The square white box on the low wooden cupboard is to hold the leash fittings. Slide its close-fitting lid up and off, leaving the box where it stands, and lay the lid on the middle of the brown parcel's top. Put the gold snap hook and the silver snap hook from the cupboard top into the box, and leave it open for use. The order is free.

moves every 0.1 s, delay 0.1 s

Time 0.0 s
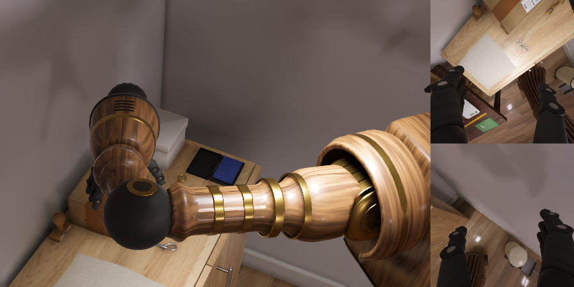C543 R678735573497583556594483531126t500425645i523574647m500574647r477574647e754652515 L477752479500600500592500540126t500576645i523426647m500426647r477426647e490674397

hold
Lt500502499i500498499m500498499r500498499
R500500500 L500500500t500510494i500490495m500490495r500490495
Lt500519487i500480489m500480489r500480489
Lt500524482i500475484m500475484r500475484
Lt500520484i500480486m500480486r500480486
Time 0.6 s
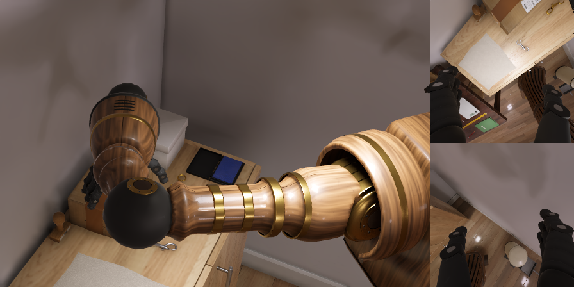C543 R678735573497583556594483531126t500425645i523574647m500574647r477574647e754651515 L477752479500600500592500540126t500589636i523409638m500409638r477409638e490673397

hold
hold
hold
hold
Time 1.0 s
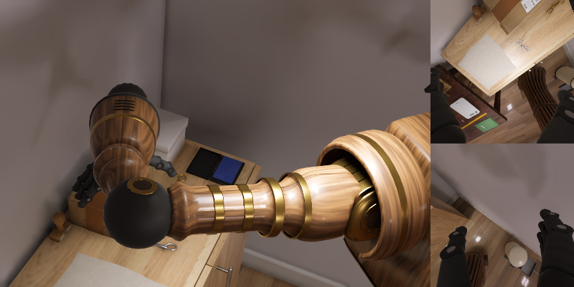C543 R678735573497583556594483531126t500425645i523574647m500574647r477574647e753651515 L477752479500600500592500540126t500602625i523398629m500398629r477398629e490673397

hold
L501500501501499499500
L503501502502497499500
L504502504503495498500
L505502507504494496500
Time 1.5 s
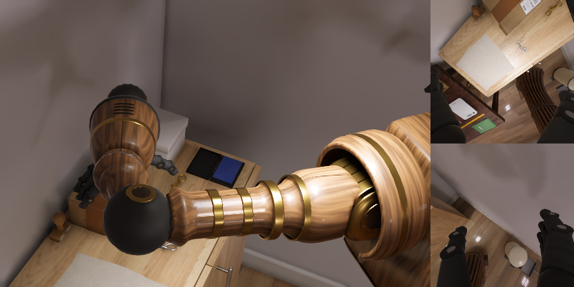C543 R678735573497583556594483531126t500425645i523574647m500574647r477574647e753651515 L479753480502600503590497544126t500602625i523398629m500398629r477398629e490677396

L507503509504492495500
L509503511505490494500
L510503513507488493500
L511503514508486492500
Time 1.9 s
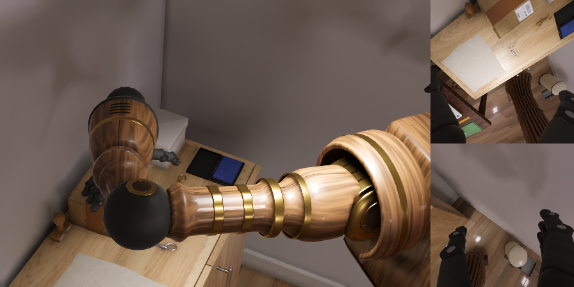C543 R678735573497583556594483531126t500425645i523574647m500574647r477574647e753651515 L482754484508599510583488554126t500602625i523398629m500398629r477398629e490674397

L512503515508485490500
L513502518508483489500e500512496
L514501520508481487500e500512497
L514500522509480485500e500518498
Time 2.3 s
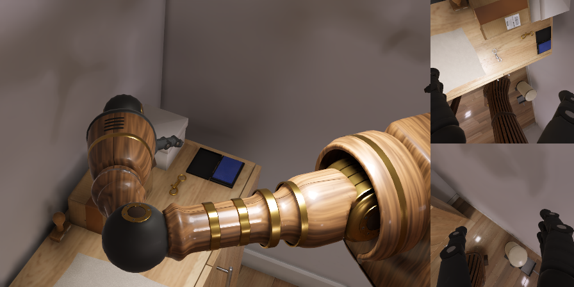C543 R678735573497583556594483531126t500425645i523574647m500574647r477574647e754652515 L488755493521594528560465572126t500602625i523398629m500398629r477398629e490685394

L514498524509479483500e502521496
L514496525509477482500e501522498
L513494525508476480500e501523498
R500499499 L512491526508476477500
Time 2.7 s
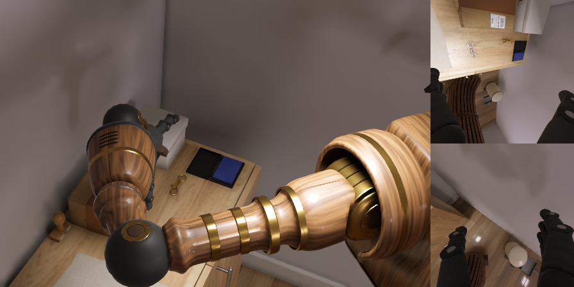C543 R678735573497583556594483531126t500425645i523574647m500574647r477574647e753651515 L495753505532581549520444580126t500602625i523398629m500398629r477398629e491694393

L510489527508475475500
L508487527507475473500
L506487526507475470500
L504485526506475468500
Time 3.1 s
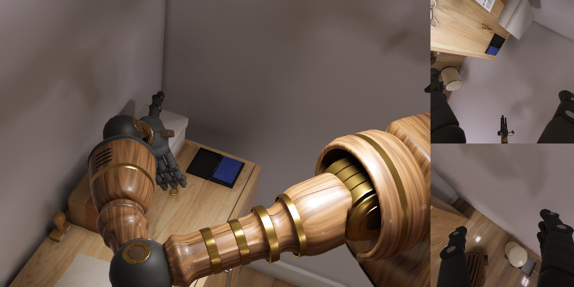C543 R678735573497583556594483531126t500425645i523574647m500574647r477574647e754652515 L498748516538563568471438573126t500602625i523398629m500398629r477398629e492702392

L500483524506476466500
L497482523506476464500
L495483521505477462500
L493483520505479460500
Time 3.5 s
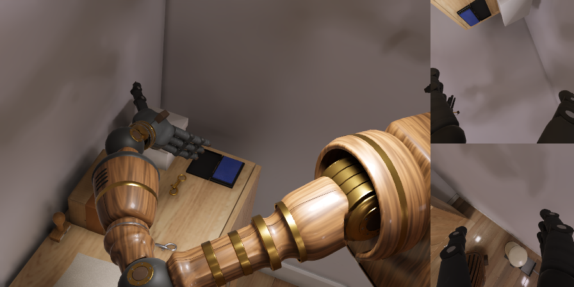C543 R678735573497583556594483531126t500425645i523574647m500574647r477574647e754652515 L497739528534532589415469543126t500602625i523398629m500398629r477398629e496717393

L489484518505480458500
L486486516505481457500
L483489513506482457500
L482492511506483456500
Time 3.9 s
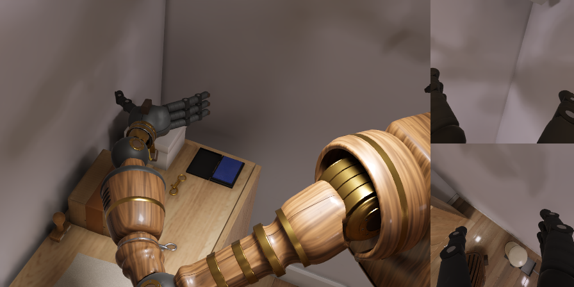C543 R678735573497583556594483531126t500425645i523574647m500574647r477574647e754652515 L492733535521509597404521519126t500602625i523398629m500398629r477398629e500727394

L481494509506485455500
L480497507507486455500
L480502506508487455500
L481506505509488455500
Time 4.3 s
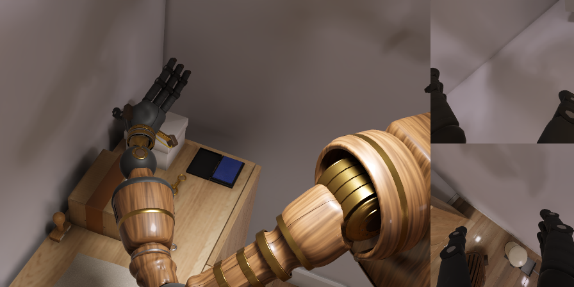C543 R678735573497583556594483531126t500425645i523574647m500574647r477574647e754652515 L481731539494490599445583505126t500602625i523398629m500398629r477398629e508741398

L482509504509489456500
L483512503509490457500
L484515502509491457500
L487518501510491459500
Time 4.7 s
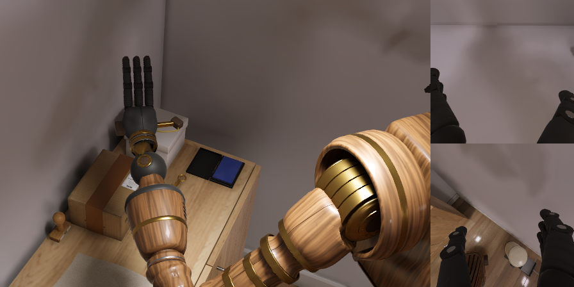C543 R678735573497583556594483531126t500425645i523574647m500574647r477574647e754652515 L473736540473487596500599513126t500602625i523398629m500398629r477398629e514748402

L490520501510491460500
L492522501510492461500
L494523501510492463500
L497523501510492465500
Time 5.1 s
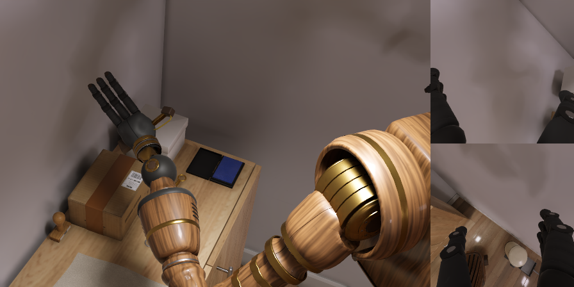C543 R678735573497583556594483531126t500425645i523574647m500574647r477574647e754652515 L469745540455495589554578532126t500602625i523398629m500398629r477398629e521756407

L500524502509493467500
L502524502508493469500
L504523502508493471500
L505522502508493473500
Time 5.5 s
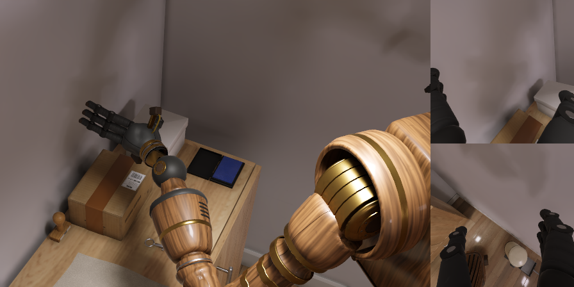C543 R678735573497583556594483531126t500425645i523574647m500574647r477574647e754652515 L469758541445508583581532550126t500602625i523398629m500398629r477398629e530763412

L506521502507494475500
L507519502506495477500
L508517502505495480500
L508515502504495482500
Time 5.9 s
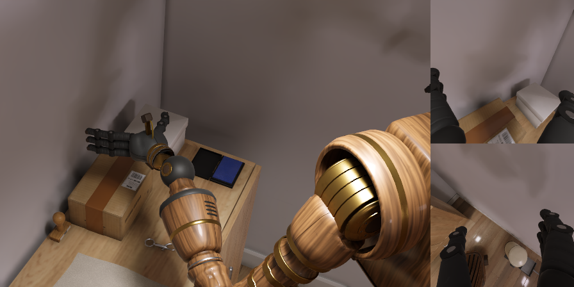C543 R678735573497583556594483531126t500425645i523574647m500574647r477574647e754652515 L472767542443520580581497559126t500602625i523398629m500398629r477398629e535766416

L508513502504496484500
L507511501503497487500
L505509501502497490500
L504507501502498492500
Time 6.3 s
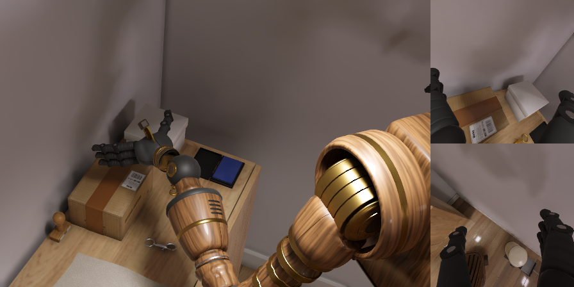C543 R678735573497583556594483531126t500425645i523574647m500574647r477574647e754652515 L475772543443527578575477562126t500602625i523398629m500398629r477398629e538768418

L504505501501498494500
L502502500501499497500
L501500500500500499500
hold
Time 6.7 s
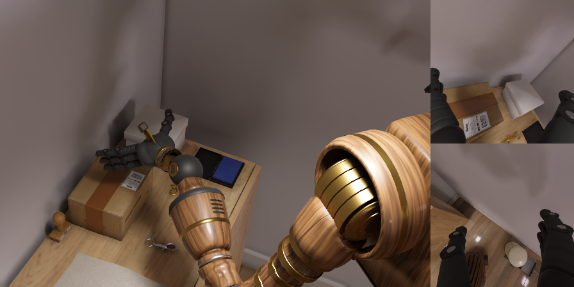C543 R678735573497583556594483531126t500425645i523574647m500574647r477574647e754652515 L476774543444530577572472563126t500602625i523398629m500398629r477398629e539768419

L500499500500500500500
hold
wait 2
L502498509496497498500t500492507i500509505m500509505r500509505
L503496519492494496500t500488510i500513508m500513508r500513508
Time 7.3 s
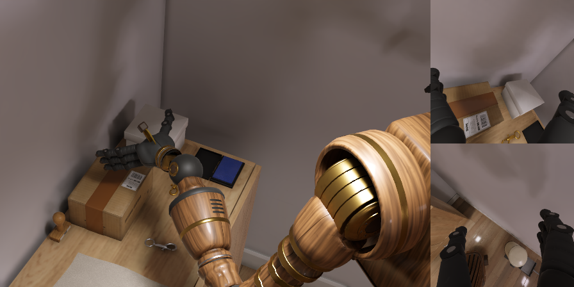C543 R678735573497583556594483531126t500425645i523574647m500574647r477574647e754652515 L476774544443532575571472565126t500602626i523399630m500399630r477399630e540769422

L505494528490493494500t500488510i500513508m500513508r500513508
L507493533488492493500t500497502i500501500m500501500r500501500
L507491535487492493500t500488507i500506503m500506503r500506503
L508491536487493492500t500499501i500501501m500501501r500501501
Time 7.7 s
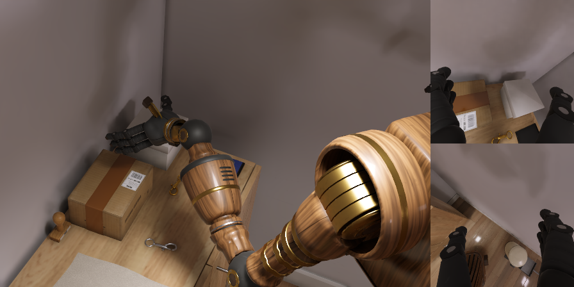C543 R678735573497583556594483531126t500425645i523574647m500574647r477574647e754652515 L478772556439548564561477576126t500592633i523409636m500409636r477409636e545769440

L508491535486493492500t500489507i500508505m500508505r500508505
L508491534486493493500t500481509i500512506m500512506r500512506
L508490534487493493500t500501500i500501501m500501501r500501501
L509489534487493493500i500497498m500497498r500497498
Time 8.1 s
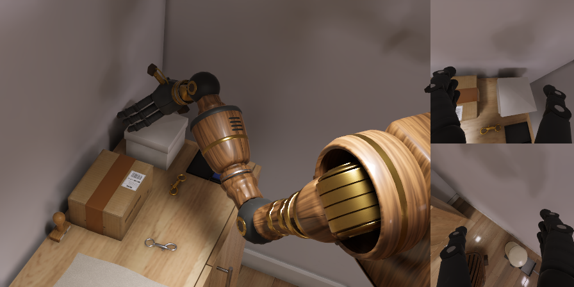C543 R678735573497583556594483531126t500425645i523574647m500574647r477574647e754652515 L481768572440566545550487585126t500580641i523418641m500418641r477418641e549759468

L509489532487494494500
L509490528488495494500
L508491523489495494500
L506492519491496495500i500499500m500499500r500499500
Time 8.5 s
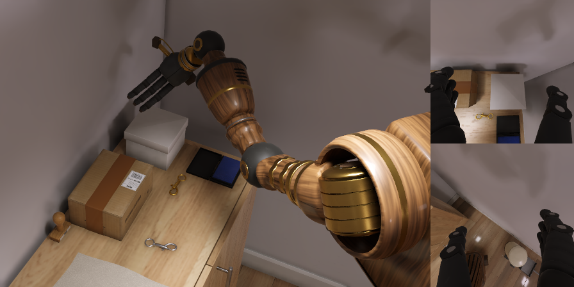C543 R678735573497583556594483531126t500425645i523574647m500574647r477574647e754652515 L485764586444580524541501591126t500589637i523413638m500413638r477413638e549734494

L504495512494498497500
L503498506497499498500
L501499502
L500499500500500500500
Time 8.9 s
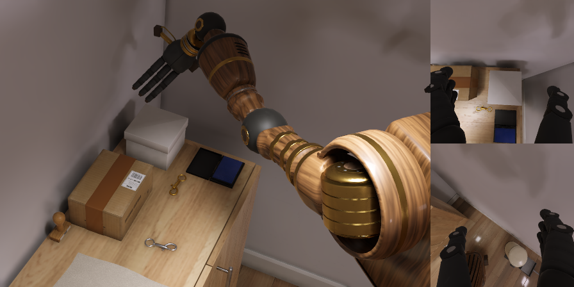C543 R678735573497583556594483531126t500425645i523574647m500574647r477574647e754652515 L486763590446583517538506592126t500589636i523412638m500412638r477412638e548723499

hold
hold
R500500500
R500503500e500503500 L500503500e500503500
R500508500e500510500 L500509500e500508500
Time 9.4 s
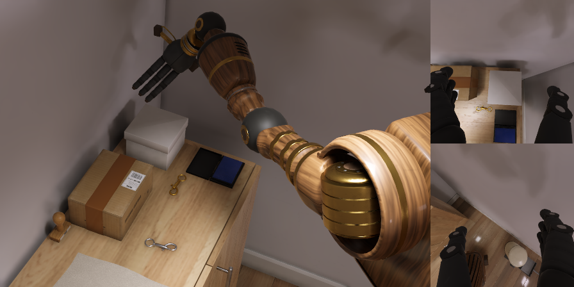C543 R678735573497583556594483531126t500425645i523574647m500574647r477574647e754652515 L486763590446582517539506592126t500589636i523412638m500412638r477412638e548723500

R500514500e500515500 L500514499e500515500
R500519500e499518501 L500519500e500518500
R500524500e498520502 L500524500e500520500
R500524500e499520502 L500523500e500520500
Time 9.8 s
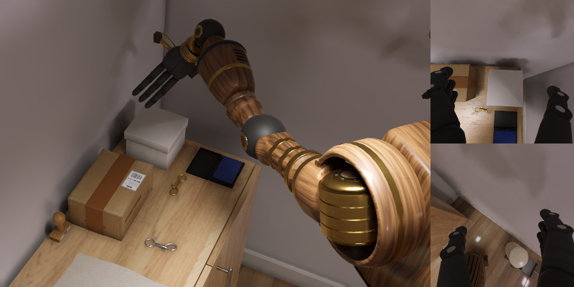C543 R678741573497583556594483531126t500425645i523574647m500574647r477574647e754658515 L486769590446582517539506592126t500589636i523412638m500412638r477412638e548729499

R500520499e499519501 L500521499e500519500
R500517499e500518500 L500517499e500518500
R500516499e500518499 L500516499e500517500
R500516499e500517499 L500516500e500517501
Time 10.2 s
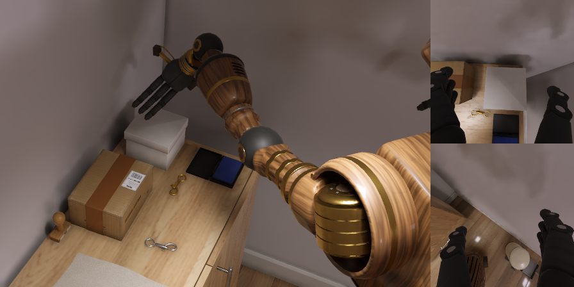C543 R678752573497583556594483531126t500425645i523574647m500574647r477574647e753668516 L486780590446582517539506592126t500589636i523412638m500412638r477412638e548739499

R500518500e500518500 L500518500e500518501
R500518500e500519500 L500518500e500519500
R500519500e500519500 L500519500e500519500
R500518499e500519500 L500517500e500519500
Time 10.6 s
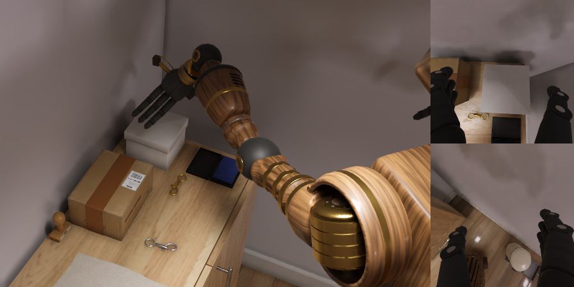C543 R678760573497583556594483531126t500425645i523574647m500574647r477574647e753676515 L486788590446582517539506592126t500589636i523412638m500412638r477412638e548747499

R500518499e500519499 L500517499e500519500
R500518500e500518500 L500518499e500519500
R500519500e499518500 L500520499e500518500
R500517500e500518500 L500518500e500518501
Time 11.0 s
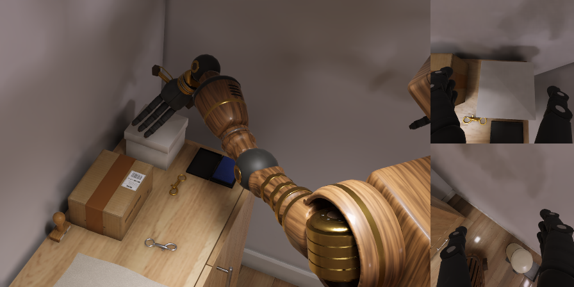C543 R678769573497583556594483531126t500425645i523574647m500574647r477574647e753685516 L486796590446582517539506592126t500589636i523412638m500412638r477412638e548756499

R500517500e500519499 L500517500e500518501
R500518499e500519499 L501517500e500519501
R500516499e501519498 L501516500e500519501
R500511500e501517497 L500511500e500516501
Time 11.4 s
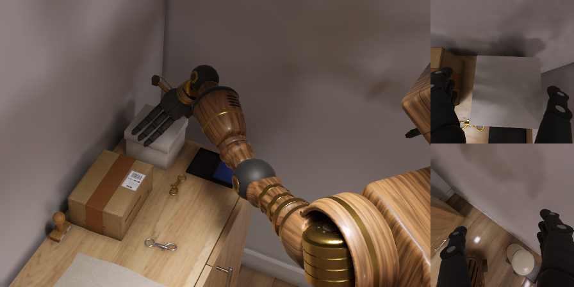C543 R678776573497583556594483531126t500425645i523574647m500574647r477574647e753691515 L486804590446582517539506592126t500589636i523412638m500412638r477412638e548762499

R500505500e501509498 L500504499e500510501
L500500499
hold
hold
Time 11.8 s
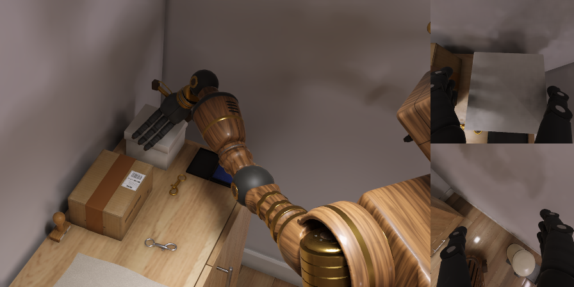C543 R678779573497583556594483531126t500425645i523574647m500574647r477574647e753695515 L486806590446582517539506592126t500589636i523412638m500412638r477412638e548767499

hold
L500503503499499499500
L501505504499499498500
L501507501
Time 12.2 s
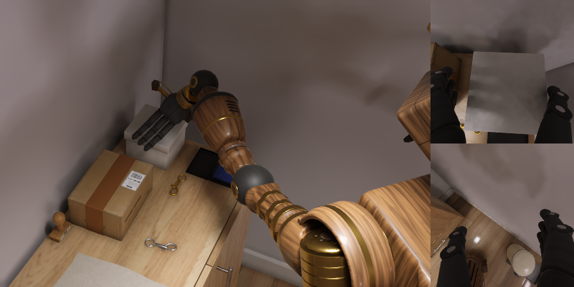C543 R678779573497583556594483531126t500425645i523574647m500574647r477574647e753695515 L486807590447583516538506592126t500589636i523412638m500412638r477412638e547763501

L500509499
L499505499500499500500
L500501499
hold
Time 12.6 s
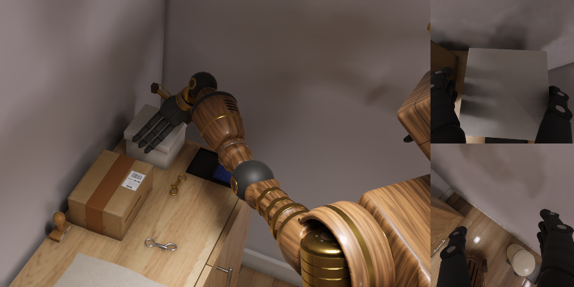C543 R678779573497583556594483531126t500425645i523574647m500574647r477574647e754695515 L486810590447584516537506593126t500589636i523412638m500412638r477412638e547763501

hold
Li500504503m500504503r500504503
Lm500511505r500511505
Lm500511505r500511505
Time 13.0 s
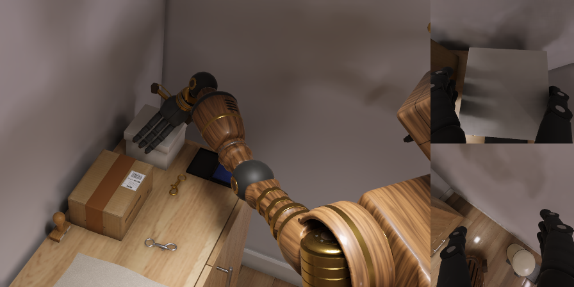C543 R678779573497583556594483531126t500425645i523574647m500574647r477574647e754695515 L487810590447584516537506593126t500589636i523414639m500414639r477414639e547764501

Li500504503m500511505r500511505
Li500504503m500511504r500511504
Li500504503m500511504r500510504
Li500504503r500511504
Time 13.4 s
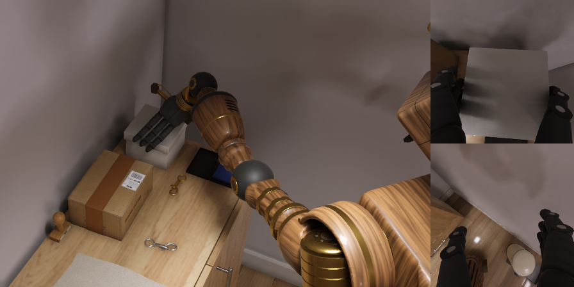C543 R678779573497583556594483531126t500425645i523574647m500574647r477574647e753695515 L487810590447584516537506593126t500590636i523419643m500429646r477428645e547764501

Lm500507501r500511503
Lm500507501r500511503
Lm500507502r500511503
Lm500509502r500510502
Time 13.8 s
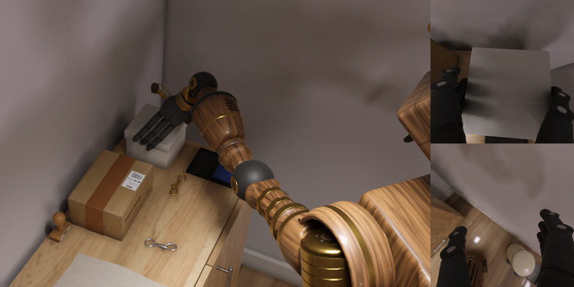C543 R678779573497583556594483531126t500425645i523574647m500574647r477574647e753695515 L487810590447584516537506593126t500592635i523421645m500435647r477435647e547764501

Lm500510502
hold
L500499500
L500497500
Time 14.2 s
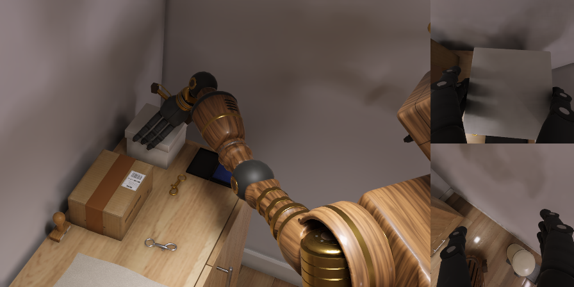C543 R678779573497583556594483531126t500425645i523574647m500574647r477574647e753695515 L487810590447584515537506593126t500593634i523421645m500438647r477438648e547763501

L500495500r500499498
L500494500m500506501r500497498
L500495500r500496497
L499495500r500498498
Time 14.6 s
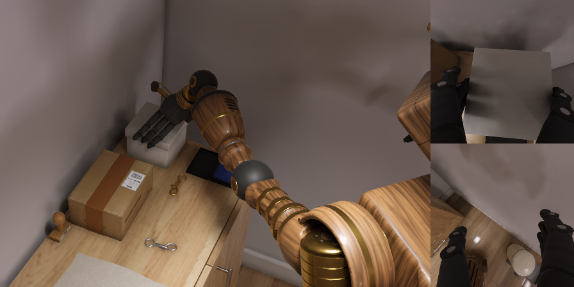C543 R678779573497583556594483531126t500425645i523574647m500574647r477574647e753695515 L487808590447584516537506593126t500593634i523421645m500438647r477437646e547764501

L499495500m500507501r500503500
L500495500r500505501
L500495500
L500495499
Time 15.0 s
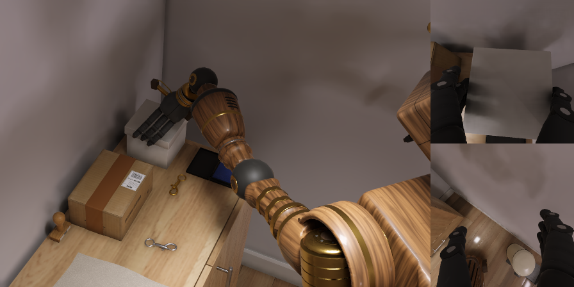C543 R678779573497583556594483531126t500425645i523574647m500574647r477574647e754695515 L486806590447584516537506593126t500593634i523421645m500438647r477438645e547763501

L500496499r500504502
L500496500r500507502
L500495500r500507502
L500495500r500509502
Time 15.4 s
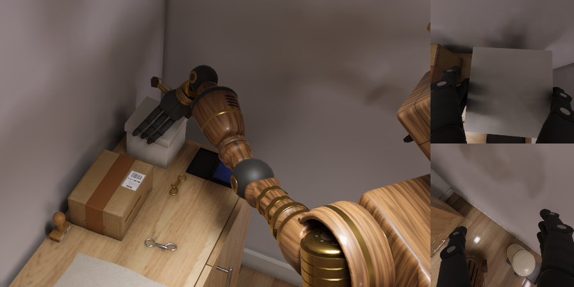C543 R678779573497583556594483531126t500425645i523574647m500574647r477574647e754695515 L486804590447584516537506593126t500593634i523421645m500438647r477439646e547763501

L500495500m500506501r500509502
L500493499r500510501
L500491499
L500490500
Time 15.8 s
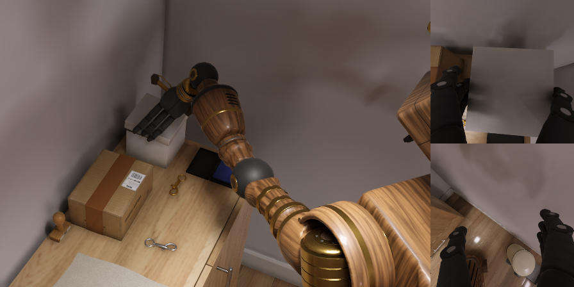C543 R678779573497583556594483531126t500425645i523574647m500574647r477574647e753695515 L486802590447584516537506593126t500594633i523421645m500439647r477440647e547762501

L500492500
hold
hold
hold
L496497491
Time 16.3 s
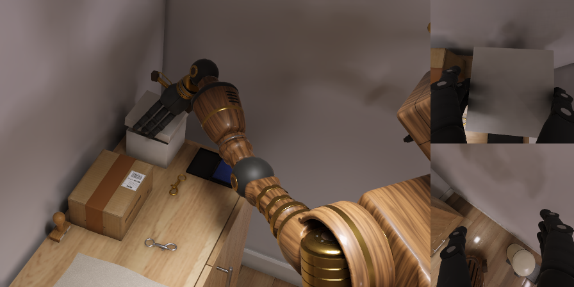C543 R678779573497583556594483531126t500425645i523574647m500574647r477574647e753695515 L486800590447584516537506593126t500595633i523421645m500440648r477441647e547762501

L492494481
L486495469
L482496460
R500499499 L480499456500499500500
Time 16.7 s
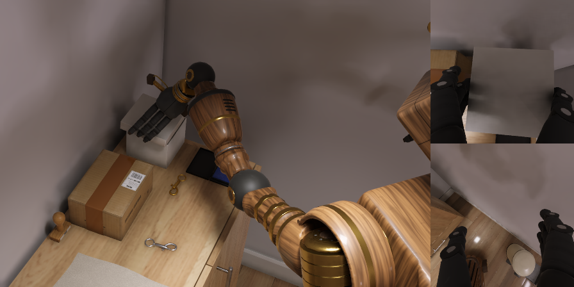C543 R678779574496583556594483531126t500425645i523574647m500574647r477574647e753695515 L483798582447583516537506593126t500595633i523421645m500440648r477441647e545771496

L480500456
R501500500 L480500456
L480500455
L479500454499499500500
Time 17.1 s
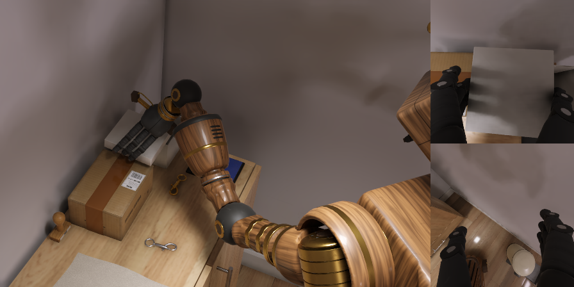C543 R678779573497583556594483531126t500425645i523574647m500574647r477574647e754697515 L474798563447583516536505593126t500595633i523421645m500440648r477441647e539785483

L479500454
R499500500 L478500454
R499500500 L480502457
L485506468500499500500
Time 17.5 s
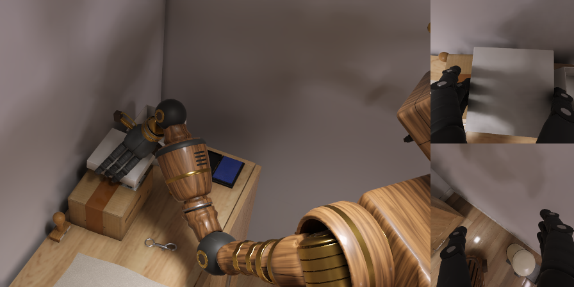C543 R678779573497583556594483531126t500425645i523574647m500574647r477574647e753695515 L464798540447583515536506593126t500595633i523421645m500440648r477441647e526794463

L490511479
L495511489
L499510496
L500506499
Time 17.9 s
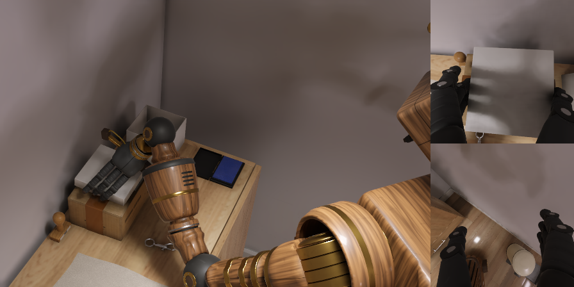C543 R678779573497583556594483531126t500425645i523574647m500574647r477574647e753695515 L461802532447583515535506593126t500595633i523421645m500440648r477441647e523795456

Lr500500501
L500503500500500499500r500500501
hold
L500502498t500496503m500504501r500501500
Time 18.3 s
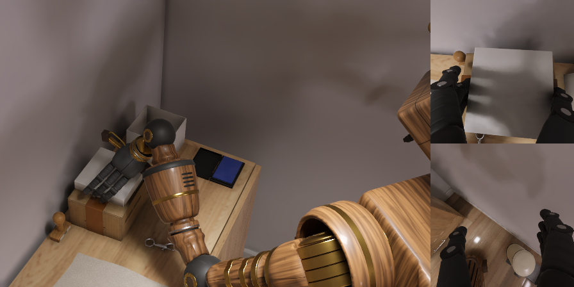C543 R678779574497583556594483531126t500425645i523574647m500574647r477574647e753695515 L461803532447584514535507593126t500594633i523421645m500439647r477439647e524795456

L500502498t500499501m500502500
R500499500 Lt500501499i500499499m500500501r500501500
R499500501 L498502501t500502498i500498498m500499500r500499500
Lt500503498i500496498m500497501r500498501
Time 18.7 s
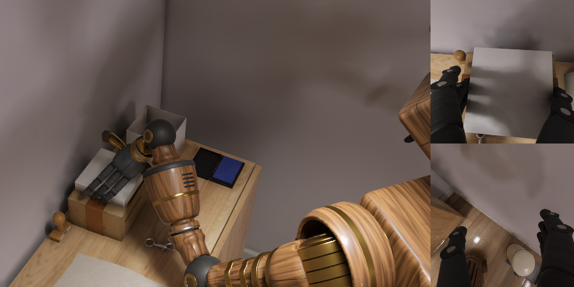C543 R678779573496583556594483531126t500425645i523574647m500574647r477574647e753695514 L461803531447584514535507593126t500595632i523421645m500438648r477438646e523795455

Lt500504497i500495497m500496500r500496501
L499502499t500502498i500490493m500482494r500483496
L500502499t500502497i500486490m500476489r500470488
Lt500497501i500490492m500478489r500468484
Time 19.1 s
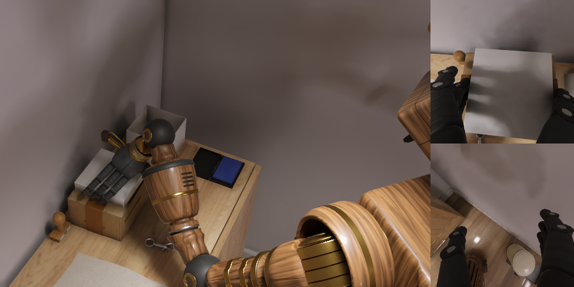C543 R678779573497583556594483531126t500425645i523574647m500574647r477574647e753695515 L461803531447584514535507593126t500598630i523414640m500428646r477428645e523796455

Lt500495503i500497497r500482490
Lt500495504r500497497
L500499500t500496504i500502502r500504502
Li500502501
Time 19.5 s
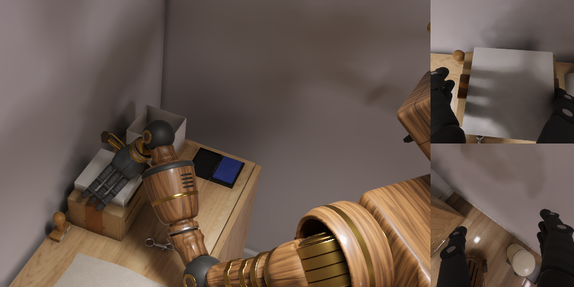C543 R678779573497583556594483531126t500425645i523574647m500574647r477574647e754696515 L461803531447584514535506593126t500594632i523408635m500411637r477407634e523796455

hold
Li500501500
hold
hold
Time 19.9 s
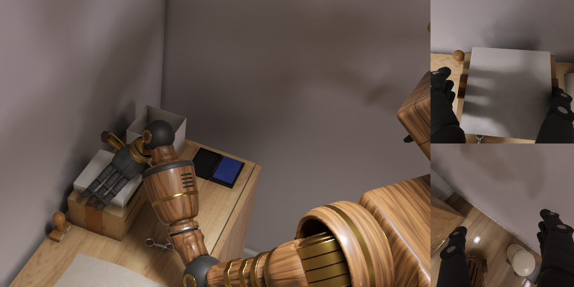C543 R678779573497583556594483531126t500425645i523574647m500574647r477574647e754696515 L461803532447584514535506593126t500593634i523410636m500410636r477409636e523796455

hold
R500499500 L500499499t500499500
R501500500
hold
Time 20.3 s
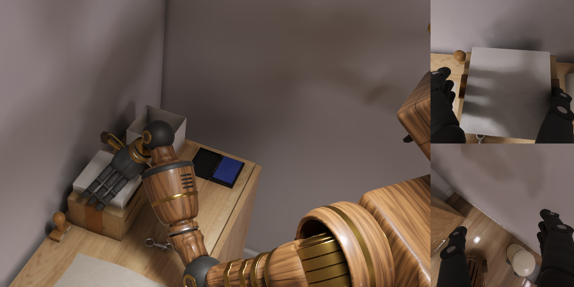C543 R678779573497583556594483531126t500425645i523574647m500574647r477574647e754696515 L460803531447584515535506593126t500592634i523410636m500410636r477409636e523796455

hold
hold
R500497500 L500498500
R500491500e499490500 L500491500e500492500
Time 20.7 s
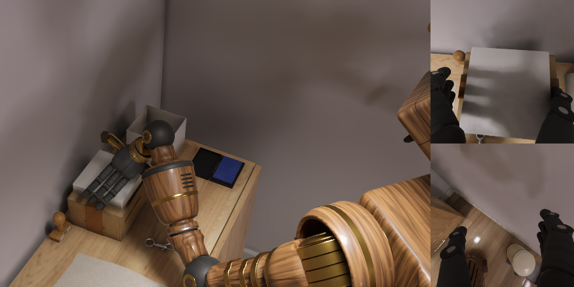C543 R678779573497583556594483530126t500425645i523574647m500574647r477574647e754697515 L461803531447584514535506593126t500591634i523410636m500410636r477409636e523796455

R499483500e497478501 L500483499e500483499
R500477499e498475500 L500477499e499478500
R500475499e501478498 L500475499e499478501
R500477500e501480499 L500476499e499479501
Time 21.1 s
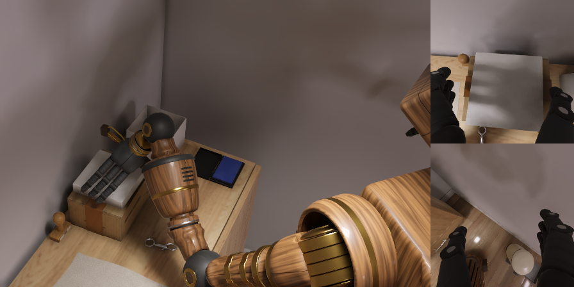C543 R678770573497583556594483530126t500425645i523574647m500574647r477574647e754687514 L461795531447584515535506593126t500591634i523410636m500410636r477409636e523787455

R500480500e500480500 L500480500e500480500
R500484500e499481502 L500485500e501482499
R500491500e499487503 L500492500e502488498
hold
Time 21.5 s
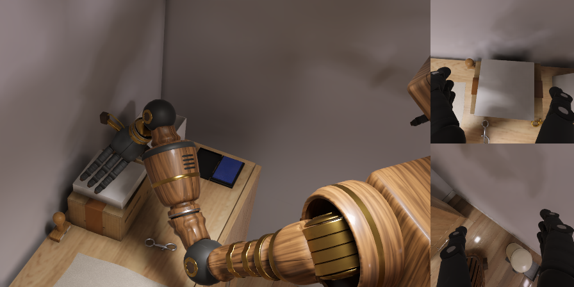C543 R678763573497583556594483531126t500425645i523574647m500574647r477574647e754680514 L460787531447584514535506593126t500591634i523410636m500410636r477409636e523780455

hold
R500500500
hold
L501498498
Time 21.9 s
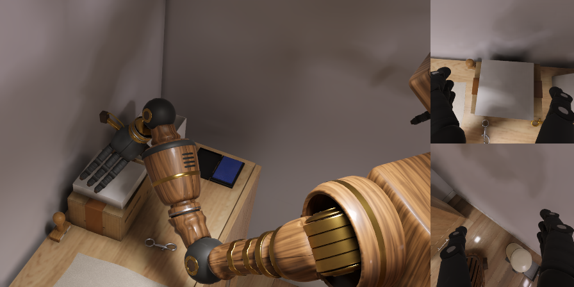C543 R678763574497583556594483531126t500425645i523574647m500574647r477574647e754679514 L460787532447584514535506593126t500591634i523410636m500410636r477409636e523779455

L501498498t500499502i500498500m500501501r500499500
R500499500 Lt500494505i500497499m500506504r500496498
R499500501 L498501501t500488508i500491495m500512508r500492496
L499500500t500485509i500494497m500514509r500491495
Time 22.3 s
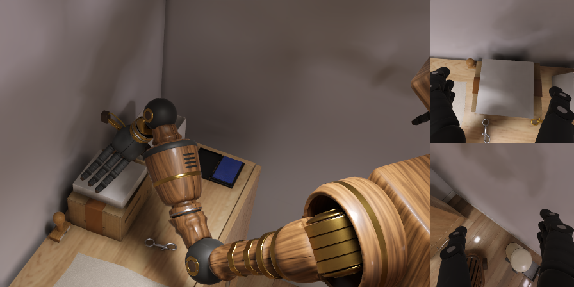C543 R678762573497583556594483531126t500425645i523574647m500574647r477574647e754679514 L461787531447584515535506593126t500591635i523408636m500411637r477408635e523779455

Lt500488507i500491495m500511507r500495497
R500499499 Lr500497498
R501499499 L501499500r500498498
hold
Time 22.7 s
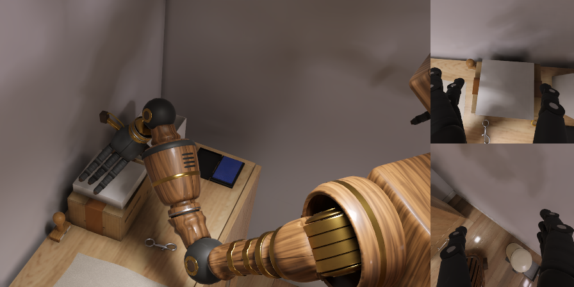C543 R678762573497583556594483531126t500425645i523574647m500574647r477574647e753678515 L461787531447584514535506593126t500577644i523398630m500425646r477399631e523779455

L501500500t500496500m500503500
L508502495502499497500t500489500m500511500
L516505488504497492500t500488500m500512500
L526509480506496489500t500489500m500511500
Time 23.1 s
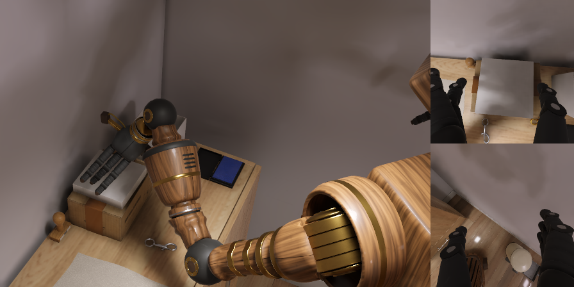C543 R678763574497583556594483531126t500425645i523574647m500574647r477574647e753679515 L463788530450585516534503594120t500570645i523398629m500433647r477398629e522780451

L533514474507495487500t500491500m500511500
L536520471506495486500t500493500m500511500
L535526470504495486500t500494500m500511500
L533531471501494487500t500494500m500511500
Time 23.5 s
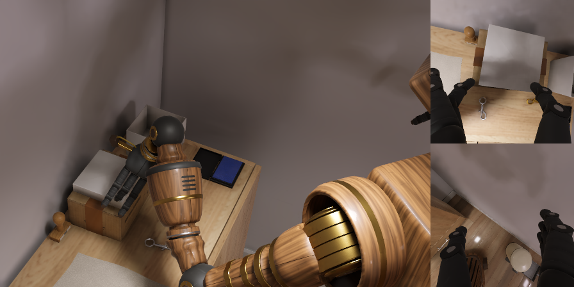C543 R678762573497583556594483531126t500425645i523574647m500574647r477574647e754679515 L476794520463591521527489596098t500560645i523398629m500444647r477398629e521783438

L530533472499494489500t500493500m500511500
L528534472498495489500t500492500m500512500
L526534473498495490500t500491500m500512500
L520527479498495492500t500491500m500512500
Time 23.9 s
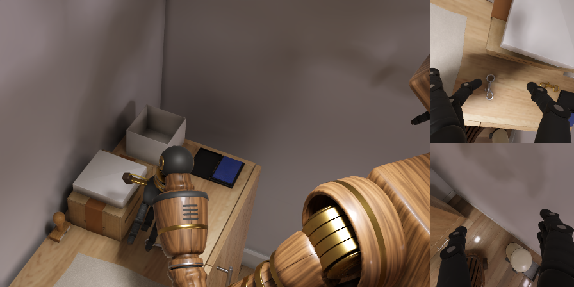C543 R678762573497583556594483531126t500425645i523574647m500574647r477574647e753679515 L490808508477596518516485598079t500554645i523398629m500457647r477398629e522786420

L514519486498496494500t500491500m500512500
L507511492t500491500m500512500
L503505496499499498500t500491500m500511500
Lt500490500m500506500
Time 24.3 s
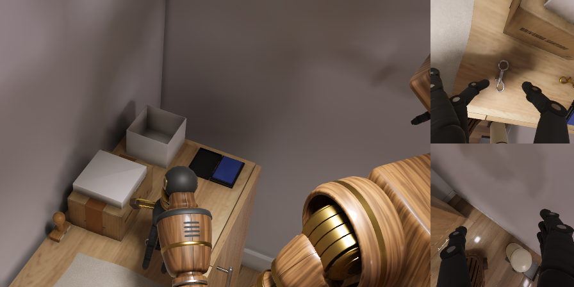C543 R678762573497583556594483531126t500425645i523574647m500574647r477574647e753679515 L497817501484598515509486599056t500544645i523398629m500471647r477398629e524787413

Lt500489500m500504500
Lt500488500
Lt500487500
R501500500 Lt500494498i500501501m500509497r500501501
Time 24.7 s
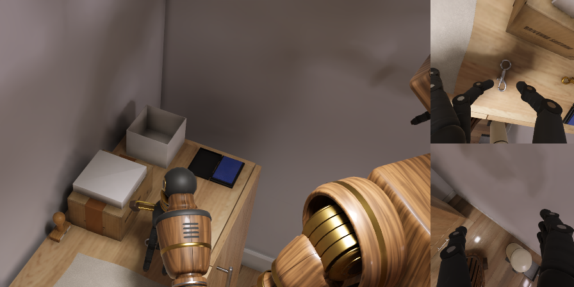C543 R677762573496583556594483531126t500425645i523574647m500574647r477574647e753679515 L497818500485598515508487599038t500533646i523398629m500477647r477398629e524786412

Lt500497499i500499500m500500499r500499500
L500503501498500498500t500496499m500499500
L498511503494500494500t500497500
L497518506491500491500
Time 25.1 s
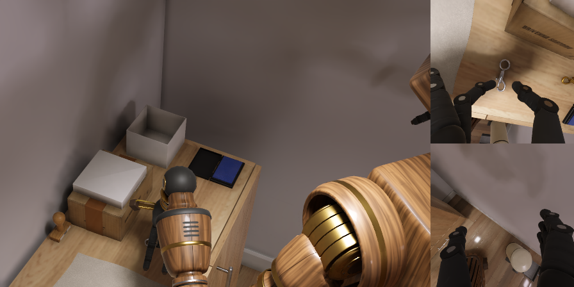C543 R678762573497583556594483531126t500425645i523574647m500574647r477574647e754680515 L497818501487598513509488599029t500527645i523397629m500480646r477397629e524787414

L496522506491500491500
L498521505493500493500
L500516502496500497500
L500510500
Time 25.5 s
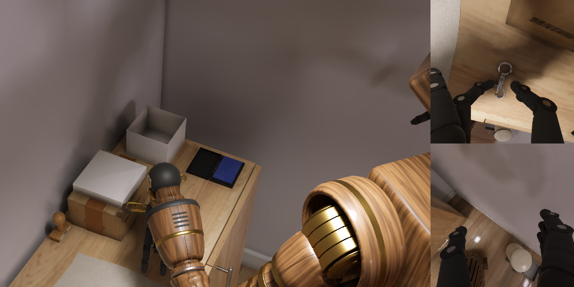C543 R678763574497583556594483531126t500425645i523574647m500574647r477574647e754679515 L496828503500600500508500600028t500524645i523398630m500479646r477397629e528790426

hold
hold
Lt500500501
hold
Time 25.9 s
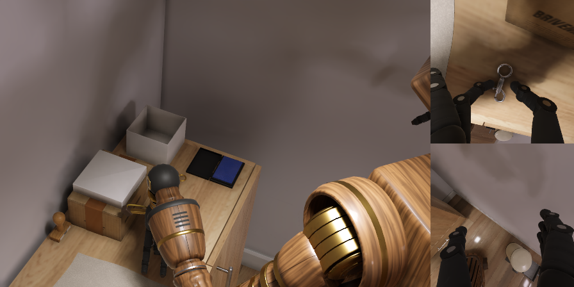C543 R678762573497583556594483531126t500425645i523574647m500574647r477574647e754679515 L496829504500600500508500600028t500524644i523398630m500478646r477397629e528790426

Lt500496501m500504501
L500502499
L500501499t500495500
Lt500494500m500506500
Lt500494500m500506500
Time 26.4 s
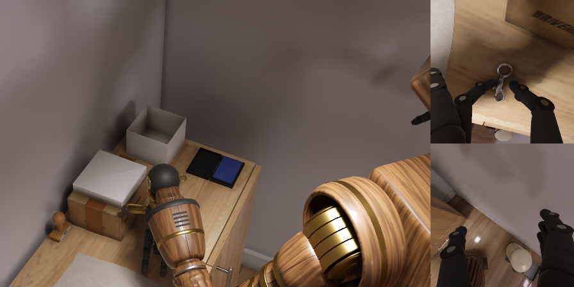C543 R678762573497583556594483531126t500425645i523574647m500574647r477574647e754679515 L496829503500600500508500600022t500521645i523398630m500481647r477397629e528790426

Lt500494500m500506500
Lt500494500m500506500
Lt500494499m500506499
Lt500494499m500506499
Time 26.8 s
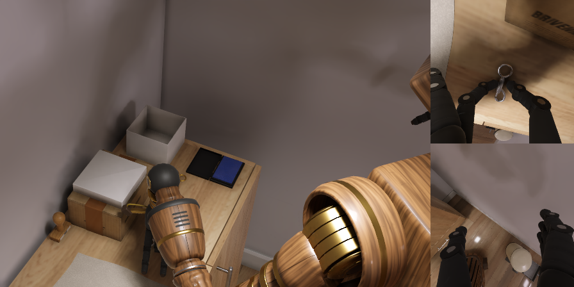C543 R678762573497583556594483531126t500425645i523574647m500574647r477574647e754679515 L496829504500600500508500600011t500515645i523398630m500487647r477397629e528790426

Lt500494500m500506500
Lt500498499m500503499r500501501
Lt500494497i500501501m500510495r500503503
Lt500489494i500505504m500517491r500506505
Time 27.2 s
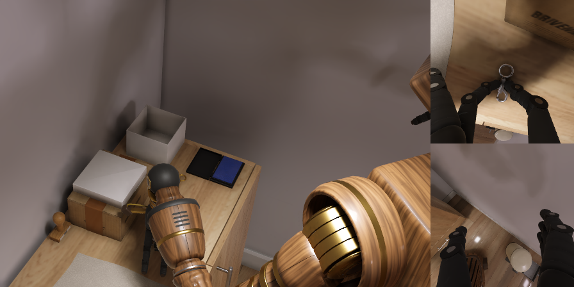C543 R678762573497583556594483531126t500425645i523574647m500574647r477574647e754679515 L496829504500600500508500600006t500513646i523398630m500489647r477397629e528790426

Lt500487494i500508506m500519490r500507506
Li500507506r500507505
Li500506505m500517492r500506505
L499499498i500507504r500507505
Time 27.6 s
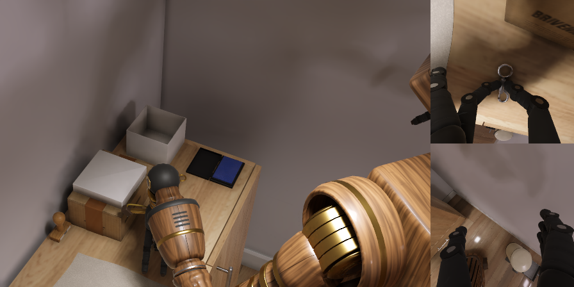C543 R678762573497583556594483531126t500425645i523574647m500574647r477574647e754679515 L496829504500600500508500600003t500512644i523405635m500491646r477404634e528790426

L500493498i500506504r500507504
L500485499502500502500
L500478499508500507500i500507504r500506503
L501478498510500509500i500506504r500507504
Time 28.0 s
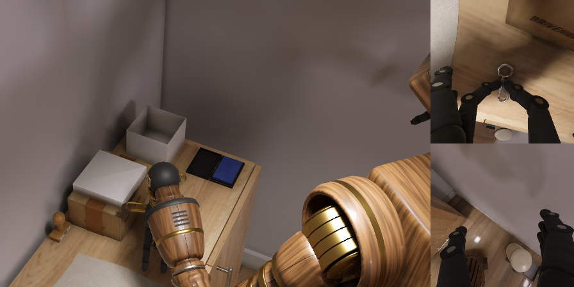C543 R678763574497583556594483531126t500425645i523574647m500574647r477574647e754680514 L496825504497600503508498600003t500512644i523411640m500491646r477413640e526789422

R501499498 L502487498
L501497499501500501500i500503502r500507504
L499501501500500500500i500500499
hold
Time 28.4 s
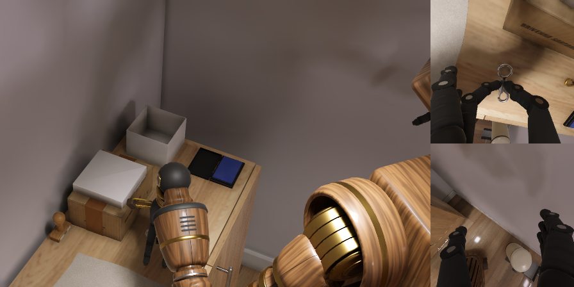C543 R678762573497583556594483530126t500425645i523574647m500574647r477574647e754679514 L497820503490599510508491599003t500512644i523417643m500491646r477419644e525788419

Li500499499
Li500504502
hold
L501499500
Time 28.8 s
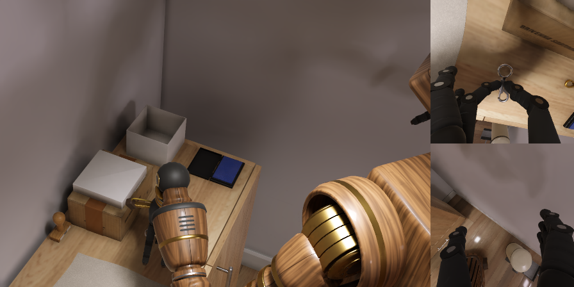C543 R678762573497583556594483531126t500425645i523574647m500574647r477574647e753678515 L496820503490599510508491599003t500512644i523418643m500491646r477422645e525788419

R500500500 L501499501
hold
hold
hold
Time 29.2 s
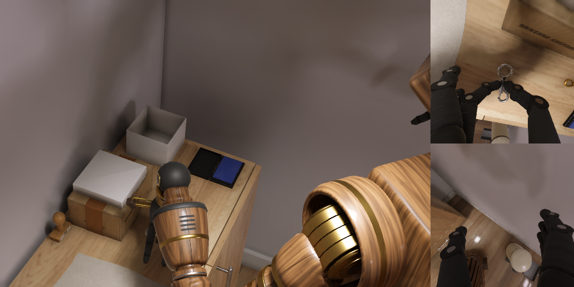C543 R678763573497583556594483531126t500425645i523574647m500574647r477574647e754679515 L496820504490599510508491599003t500512644i523421645m500491646r477422645e525788419

Li500499499r500498498
Li500504501r500504501
Li500508503r500508503
Li500508503
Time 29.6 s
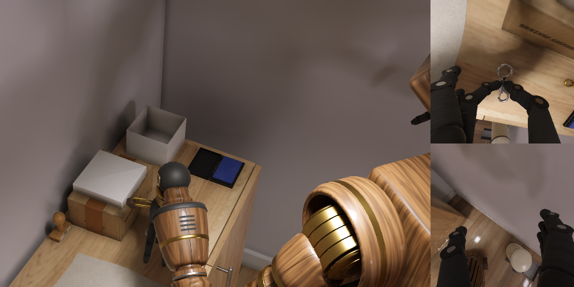C543 R678762573497583556594483531126t500425645i523574647m500574647r477574647e754679515 L496820503490599510508491599003t500512644i523424646m500491646r477424646e525788419

Li500508503r500508503
Li500508503r500508503
Li500508503r500508503
Li500508502r500509502
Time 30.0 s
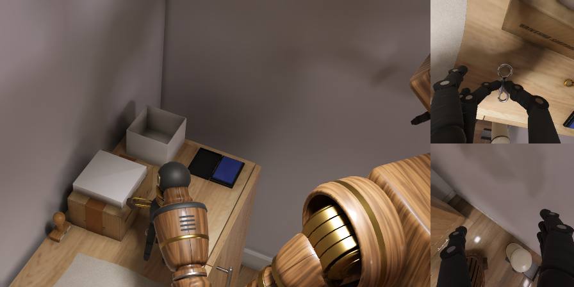C543 R678762573497583556594483531126t500425645i523574647m500574647r477574647e754679515 L496820503490599510508491599003t500512644i523434649m500491646r477434649e525788419

Li500509502r500509502
hold
hold
hold
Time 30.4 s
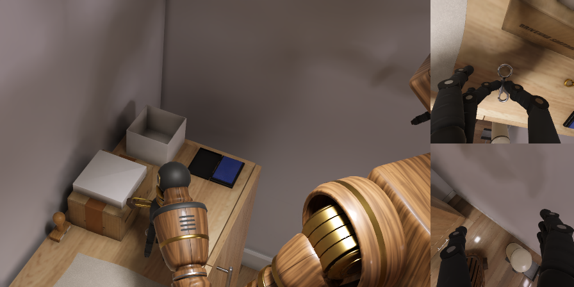C543 R678762573497583556594483531126t500425645i523574647m500574647r477574647e754679515 L496820503490599510508491599003t500512644i523442651m500491646r477442651e525788419

hold
L499500500
hold
L500500500
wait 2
L502496509502503502500i500519502r500519502
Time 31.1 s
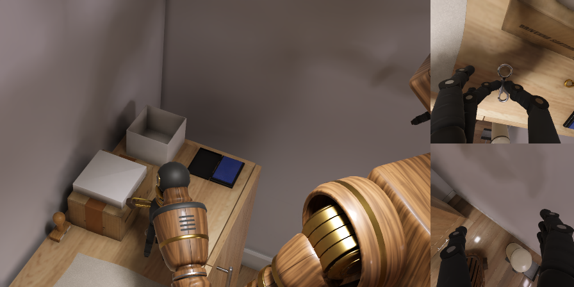C543 R678762573497583556594483531126t500425645i523574647m500574647r477574647e754679515 L496820504490599510508491599003t500512644i523442651m500491646r477442651e525788419

L505491520504506503500
L508487532506509504500i500519501r500519501
L509483541507511505500i500519499r500518499
L510481545506512506500i500515499r500515499
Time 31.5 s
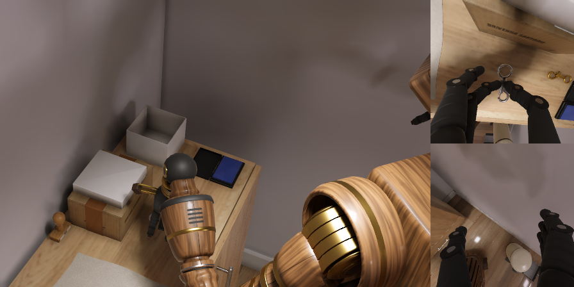C543 R678762573497583556594483531126t500425645i523574647m500574647r477574647e754679515 L498816514487598518520485597003t500512644i523461653m500491646r477461653e529791426

L510480546505512506500i500513498r500512498
L510480546504512505500
L509479546503512506500
R500499499 L506480547502512506500
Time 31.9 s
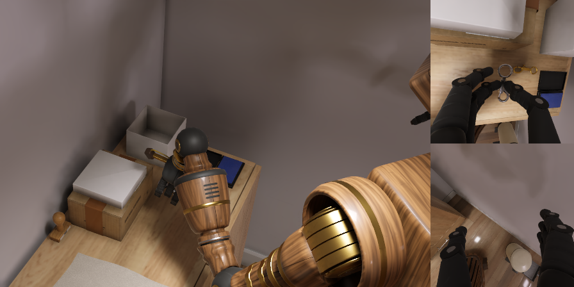C543 R678762573497583556594483531126t500425645i523574647m500574647r477574647e754679515 L502807535483595527539481590003t500512644i523475651m500491646r477475651e539792446

R501500500 L504481549501513506500
L500484550500514506500
L497485550499514506500
L492487549499515507500
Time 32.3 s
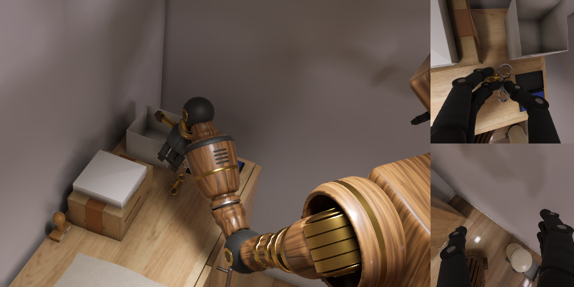C543 R678763573497583556594483530126t500425645i523574647m500574647r477574647e755681515 L503800557481593531558485580003t500512644i523476651m500491646r477475651e545785467

L488490548500515507500
L484493548500515507500
R499499500 L482495546499515507500
L482498541500514507500
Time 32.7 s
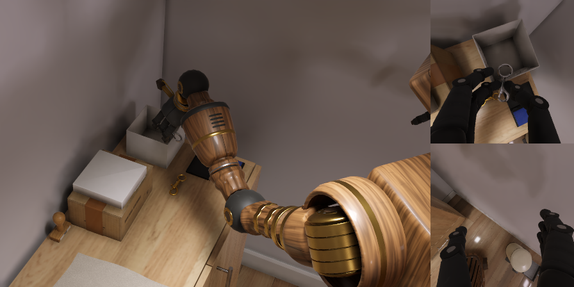C543 R678762573497583556594483531126t500425645i523574647m500574647r477574647e754679515 L496796582479592533578496562003t500512644i523476651m500491646r477475651e543766488

L483500536501513506500
L486501530501511506500
L489500523501509505500
L493501514501506503500
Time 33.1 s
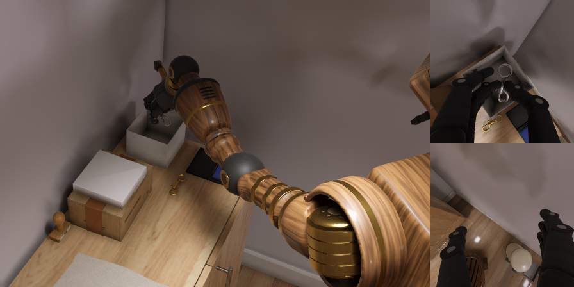C543 R678762573497583556594483531126t500425645i523574647m500574647r477574647e753679515 L490796596477590537588503547003t500512644i523476651m500491646r477475651e540749497

L495500507502503502500
hold
hold
hold
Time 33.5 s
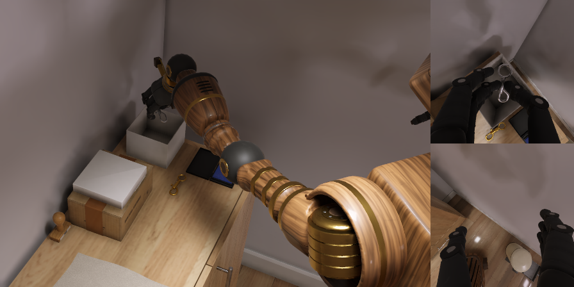C543 R678762573497583556594483531126t500425645i523574647m500574647r477574647e753679515 L489796598477589539589504544003t500512644i523476651m500491646r477475651e539746498

hold
R501500500 L500501500
R500504500e501506500 L500504500e500502501
R500511500e500511500 L500510500e500510500
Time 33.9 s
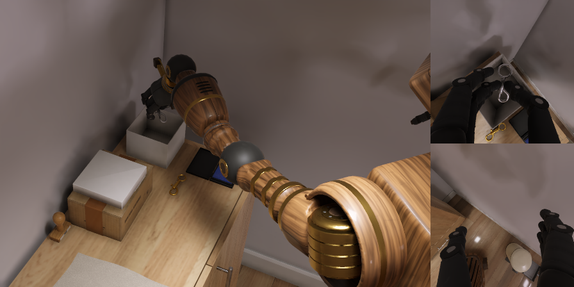C543 R678763574497583556594483531126t500425645i523574647m500574647r477574647e754679515 L488797598477589539589504545003t500512644i523476651m500491646r477475651e539746498

R501517498e502521499 L501517499e500519500
R500522499e499521501 L501522499e500521500
R500526500e497518503 L500525500e500520500
R498523502e494511503 L498523500e499518500
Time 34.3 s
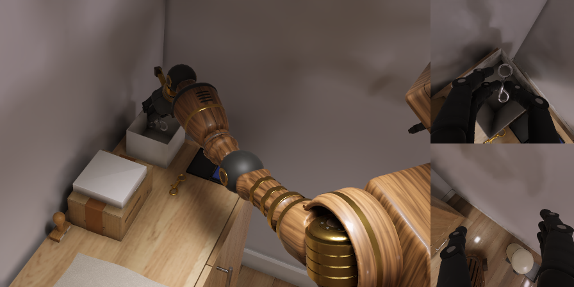C543 R678773573497583556594483530126t500425645i523574647m500574647r477574647e753688515 L489807598477589539589504545003t500512644i523476651m500491646r477475651e539755498

R498519501e495511501 L498520499e499518500
R500517499e499516500 L499517499e500518500
R501517498e501520499 L501516499e500518500
R502517499e505525498 L502515500e501518501
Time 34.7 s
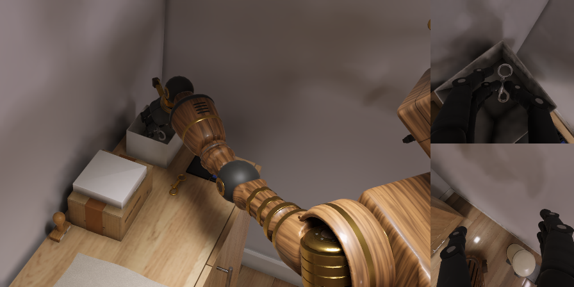C543 R677781573497583556594483531126t500425645i523574647m500574647r477574647e752693516 L488815598477589539589504545003t500512644i523476651m500491646r477475651e539762498

R501518500e504525498 L502517501e501518501
R500518500e501521499 L501518500e500519500
R500514499e500517498 L500515499e500519500
R500508499e501514496 L499509499e500515500
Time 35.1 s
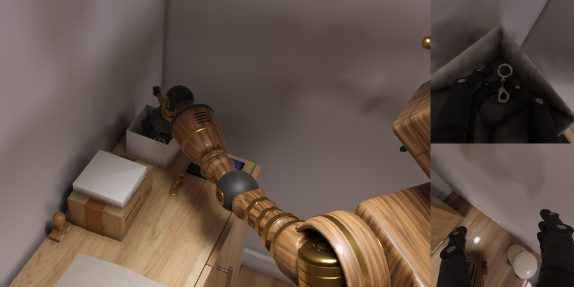C543 R678789574497583556594483531126t500425645i523574647m500574647r477574647e753703516 L489822598477589539589504545003t500512644i523476651m500491646r477475651e539770498

Re501507497 Le499507501
hold
hold
hold
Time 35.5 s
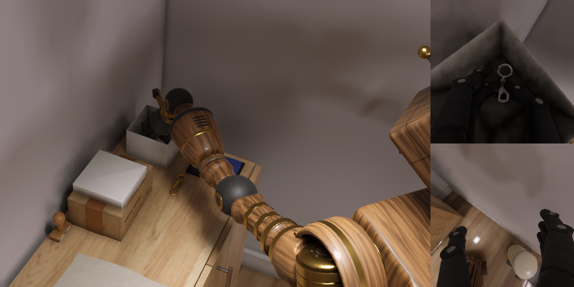C543 R678790573497583556594483531126t500425645i523574647m500574647r477574647e754707515 L488824598477589539589504545003t500512644i523476651m500491646r477475651e539774498

hold
Lt500513500i500493498m500492499r500493498
Lt500514499m500493499
Lt500512498i500493498m500493499r500493498
Lt500509499i500497498m500490500r500498498
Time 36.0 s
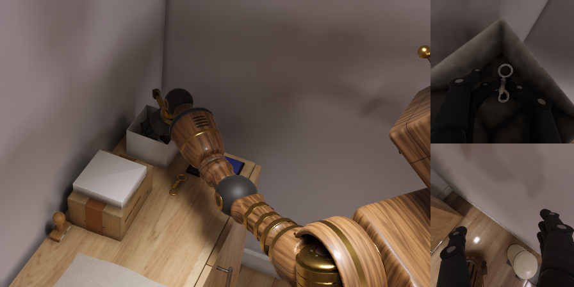C543 R678790573497583556594483531126t500425645i523574647m500574647r477574647e754707515 L488824598477589539589504545012t500518644i523472650m500488645r477472650e539774498

Lt500501501i500500498m500494502r500501497
Lt500498502i500501498m500496502
R500499499 Lt500496501r500501499
Lt500497501
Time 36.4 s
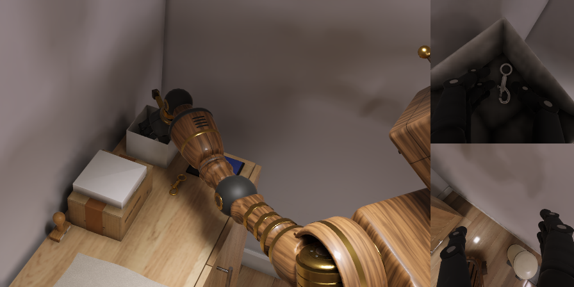C543 R678790573497583556594483531126t500425645i523574647m500574647r477574647e753706515 L488824597477589539589504545027t500524644i523471647m500480646r477471647e539774497

Lm500501500
hold
hold
hold
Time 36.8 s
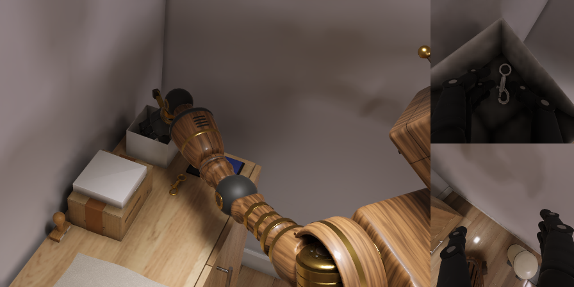C543 R678790573497583556594483531126t500425645i523574647m500574647r477574647e753706515 L489824598477589539589504545024t500522645i523471647m500480647r477471647e539774498

R501498499 L500497499
R500493500e501494500 L499492499e500494500
R500485500e497481501 L499485499e499484500
R500479499e499478500 L500479499e500478500
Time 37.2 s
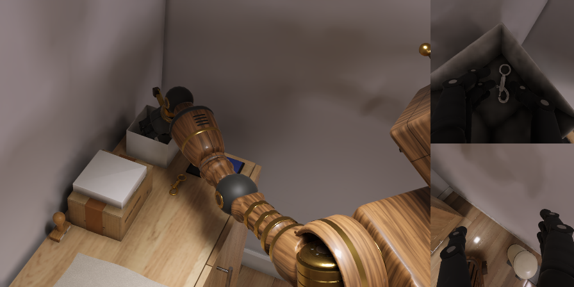C543 R678786574497583556594483531126t500425645i523574647m500574647r477574647e754703515 L488820598477589539589504545024t500522645i523471647m500480647r477471647e539770498

R500474499e501478498 L500475499e500478500
R500474500e501478498 L500473500e500478500
R500477500e500479499 L500476500e500479500
R500479500e500480500 L500480499e500480500
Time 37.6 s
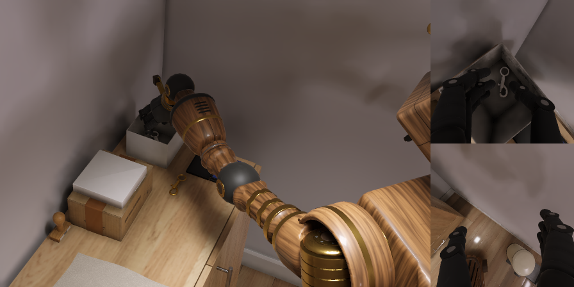C543 R678775573497583556594483531126t500425645i523574647m500574647r477574647e754693514 L488809598477589539589504545024t500522645i523471647m500480647r477471647e539761498

R500478500e500479500 L500479499e500479500
R500478499e500479500 L500478500e500478500
R500479499e500479500 L500479500e500478501
R500482500e499480501 L501481500e500479500
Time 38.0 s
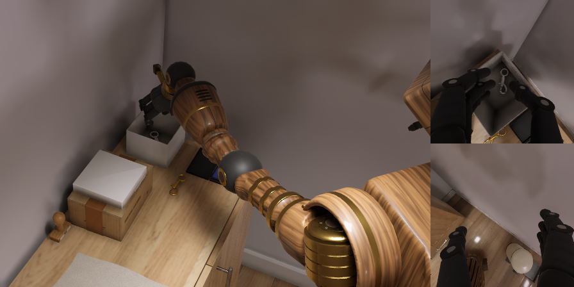C543 R678766573497583556594483531126t500425645i523574647m500574647r477574647e754684514 L488800598477589539589504545024t500522645i523471647m500480647r477471647e539751498

R500487500e499482503 L501486500e500481500
R500494500
hold
hold
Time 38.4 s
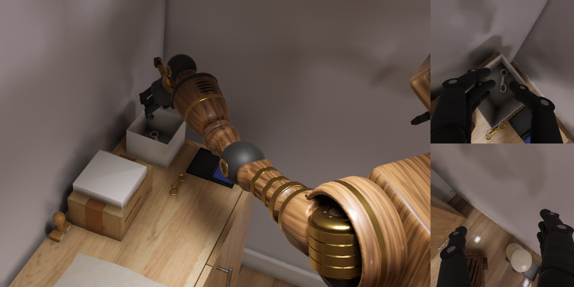C543 R678763573497583556594483531126t500425645i523574647m500574647r477574647e753679515 L489797598477589539589504545024t500522645i523471647m500480647r477471647e539746498

hold
L500498499
L500498498499501500500
L501498491497504500500
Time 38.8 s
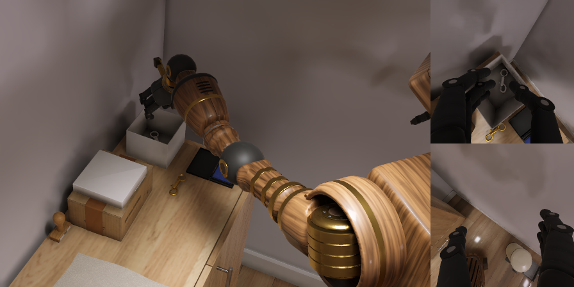C543 R678763574497583556594483531126t500425645i523574647m500574647r477574647e753679515 L489797598477589539590504544024t500522645i523471647m500480647r477471647e539747498

L503495483495509501500
R500499500 L505496475492512501500
R499499500 L503496470491513501500
R499500500 L505497467491514501500
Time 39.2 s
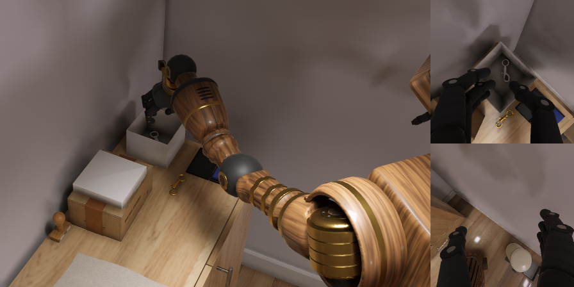C543 R678762573497583556594483531126t500425645i523574647m500574647r477574647e754679514 L491795590481592534595508531024t500522645i523471647m500480647r477471647e539753494

L508498467491515501500
L509502468491515501500
L509504470491515500500
L511510471491515500500
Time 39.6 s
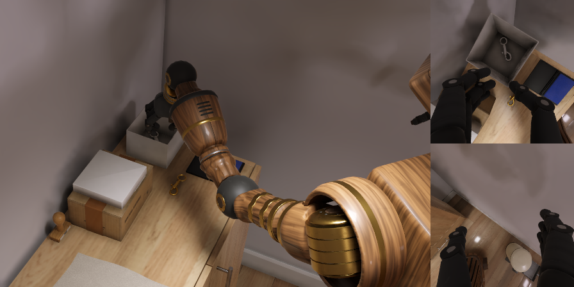C543 R678762573497583556594483531126t500425645i523574647m500574647r477574647e753679515 L494795575486596525599513507024t500522645i523471647m500480647r477471647e539763488

L512515472490514499500
L513522474490514498500
L514527477491514498500
L514531481490514497500
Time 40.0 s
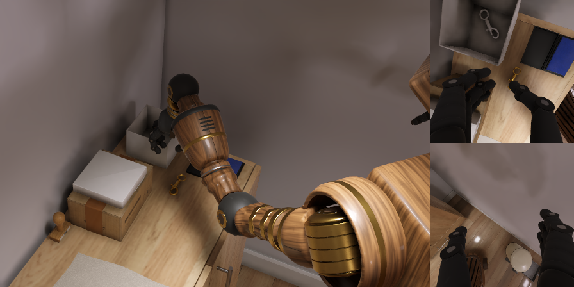C543 R678762573497583556594483531126t500425645i523574647m500574647r477574647e754680514 L501805562493599513598510481024t500522645i523471647m500480647r477471647e541773481

L512530486490513496500
L510525490492510496500
L507518493494507497500
L504510495497504498500
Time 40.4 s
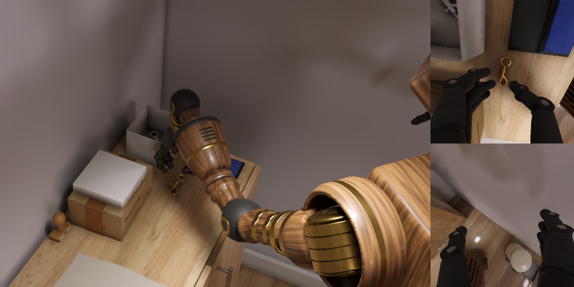C543 R678763573497583556594483531126t500425645i523574647m500574647r477574647e754680514 L505816557499600502594502466024t500522645i523471647m500480647r477471647e542774480

L502503498499502499500
L500500499
hold
L500499499
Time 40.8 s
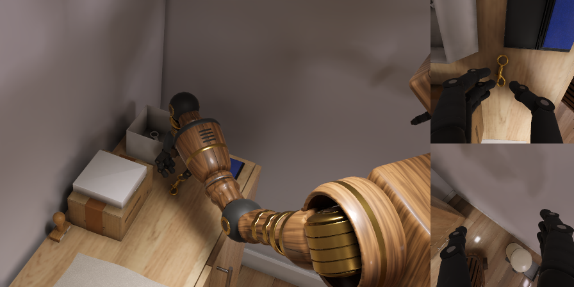C543 R678762573496583556594483531126t500425645i523574647m500574647r477574647e754680515 L506817556500600500593500463024t500522645i523471647m500480647r477471647e542774480

L500500501
hold
hold
L500509502500498500500t500502500i500476503m500498500r500476503
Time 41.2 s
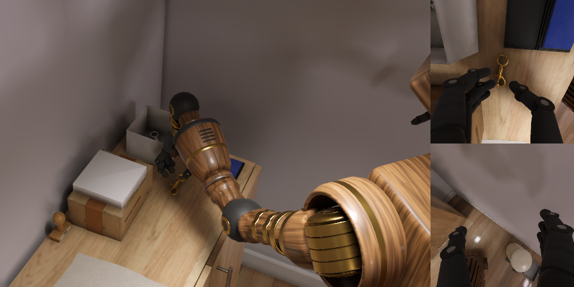C543 R678763573497583556594483530126t500425645i523574647m500574647r477574647e755681514 L506818556500600500593500463024t500522645i523471647m500480647r477471647e542774480

L500518505500495500500i500429484r500429484
L500522505500495500500i500437487m500498500r500437486
R499500500 L499522503500497500500i500457484
L500518501i500482488r500485491
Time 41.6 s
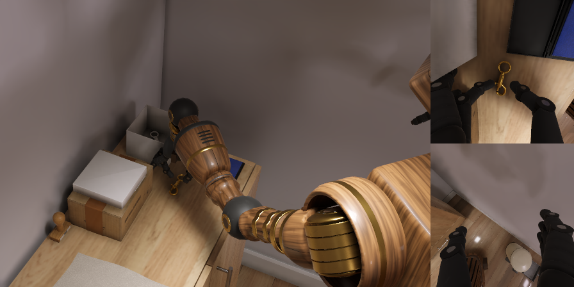C543 R678763573497583556594483531126t500425645i523574647m500574647r477574647e754680515 L506827558501600499595499469027t500523645i523407637m500478647r477408637e543773481

L500511500i500491493r500493495
R500499500 L500505500r500494496
Li500496497r500495496
hold
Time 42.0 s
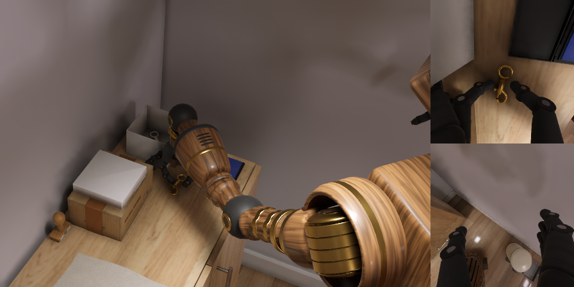C543 R678762573497583556594483531126t500425645i523574647m500574647r477574647e753679515 L506829558500600500595500469027t500523645i523399630m500478646r477400631e543773482

hold
L500502500t500495500m500505500
L500501499
hold
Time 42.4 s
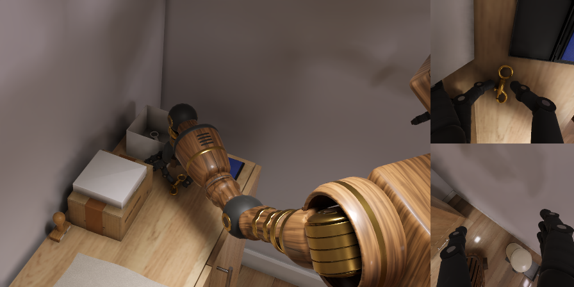C543 R678762573497583556594483531126t500425645i523574647m500574647r477574647e753679515 L506829558501600500595499469023t500522645i523397629m500481646r477400632e543773482

L500501500t500495500m500505500
Lt500495500m500505500
Lt500495500
Lt500495500m500505500
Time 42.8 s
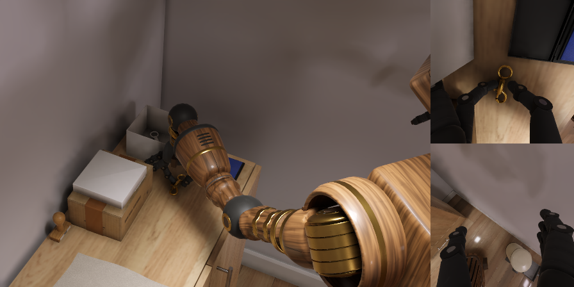C543 R678762573497583556594483531126t500425645i523574647m500574647r477574647e753679515 L506829559501600500595499469013t500517645i523397629m500486646r477400632e543773482

Lt500495500m500505500
L500501499t500495500m500505500
R500499499 Lt500495500m500505500
R499500500 L498501499t500498499m500504498
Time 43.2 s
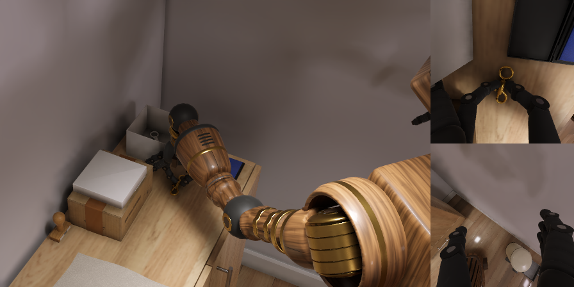C543 R678762573497583556594483530126t500425645i523574647m500574647r477574647e754679514 L506829559501600500595499469007t500514646i523397629m500490647r477400632e543773482

R498500501 Lt500493497i500503502m500511495r500500499
Lt500489494i500506505m500517491r500503502
Lt500487494i500506505m500518491r500506505
Lt500487494i500506505m500518491r500505504
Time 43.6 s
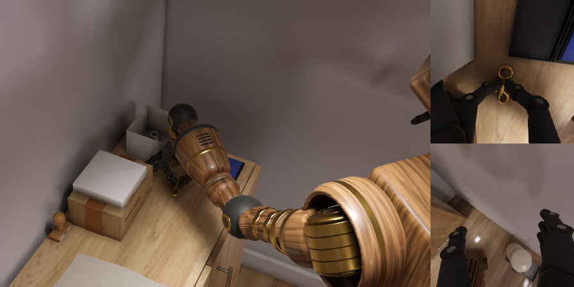C543 R677762573497583556594483531126t500425645i523574647m500574647r477574647e752677515 L505829558501600500595499469004t500513644i523402633m500492646r477406636e543773482

L501499500i500506505r500504503
R502500499 L501494500t500488495i500507505r500503502
L502488500i500507505r500503502
L507480497i500507504
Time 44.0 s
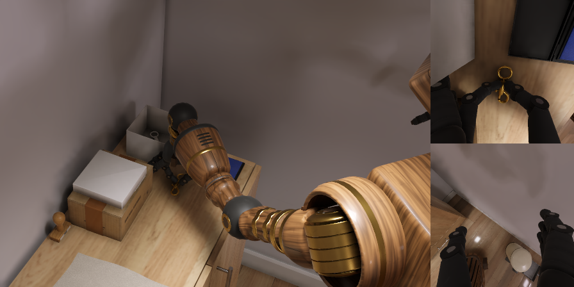C543 R678762573497583556594483531126t500425645i523574647m500574647r477574647e754680514 L506828558500600500595500469003t500513644i523408638m500492646r477410639e543773481

L512476495i500507504r500502501
R500500500 L509484496
R500500500 Li500506503r500503502
Li500506503r500504502
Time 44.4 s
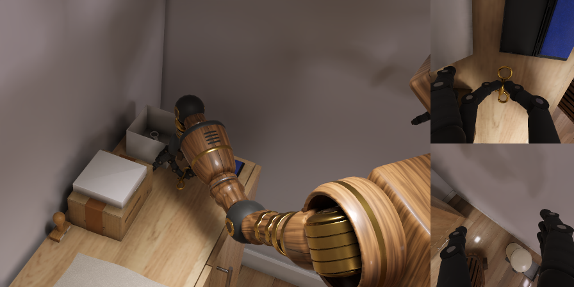C543 R678763573497583556594483531126t500425645i523574647m500574647r477574647e754680515 L509820557500600500595500469003t500512644i523416642m500492646r477412641e545775480

hold
Li500504502r500502501
Li500503501r500503501
hold
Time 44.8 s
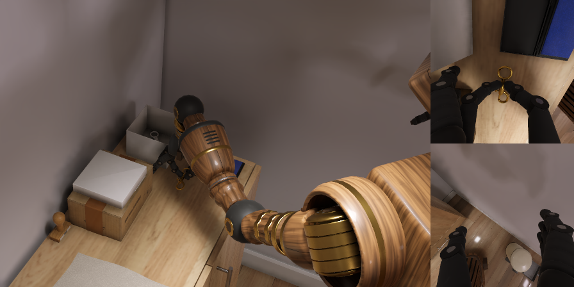C543 R678763573497583556594483531126t500425645i523574647m500574647r477574647e754680515 L509820557500600500595500469003t500512644i523421645m500492646r477416642e545775480

R500499500 L500499499
R500500501 L500499500r500504502
hold
hold
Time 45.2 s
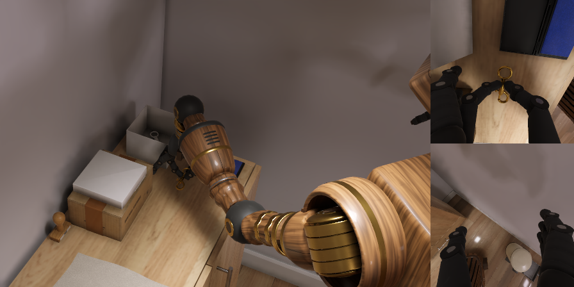C543 R678763573497583556594483531126t500425645i523574647m500574647r477574647e753679515 L509820557500600500595500469003t500512644i523423645m500492646r477420644e545775480

R501499499
Li500501500r500499499
Li500508503r500506502
Li500508503r500508503
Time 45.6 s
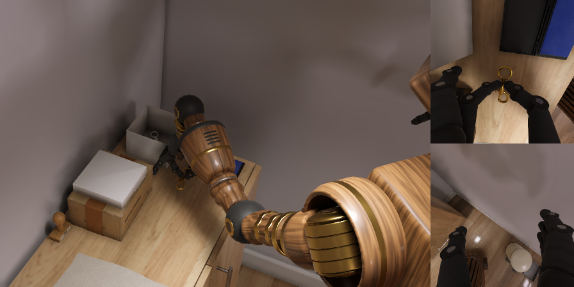C543 R678762573497583556594483530126t500425645i523574647m500574647r477574647e754680514 L509820557500600500595500469003t500512644i523423645m500492646r477421645e545775480

Li500508503r500508503
L500500499i500508503r500508503
Li500508503r500508503
Li500508502r500508503
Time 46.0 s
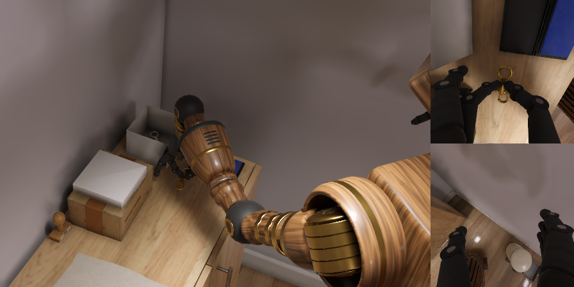C543 R678762573497583556594483531126t500425645i523574647m500574647r477574647e754680515 L509820557500600500595500469003t500512644i523434649m500492646r477432649e545776480

Li500509502r500509502
Li500509502r500509502
L500499500
hold
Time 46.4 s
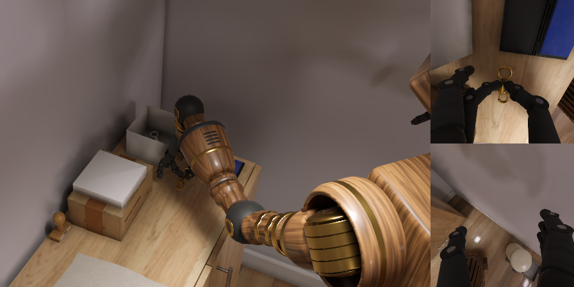C543 R678762573497583556594483531126t500425645i523574647m500574647r477574647e754680515 L509820557500600500595500469003t500512644i523443651m500492646r477441651e545776480

hold
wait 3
L500500501
hold
hold
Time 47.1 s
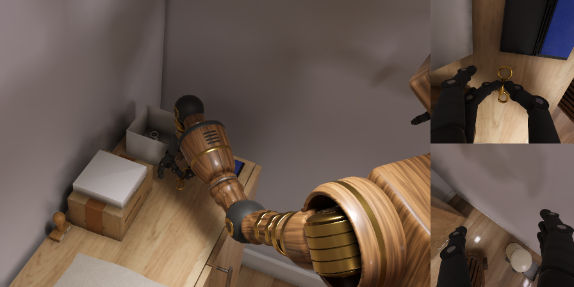C543 R678762573497583556594483531126t500425645i523574647m500574647r477574647e754680515 L509820557500600500595500469003t500512644i523445652m500492646r477443652e545775480

hold
L496490504502495502500i500519501r500519502
L490480509503490503500
L485470515505487503500i500519501r500519501
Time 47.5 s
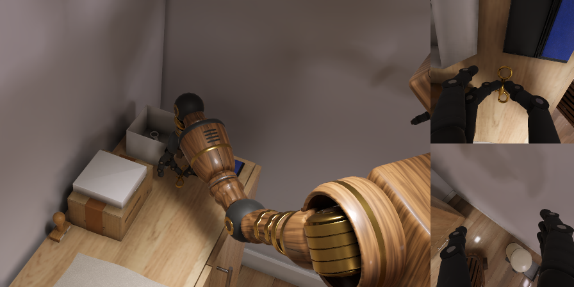C543 R678762574497583556594483531126t500425645i523574647m500574647r477574647e754680515 L507817559498600502597502474003t500512644i523453653m500492646r477451653e545775481

R500499499 L482464519506485503500i500517499r500517499
R500499499 L482462524507485503500i500513498r500513499
R499500500 L482465529508485503500r500511498
L484473531510484503500
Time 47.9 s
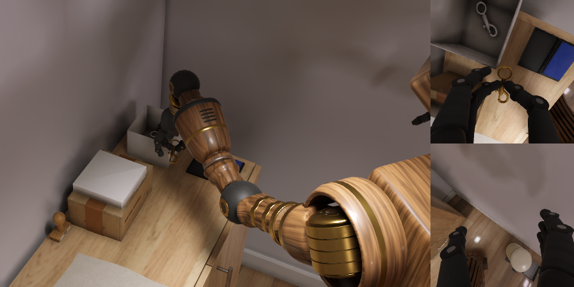C543 R678762573497583556594483531126t500425645i523574647m500574647r477574647e754679514 L500802568493599510600508496003t500512644i523473652m500492646r477470653e541766487

R499500501 L486481532511484503500
L488488532511485503500
L489492532512486502500
L491496532513486501500
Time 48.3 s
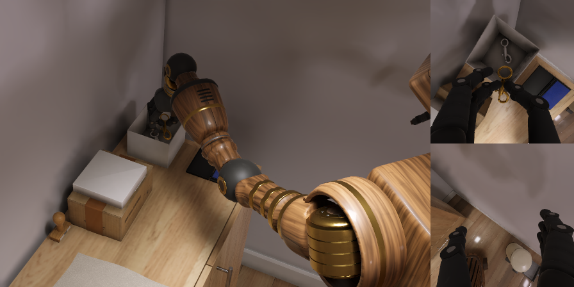C543 R678762573497583556594483531126t500425645i523574647m500574647r477574647e753678515 L492795585484596525596510524003t500513645i523475651m500492646r477475651e539753494

L492499532513487501500
L493501527511488501500
L494502520510490501500
L497501511507494500500
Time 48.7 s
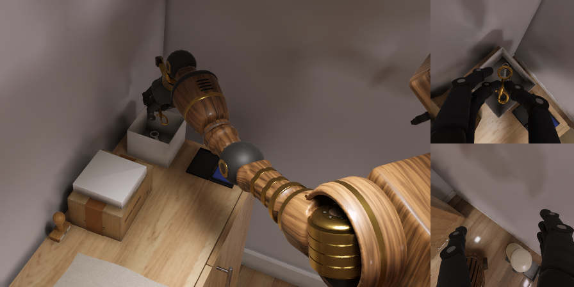C543 R678763573497583556594483531126t500425645i523574647m500574647r477574647e753679515 L489795597477590537590505543003t500513645i523475651m500492646r477475651e539746498

L499500504503498500500
hold
hold
L500500503501498500500
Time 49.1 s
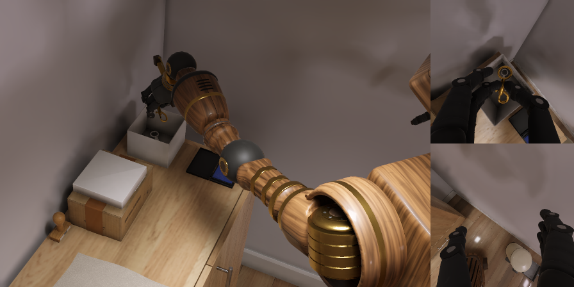C543 R678762573497583556594483531126t500425645i523574647m500574647r477574647e754679515 L488795598477589539589504545003t500513645i523475651m500492646r477475651e539746498

L500500505500496500500
hold
hold
hold
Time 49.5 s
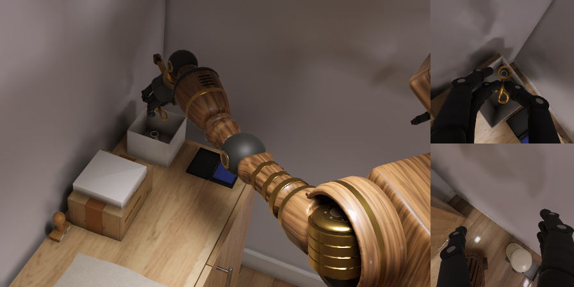C543 R678763573497583556594483531126t500425645i523574647m500574647r477574647e753679515 L488795600475589538588504548003t500513645i523475651m500492646r477475651e539742500

R500499499 L500499499
L500499499
R500504500e501505500 L500503500e500505499
R501511500e501513500 L501511502e501510500
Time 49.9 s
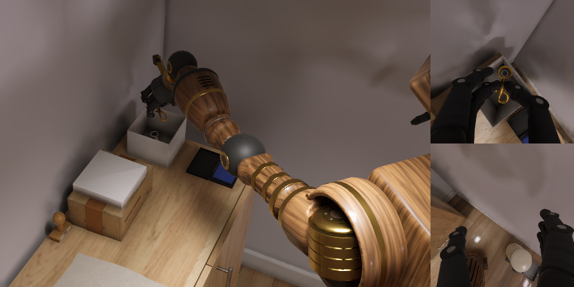C543 R678763573496583556594483531126t500425645i523574647m500574647r477574647e753680515 L488795599475589538588504548003t500513645i523475651m500492646r477475651e539743499

R501518500e502520500 L501518502e501517501
R500523500e501523501 L501522501e500522500
R500527500e499523502 L500527499e500524499
R500526500e498522503 L500527499e500523499
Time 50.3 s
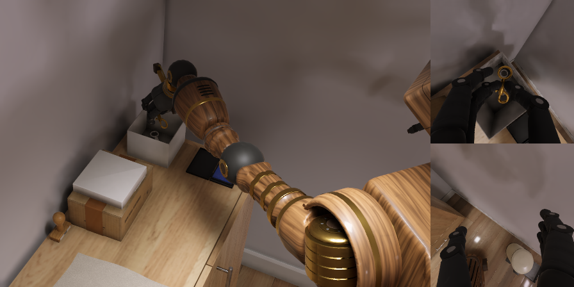C543 R678774573497583556594483530126t500425645i523574647m500574647r477574647e754690515 L489806600475589538588504548003t500513645i523475651m500492646r477475651e539752500

R499523499e498519502 L499523498e500524499
R499521499e499518501 L499520499e500523499
R500520499e500520500 L499520499e500522499
R500519500e501521500 L500519500e500521500
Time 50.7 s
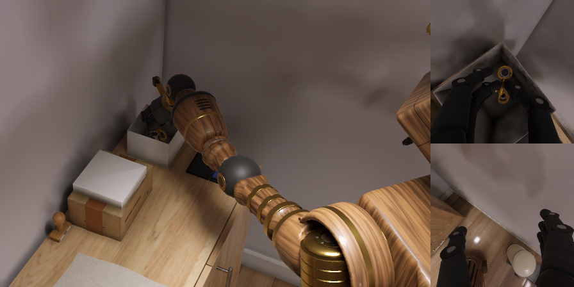C543 R678784573497583556594483531126t500425645i523574647m500574647r477574647e753699515 L488816599475589538588504548003t500513645i523475651m500492646r477475651e539762499

R500518500e501521499 L501518500e500522500
R500514500e502520497 L501514500e500522500
R500508499e501512498 L500507500e500512499
R500502499
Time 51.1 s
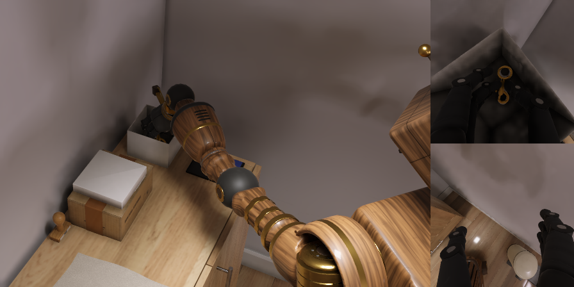C543 R678790573497583556594483531126t500425645i523574647m500574647r477574647e754707515 L488822599475589538588504548003t500513645i523475651m500492646r477475651e539770499

hold
hold
L500501499
Lt500492496i500502498m500514493r500502498
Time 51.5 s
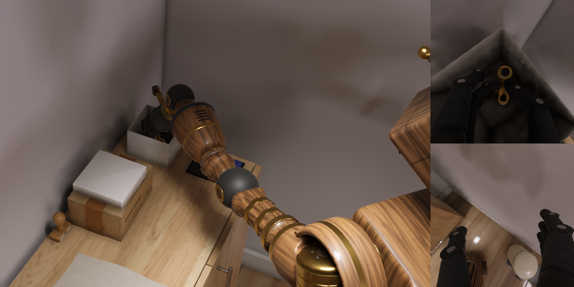C543 R678790573497583556594483531126t500425645i523574647m500574647r477574647e753706515 L488822599475589538588504548003t500513645i523475651m500492646r477475651e539770499

Lt500513500i500493498m500493499r500493498
Lt500514499
Lt500513498i500493498m500493499r500493498
Lt500509499i500498498m500490500r500498498
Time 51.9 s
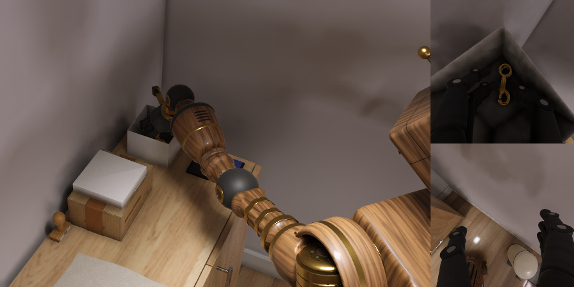C543 R678790573497583556594483531126t500425645i523574647m500574647r477574647e753706515 L488822599475589538588504548016t500521644i523470649m500487645r477470649e539770499

Lt500500501i500501498m500493501r500501497
Lt500497502m500495502
Lt500495502i500501499m500499502r500501499
Lt500496501
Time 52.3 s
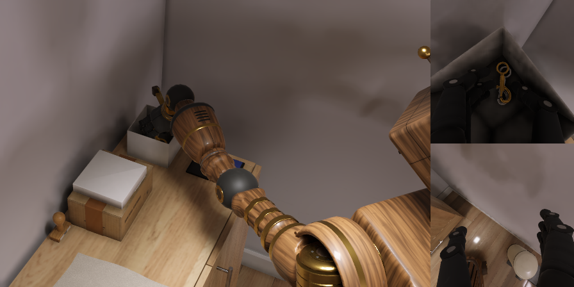C543 R678790573497583556594483531126t500425645i523574647m500574647r477574647e753706515 L488822599475589538588504548027t500524645i523470647m500480646r477470646e539770499

hold
hold
hold
R500499500 L500499500
R500495500e501497500 L500495500e500496500
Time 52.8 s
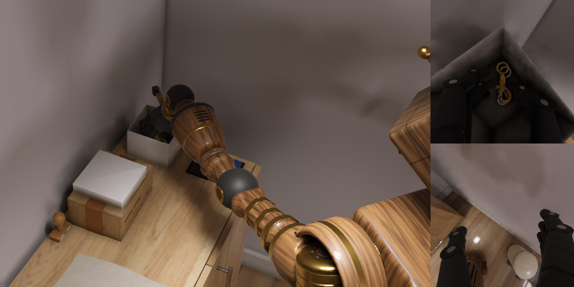C543 R678790573497583556594483531126t500425645i523574647m500574647r477574647e753706515 L488822599475589538588504548023t500521645i523471647m500480647r477471646e539770499

R500488499e501490500 L500488500e500489500
R501481499e501484499 L500481499e500484499
R501475499e502481498 L501474498e500482499
R500475499e501480498 L501475499e500481500
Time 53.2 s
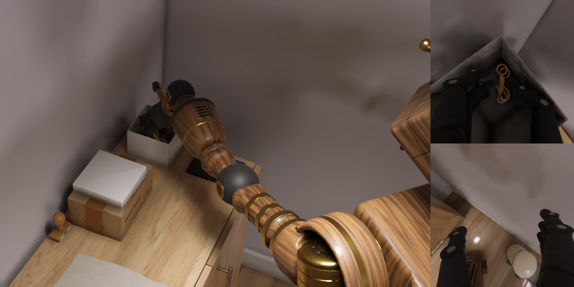C543 R678784573497583556594483530126t500425645i523574647m500574647r477574647e754700514 L489816599475589538588504548023t500521645i523471647m500480647r477471646e539763499

R499481500e497476501 L499481500e500482500
R499483501e496476501 L498484500e499483499
R499483501e498480501 L498484500e499483499
R500484499e500484501 L500484499e500484500
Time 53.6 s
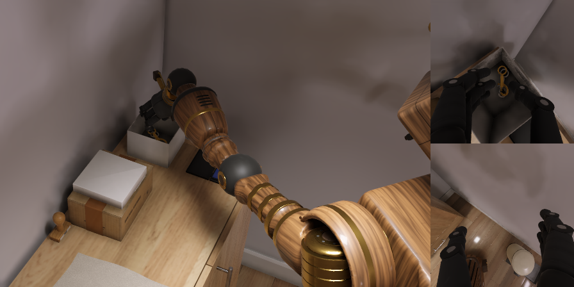C543 R678775574497583556594483531126t500425645i523574647m500574647r477574647e753690514 L488807599475589538588504548023t500521645i523471647m500480647r477471646e539755499

R501484499e501485501 L501483499e500484499
R501482499e502486500 L501482500e501483500
R501483499e504489500 L502482501e501482500
R500483500e503487501 L501482500e501482500
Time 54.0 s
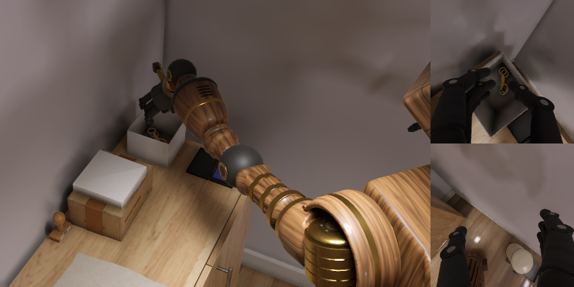C543 R678767573497583556594483531126t500425645i523574647m500574647r477574647e754684514 L488799599475589538588504548023t500521645i523471647m500480647r477471646e539748499

R500486500e500483503 L500486500e500482500
R500492499e499487503 L500492500e500486500
Re500495502 Le500494499
L500500500
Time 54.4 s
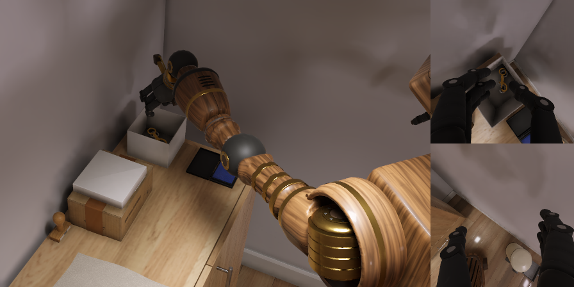C543 R678762573497583556594483531126t500425645i523574647m500574647r477574647e754679515 L488794599475589538588504548023t500521645i523471647m500480647r477471646e539742500

hold
hold
L502490496
L504482491501500500500
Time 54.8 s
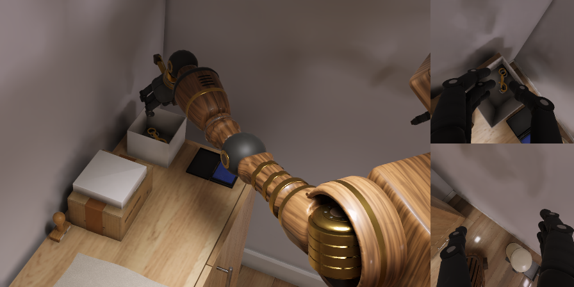C543 R678762573497583556594483531126t500425645i523574647m500574647r477574647e753679515 L488794599475589538588504548023t500521645i523471647m500480647r477471646e539744499

L506484486502500501500
L508489482502500501500
L510492480503500501500
L510492478503500502500
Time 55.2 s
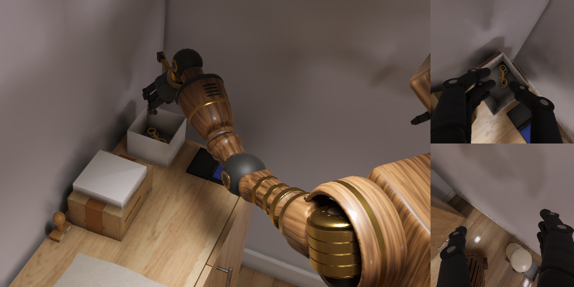C543 R678762573497583556594483531126t500425645i523574647m500574647r477574647e753678515 L491788594474588540588504548023t500521645i523471647m500480647r477471646e541755494

L512491473504500502500
L515490468505500502500
L517490464505500502500
R501499499 L519489461505500503500
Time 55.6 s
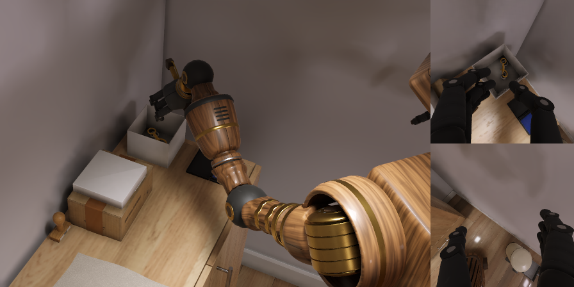C543 R678763574497583556594483531126t500425645i523574647m500574647r477574647e753678515 L497784582472584546588503548023t500521645i523471647m500480647r477471646e545771484

L517490463505500503500
L514493473504500501500
L509495485502500501500
L503498494
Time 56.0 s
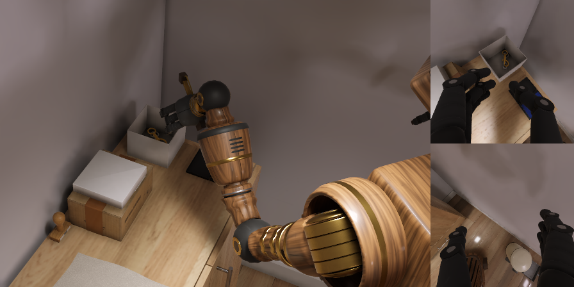C543 R678762573497583556594483531126t500425645i523574647m500574647r477574647e754680515 L505780566468579553587503549023t500521645i523471647m500480647r477471646e551784472

hold
hold
R499499499
hold
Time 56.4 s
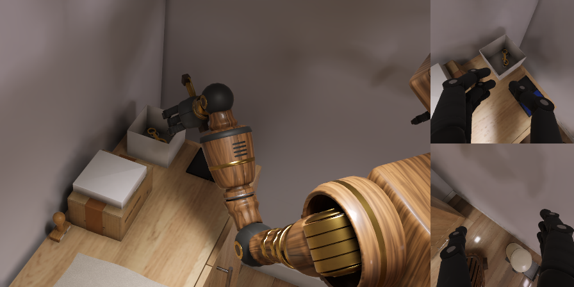C543 R678762573497583556594483530126t500425645i523574647m500574647r477574647e753679515 L505779566468579553587503548023t500521645i523471647m500480647r477471646e551785472

hold
hold
hold
Lt500507502i500494502m500494502r500495502
Lt500522505i500481504m500477505r500485503
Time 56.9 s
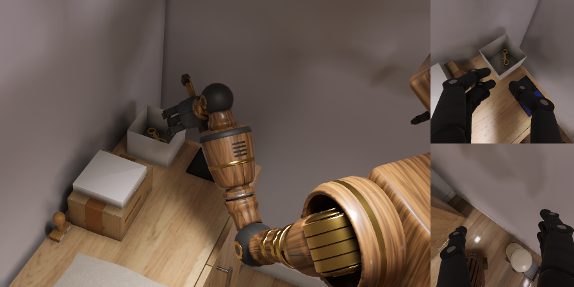C543 R678762573497583556594483531126t500425645i523574647m500574647r477574647e753678515 L505779566468579553587503549023t500521645i523471647m500480647r477470646e551785472

Lt500542503i500470502m500466503r500468502
Lt500546499i500462498m500457499r500466500
Lt500536496m500470497r500469497
Lm500481497
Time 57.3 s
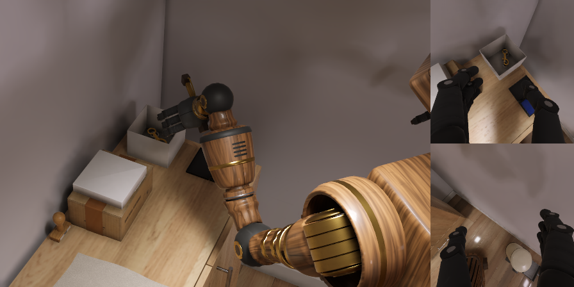C543 R678762573497583556594483531126t500425645i523574647m500574647r477574647e753678515 L505779566468579553587503549099t500559650i523437649m500443651r477439650e551785472

Lt500511497i500493498m500488497
Lt500506498
Lt500505498
hold
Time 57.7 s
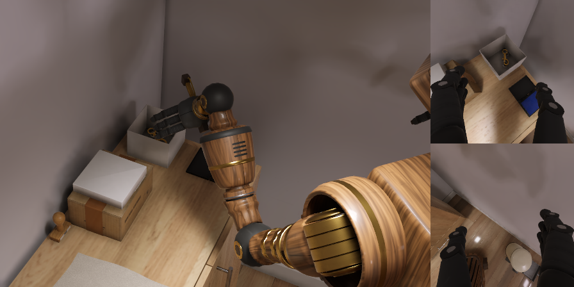C543 R678762573497583556594483531126t500425645i523574647m500574647r477574647e753678515 L505779566468579553587503549126t500574646i523427647m500428647r477426647e551785472

Lt500501499
hold
hold
hold
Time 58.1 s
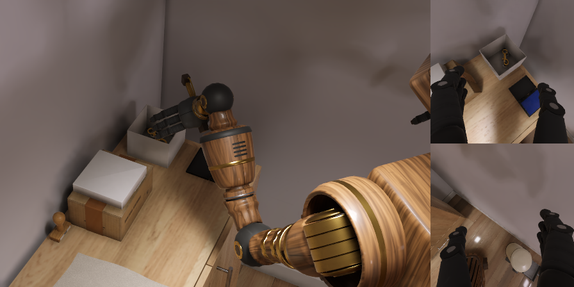C543 R678762573497583556594483531126t500425645i523574647m500574647r477574647e753678515 L505779566468579553587503549126t500575645i523426647m500426647r477426647e551785472

hold
hold
hold
hold
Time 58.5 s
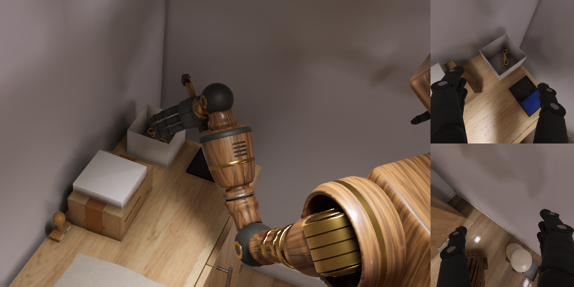C543 R678762573497583556594483531126t500425645i523574647m500574647r477574647e753678515 L505779566468579553587503549126t500575645i523426647m500426647r477426647e551785472

hold
hold
hold
hold
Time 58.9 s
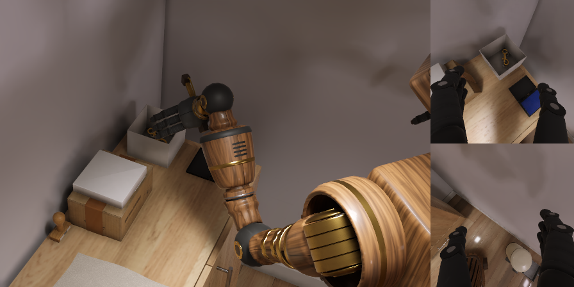C543 R678762573497583556594483531126t500425645i523574647m500574647r477574647e753678515 L505779566468579553587503549126t500575645i523426647m500426647r477426647e551785472

done
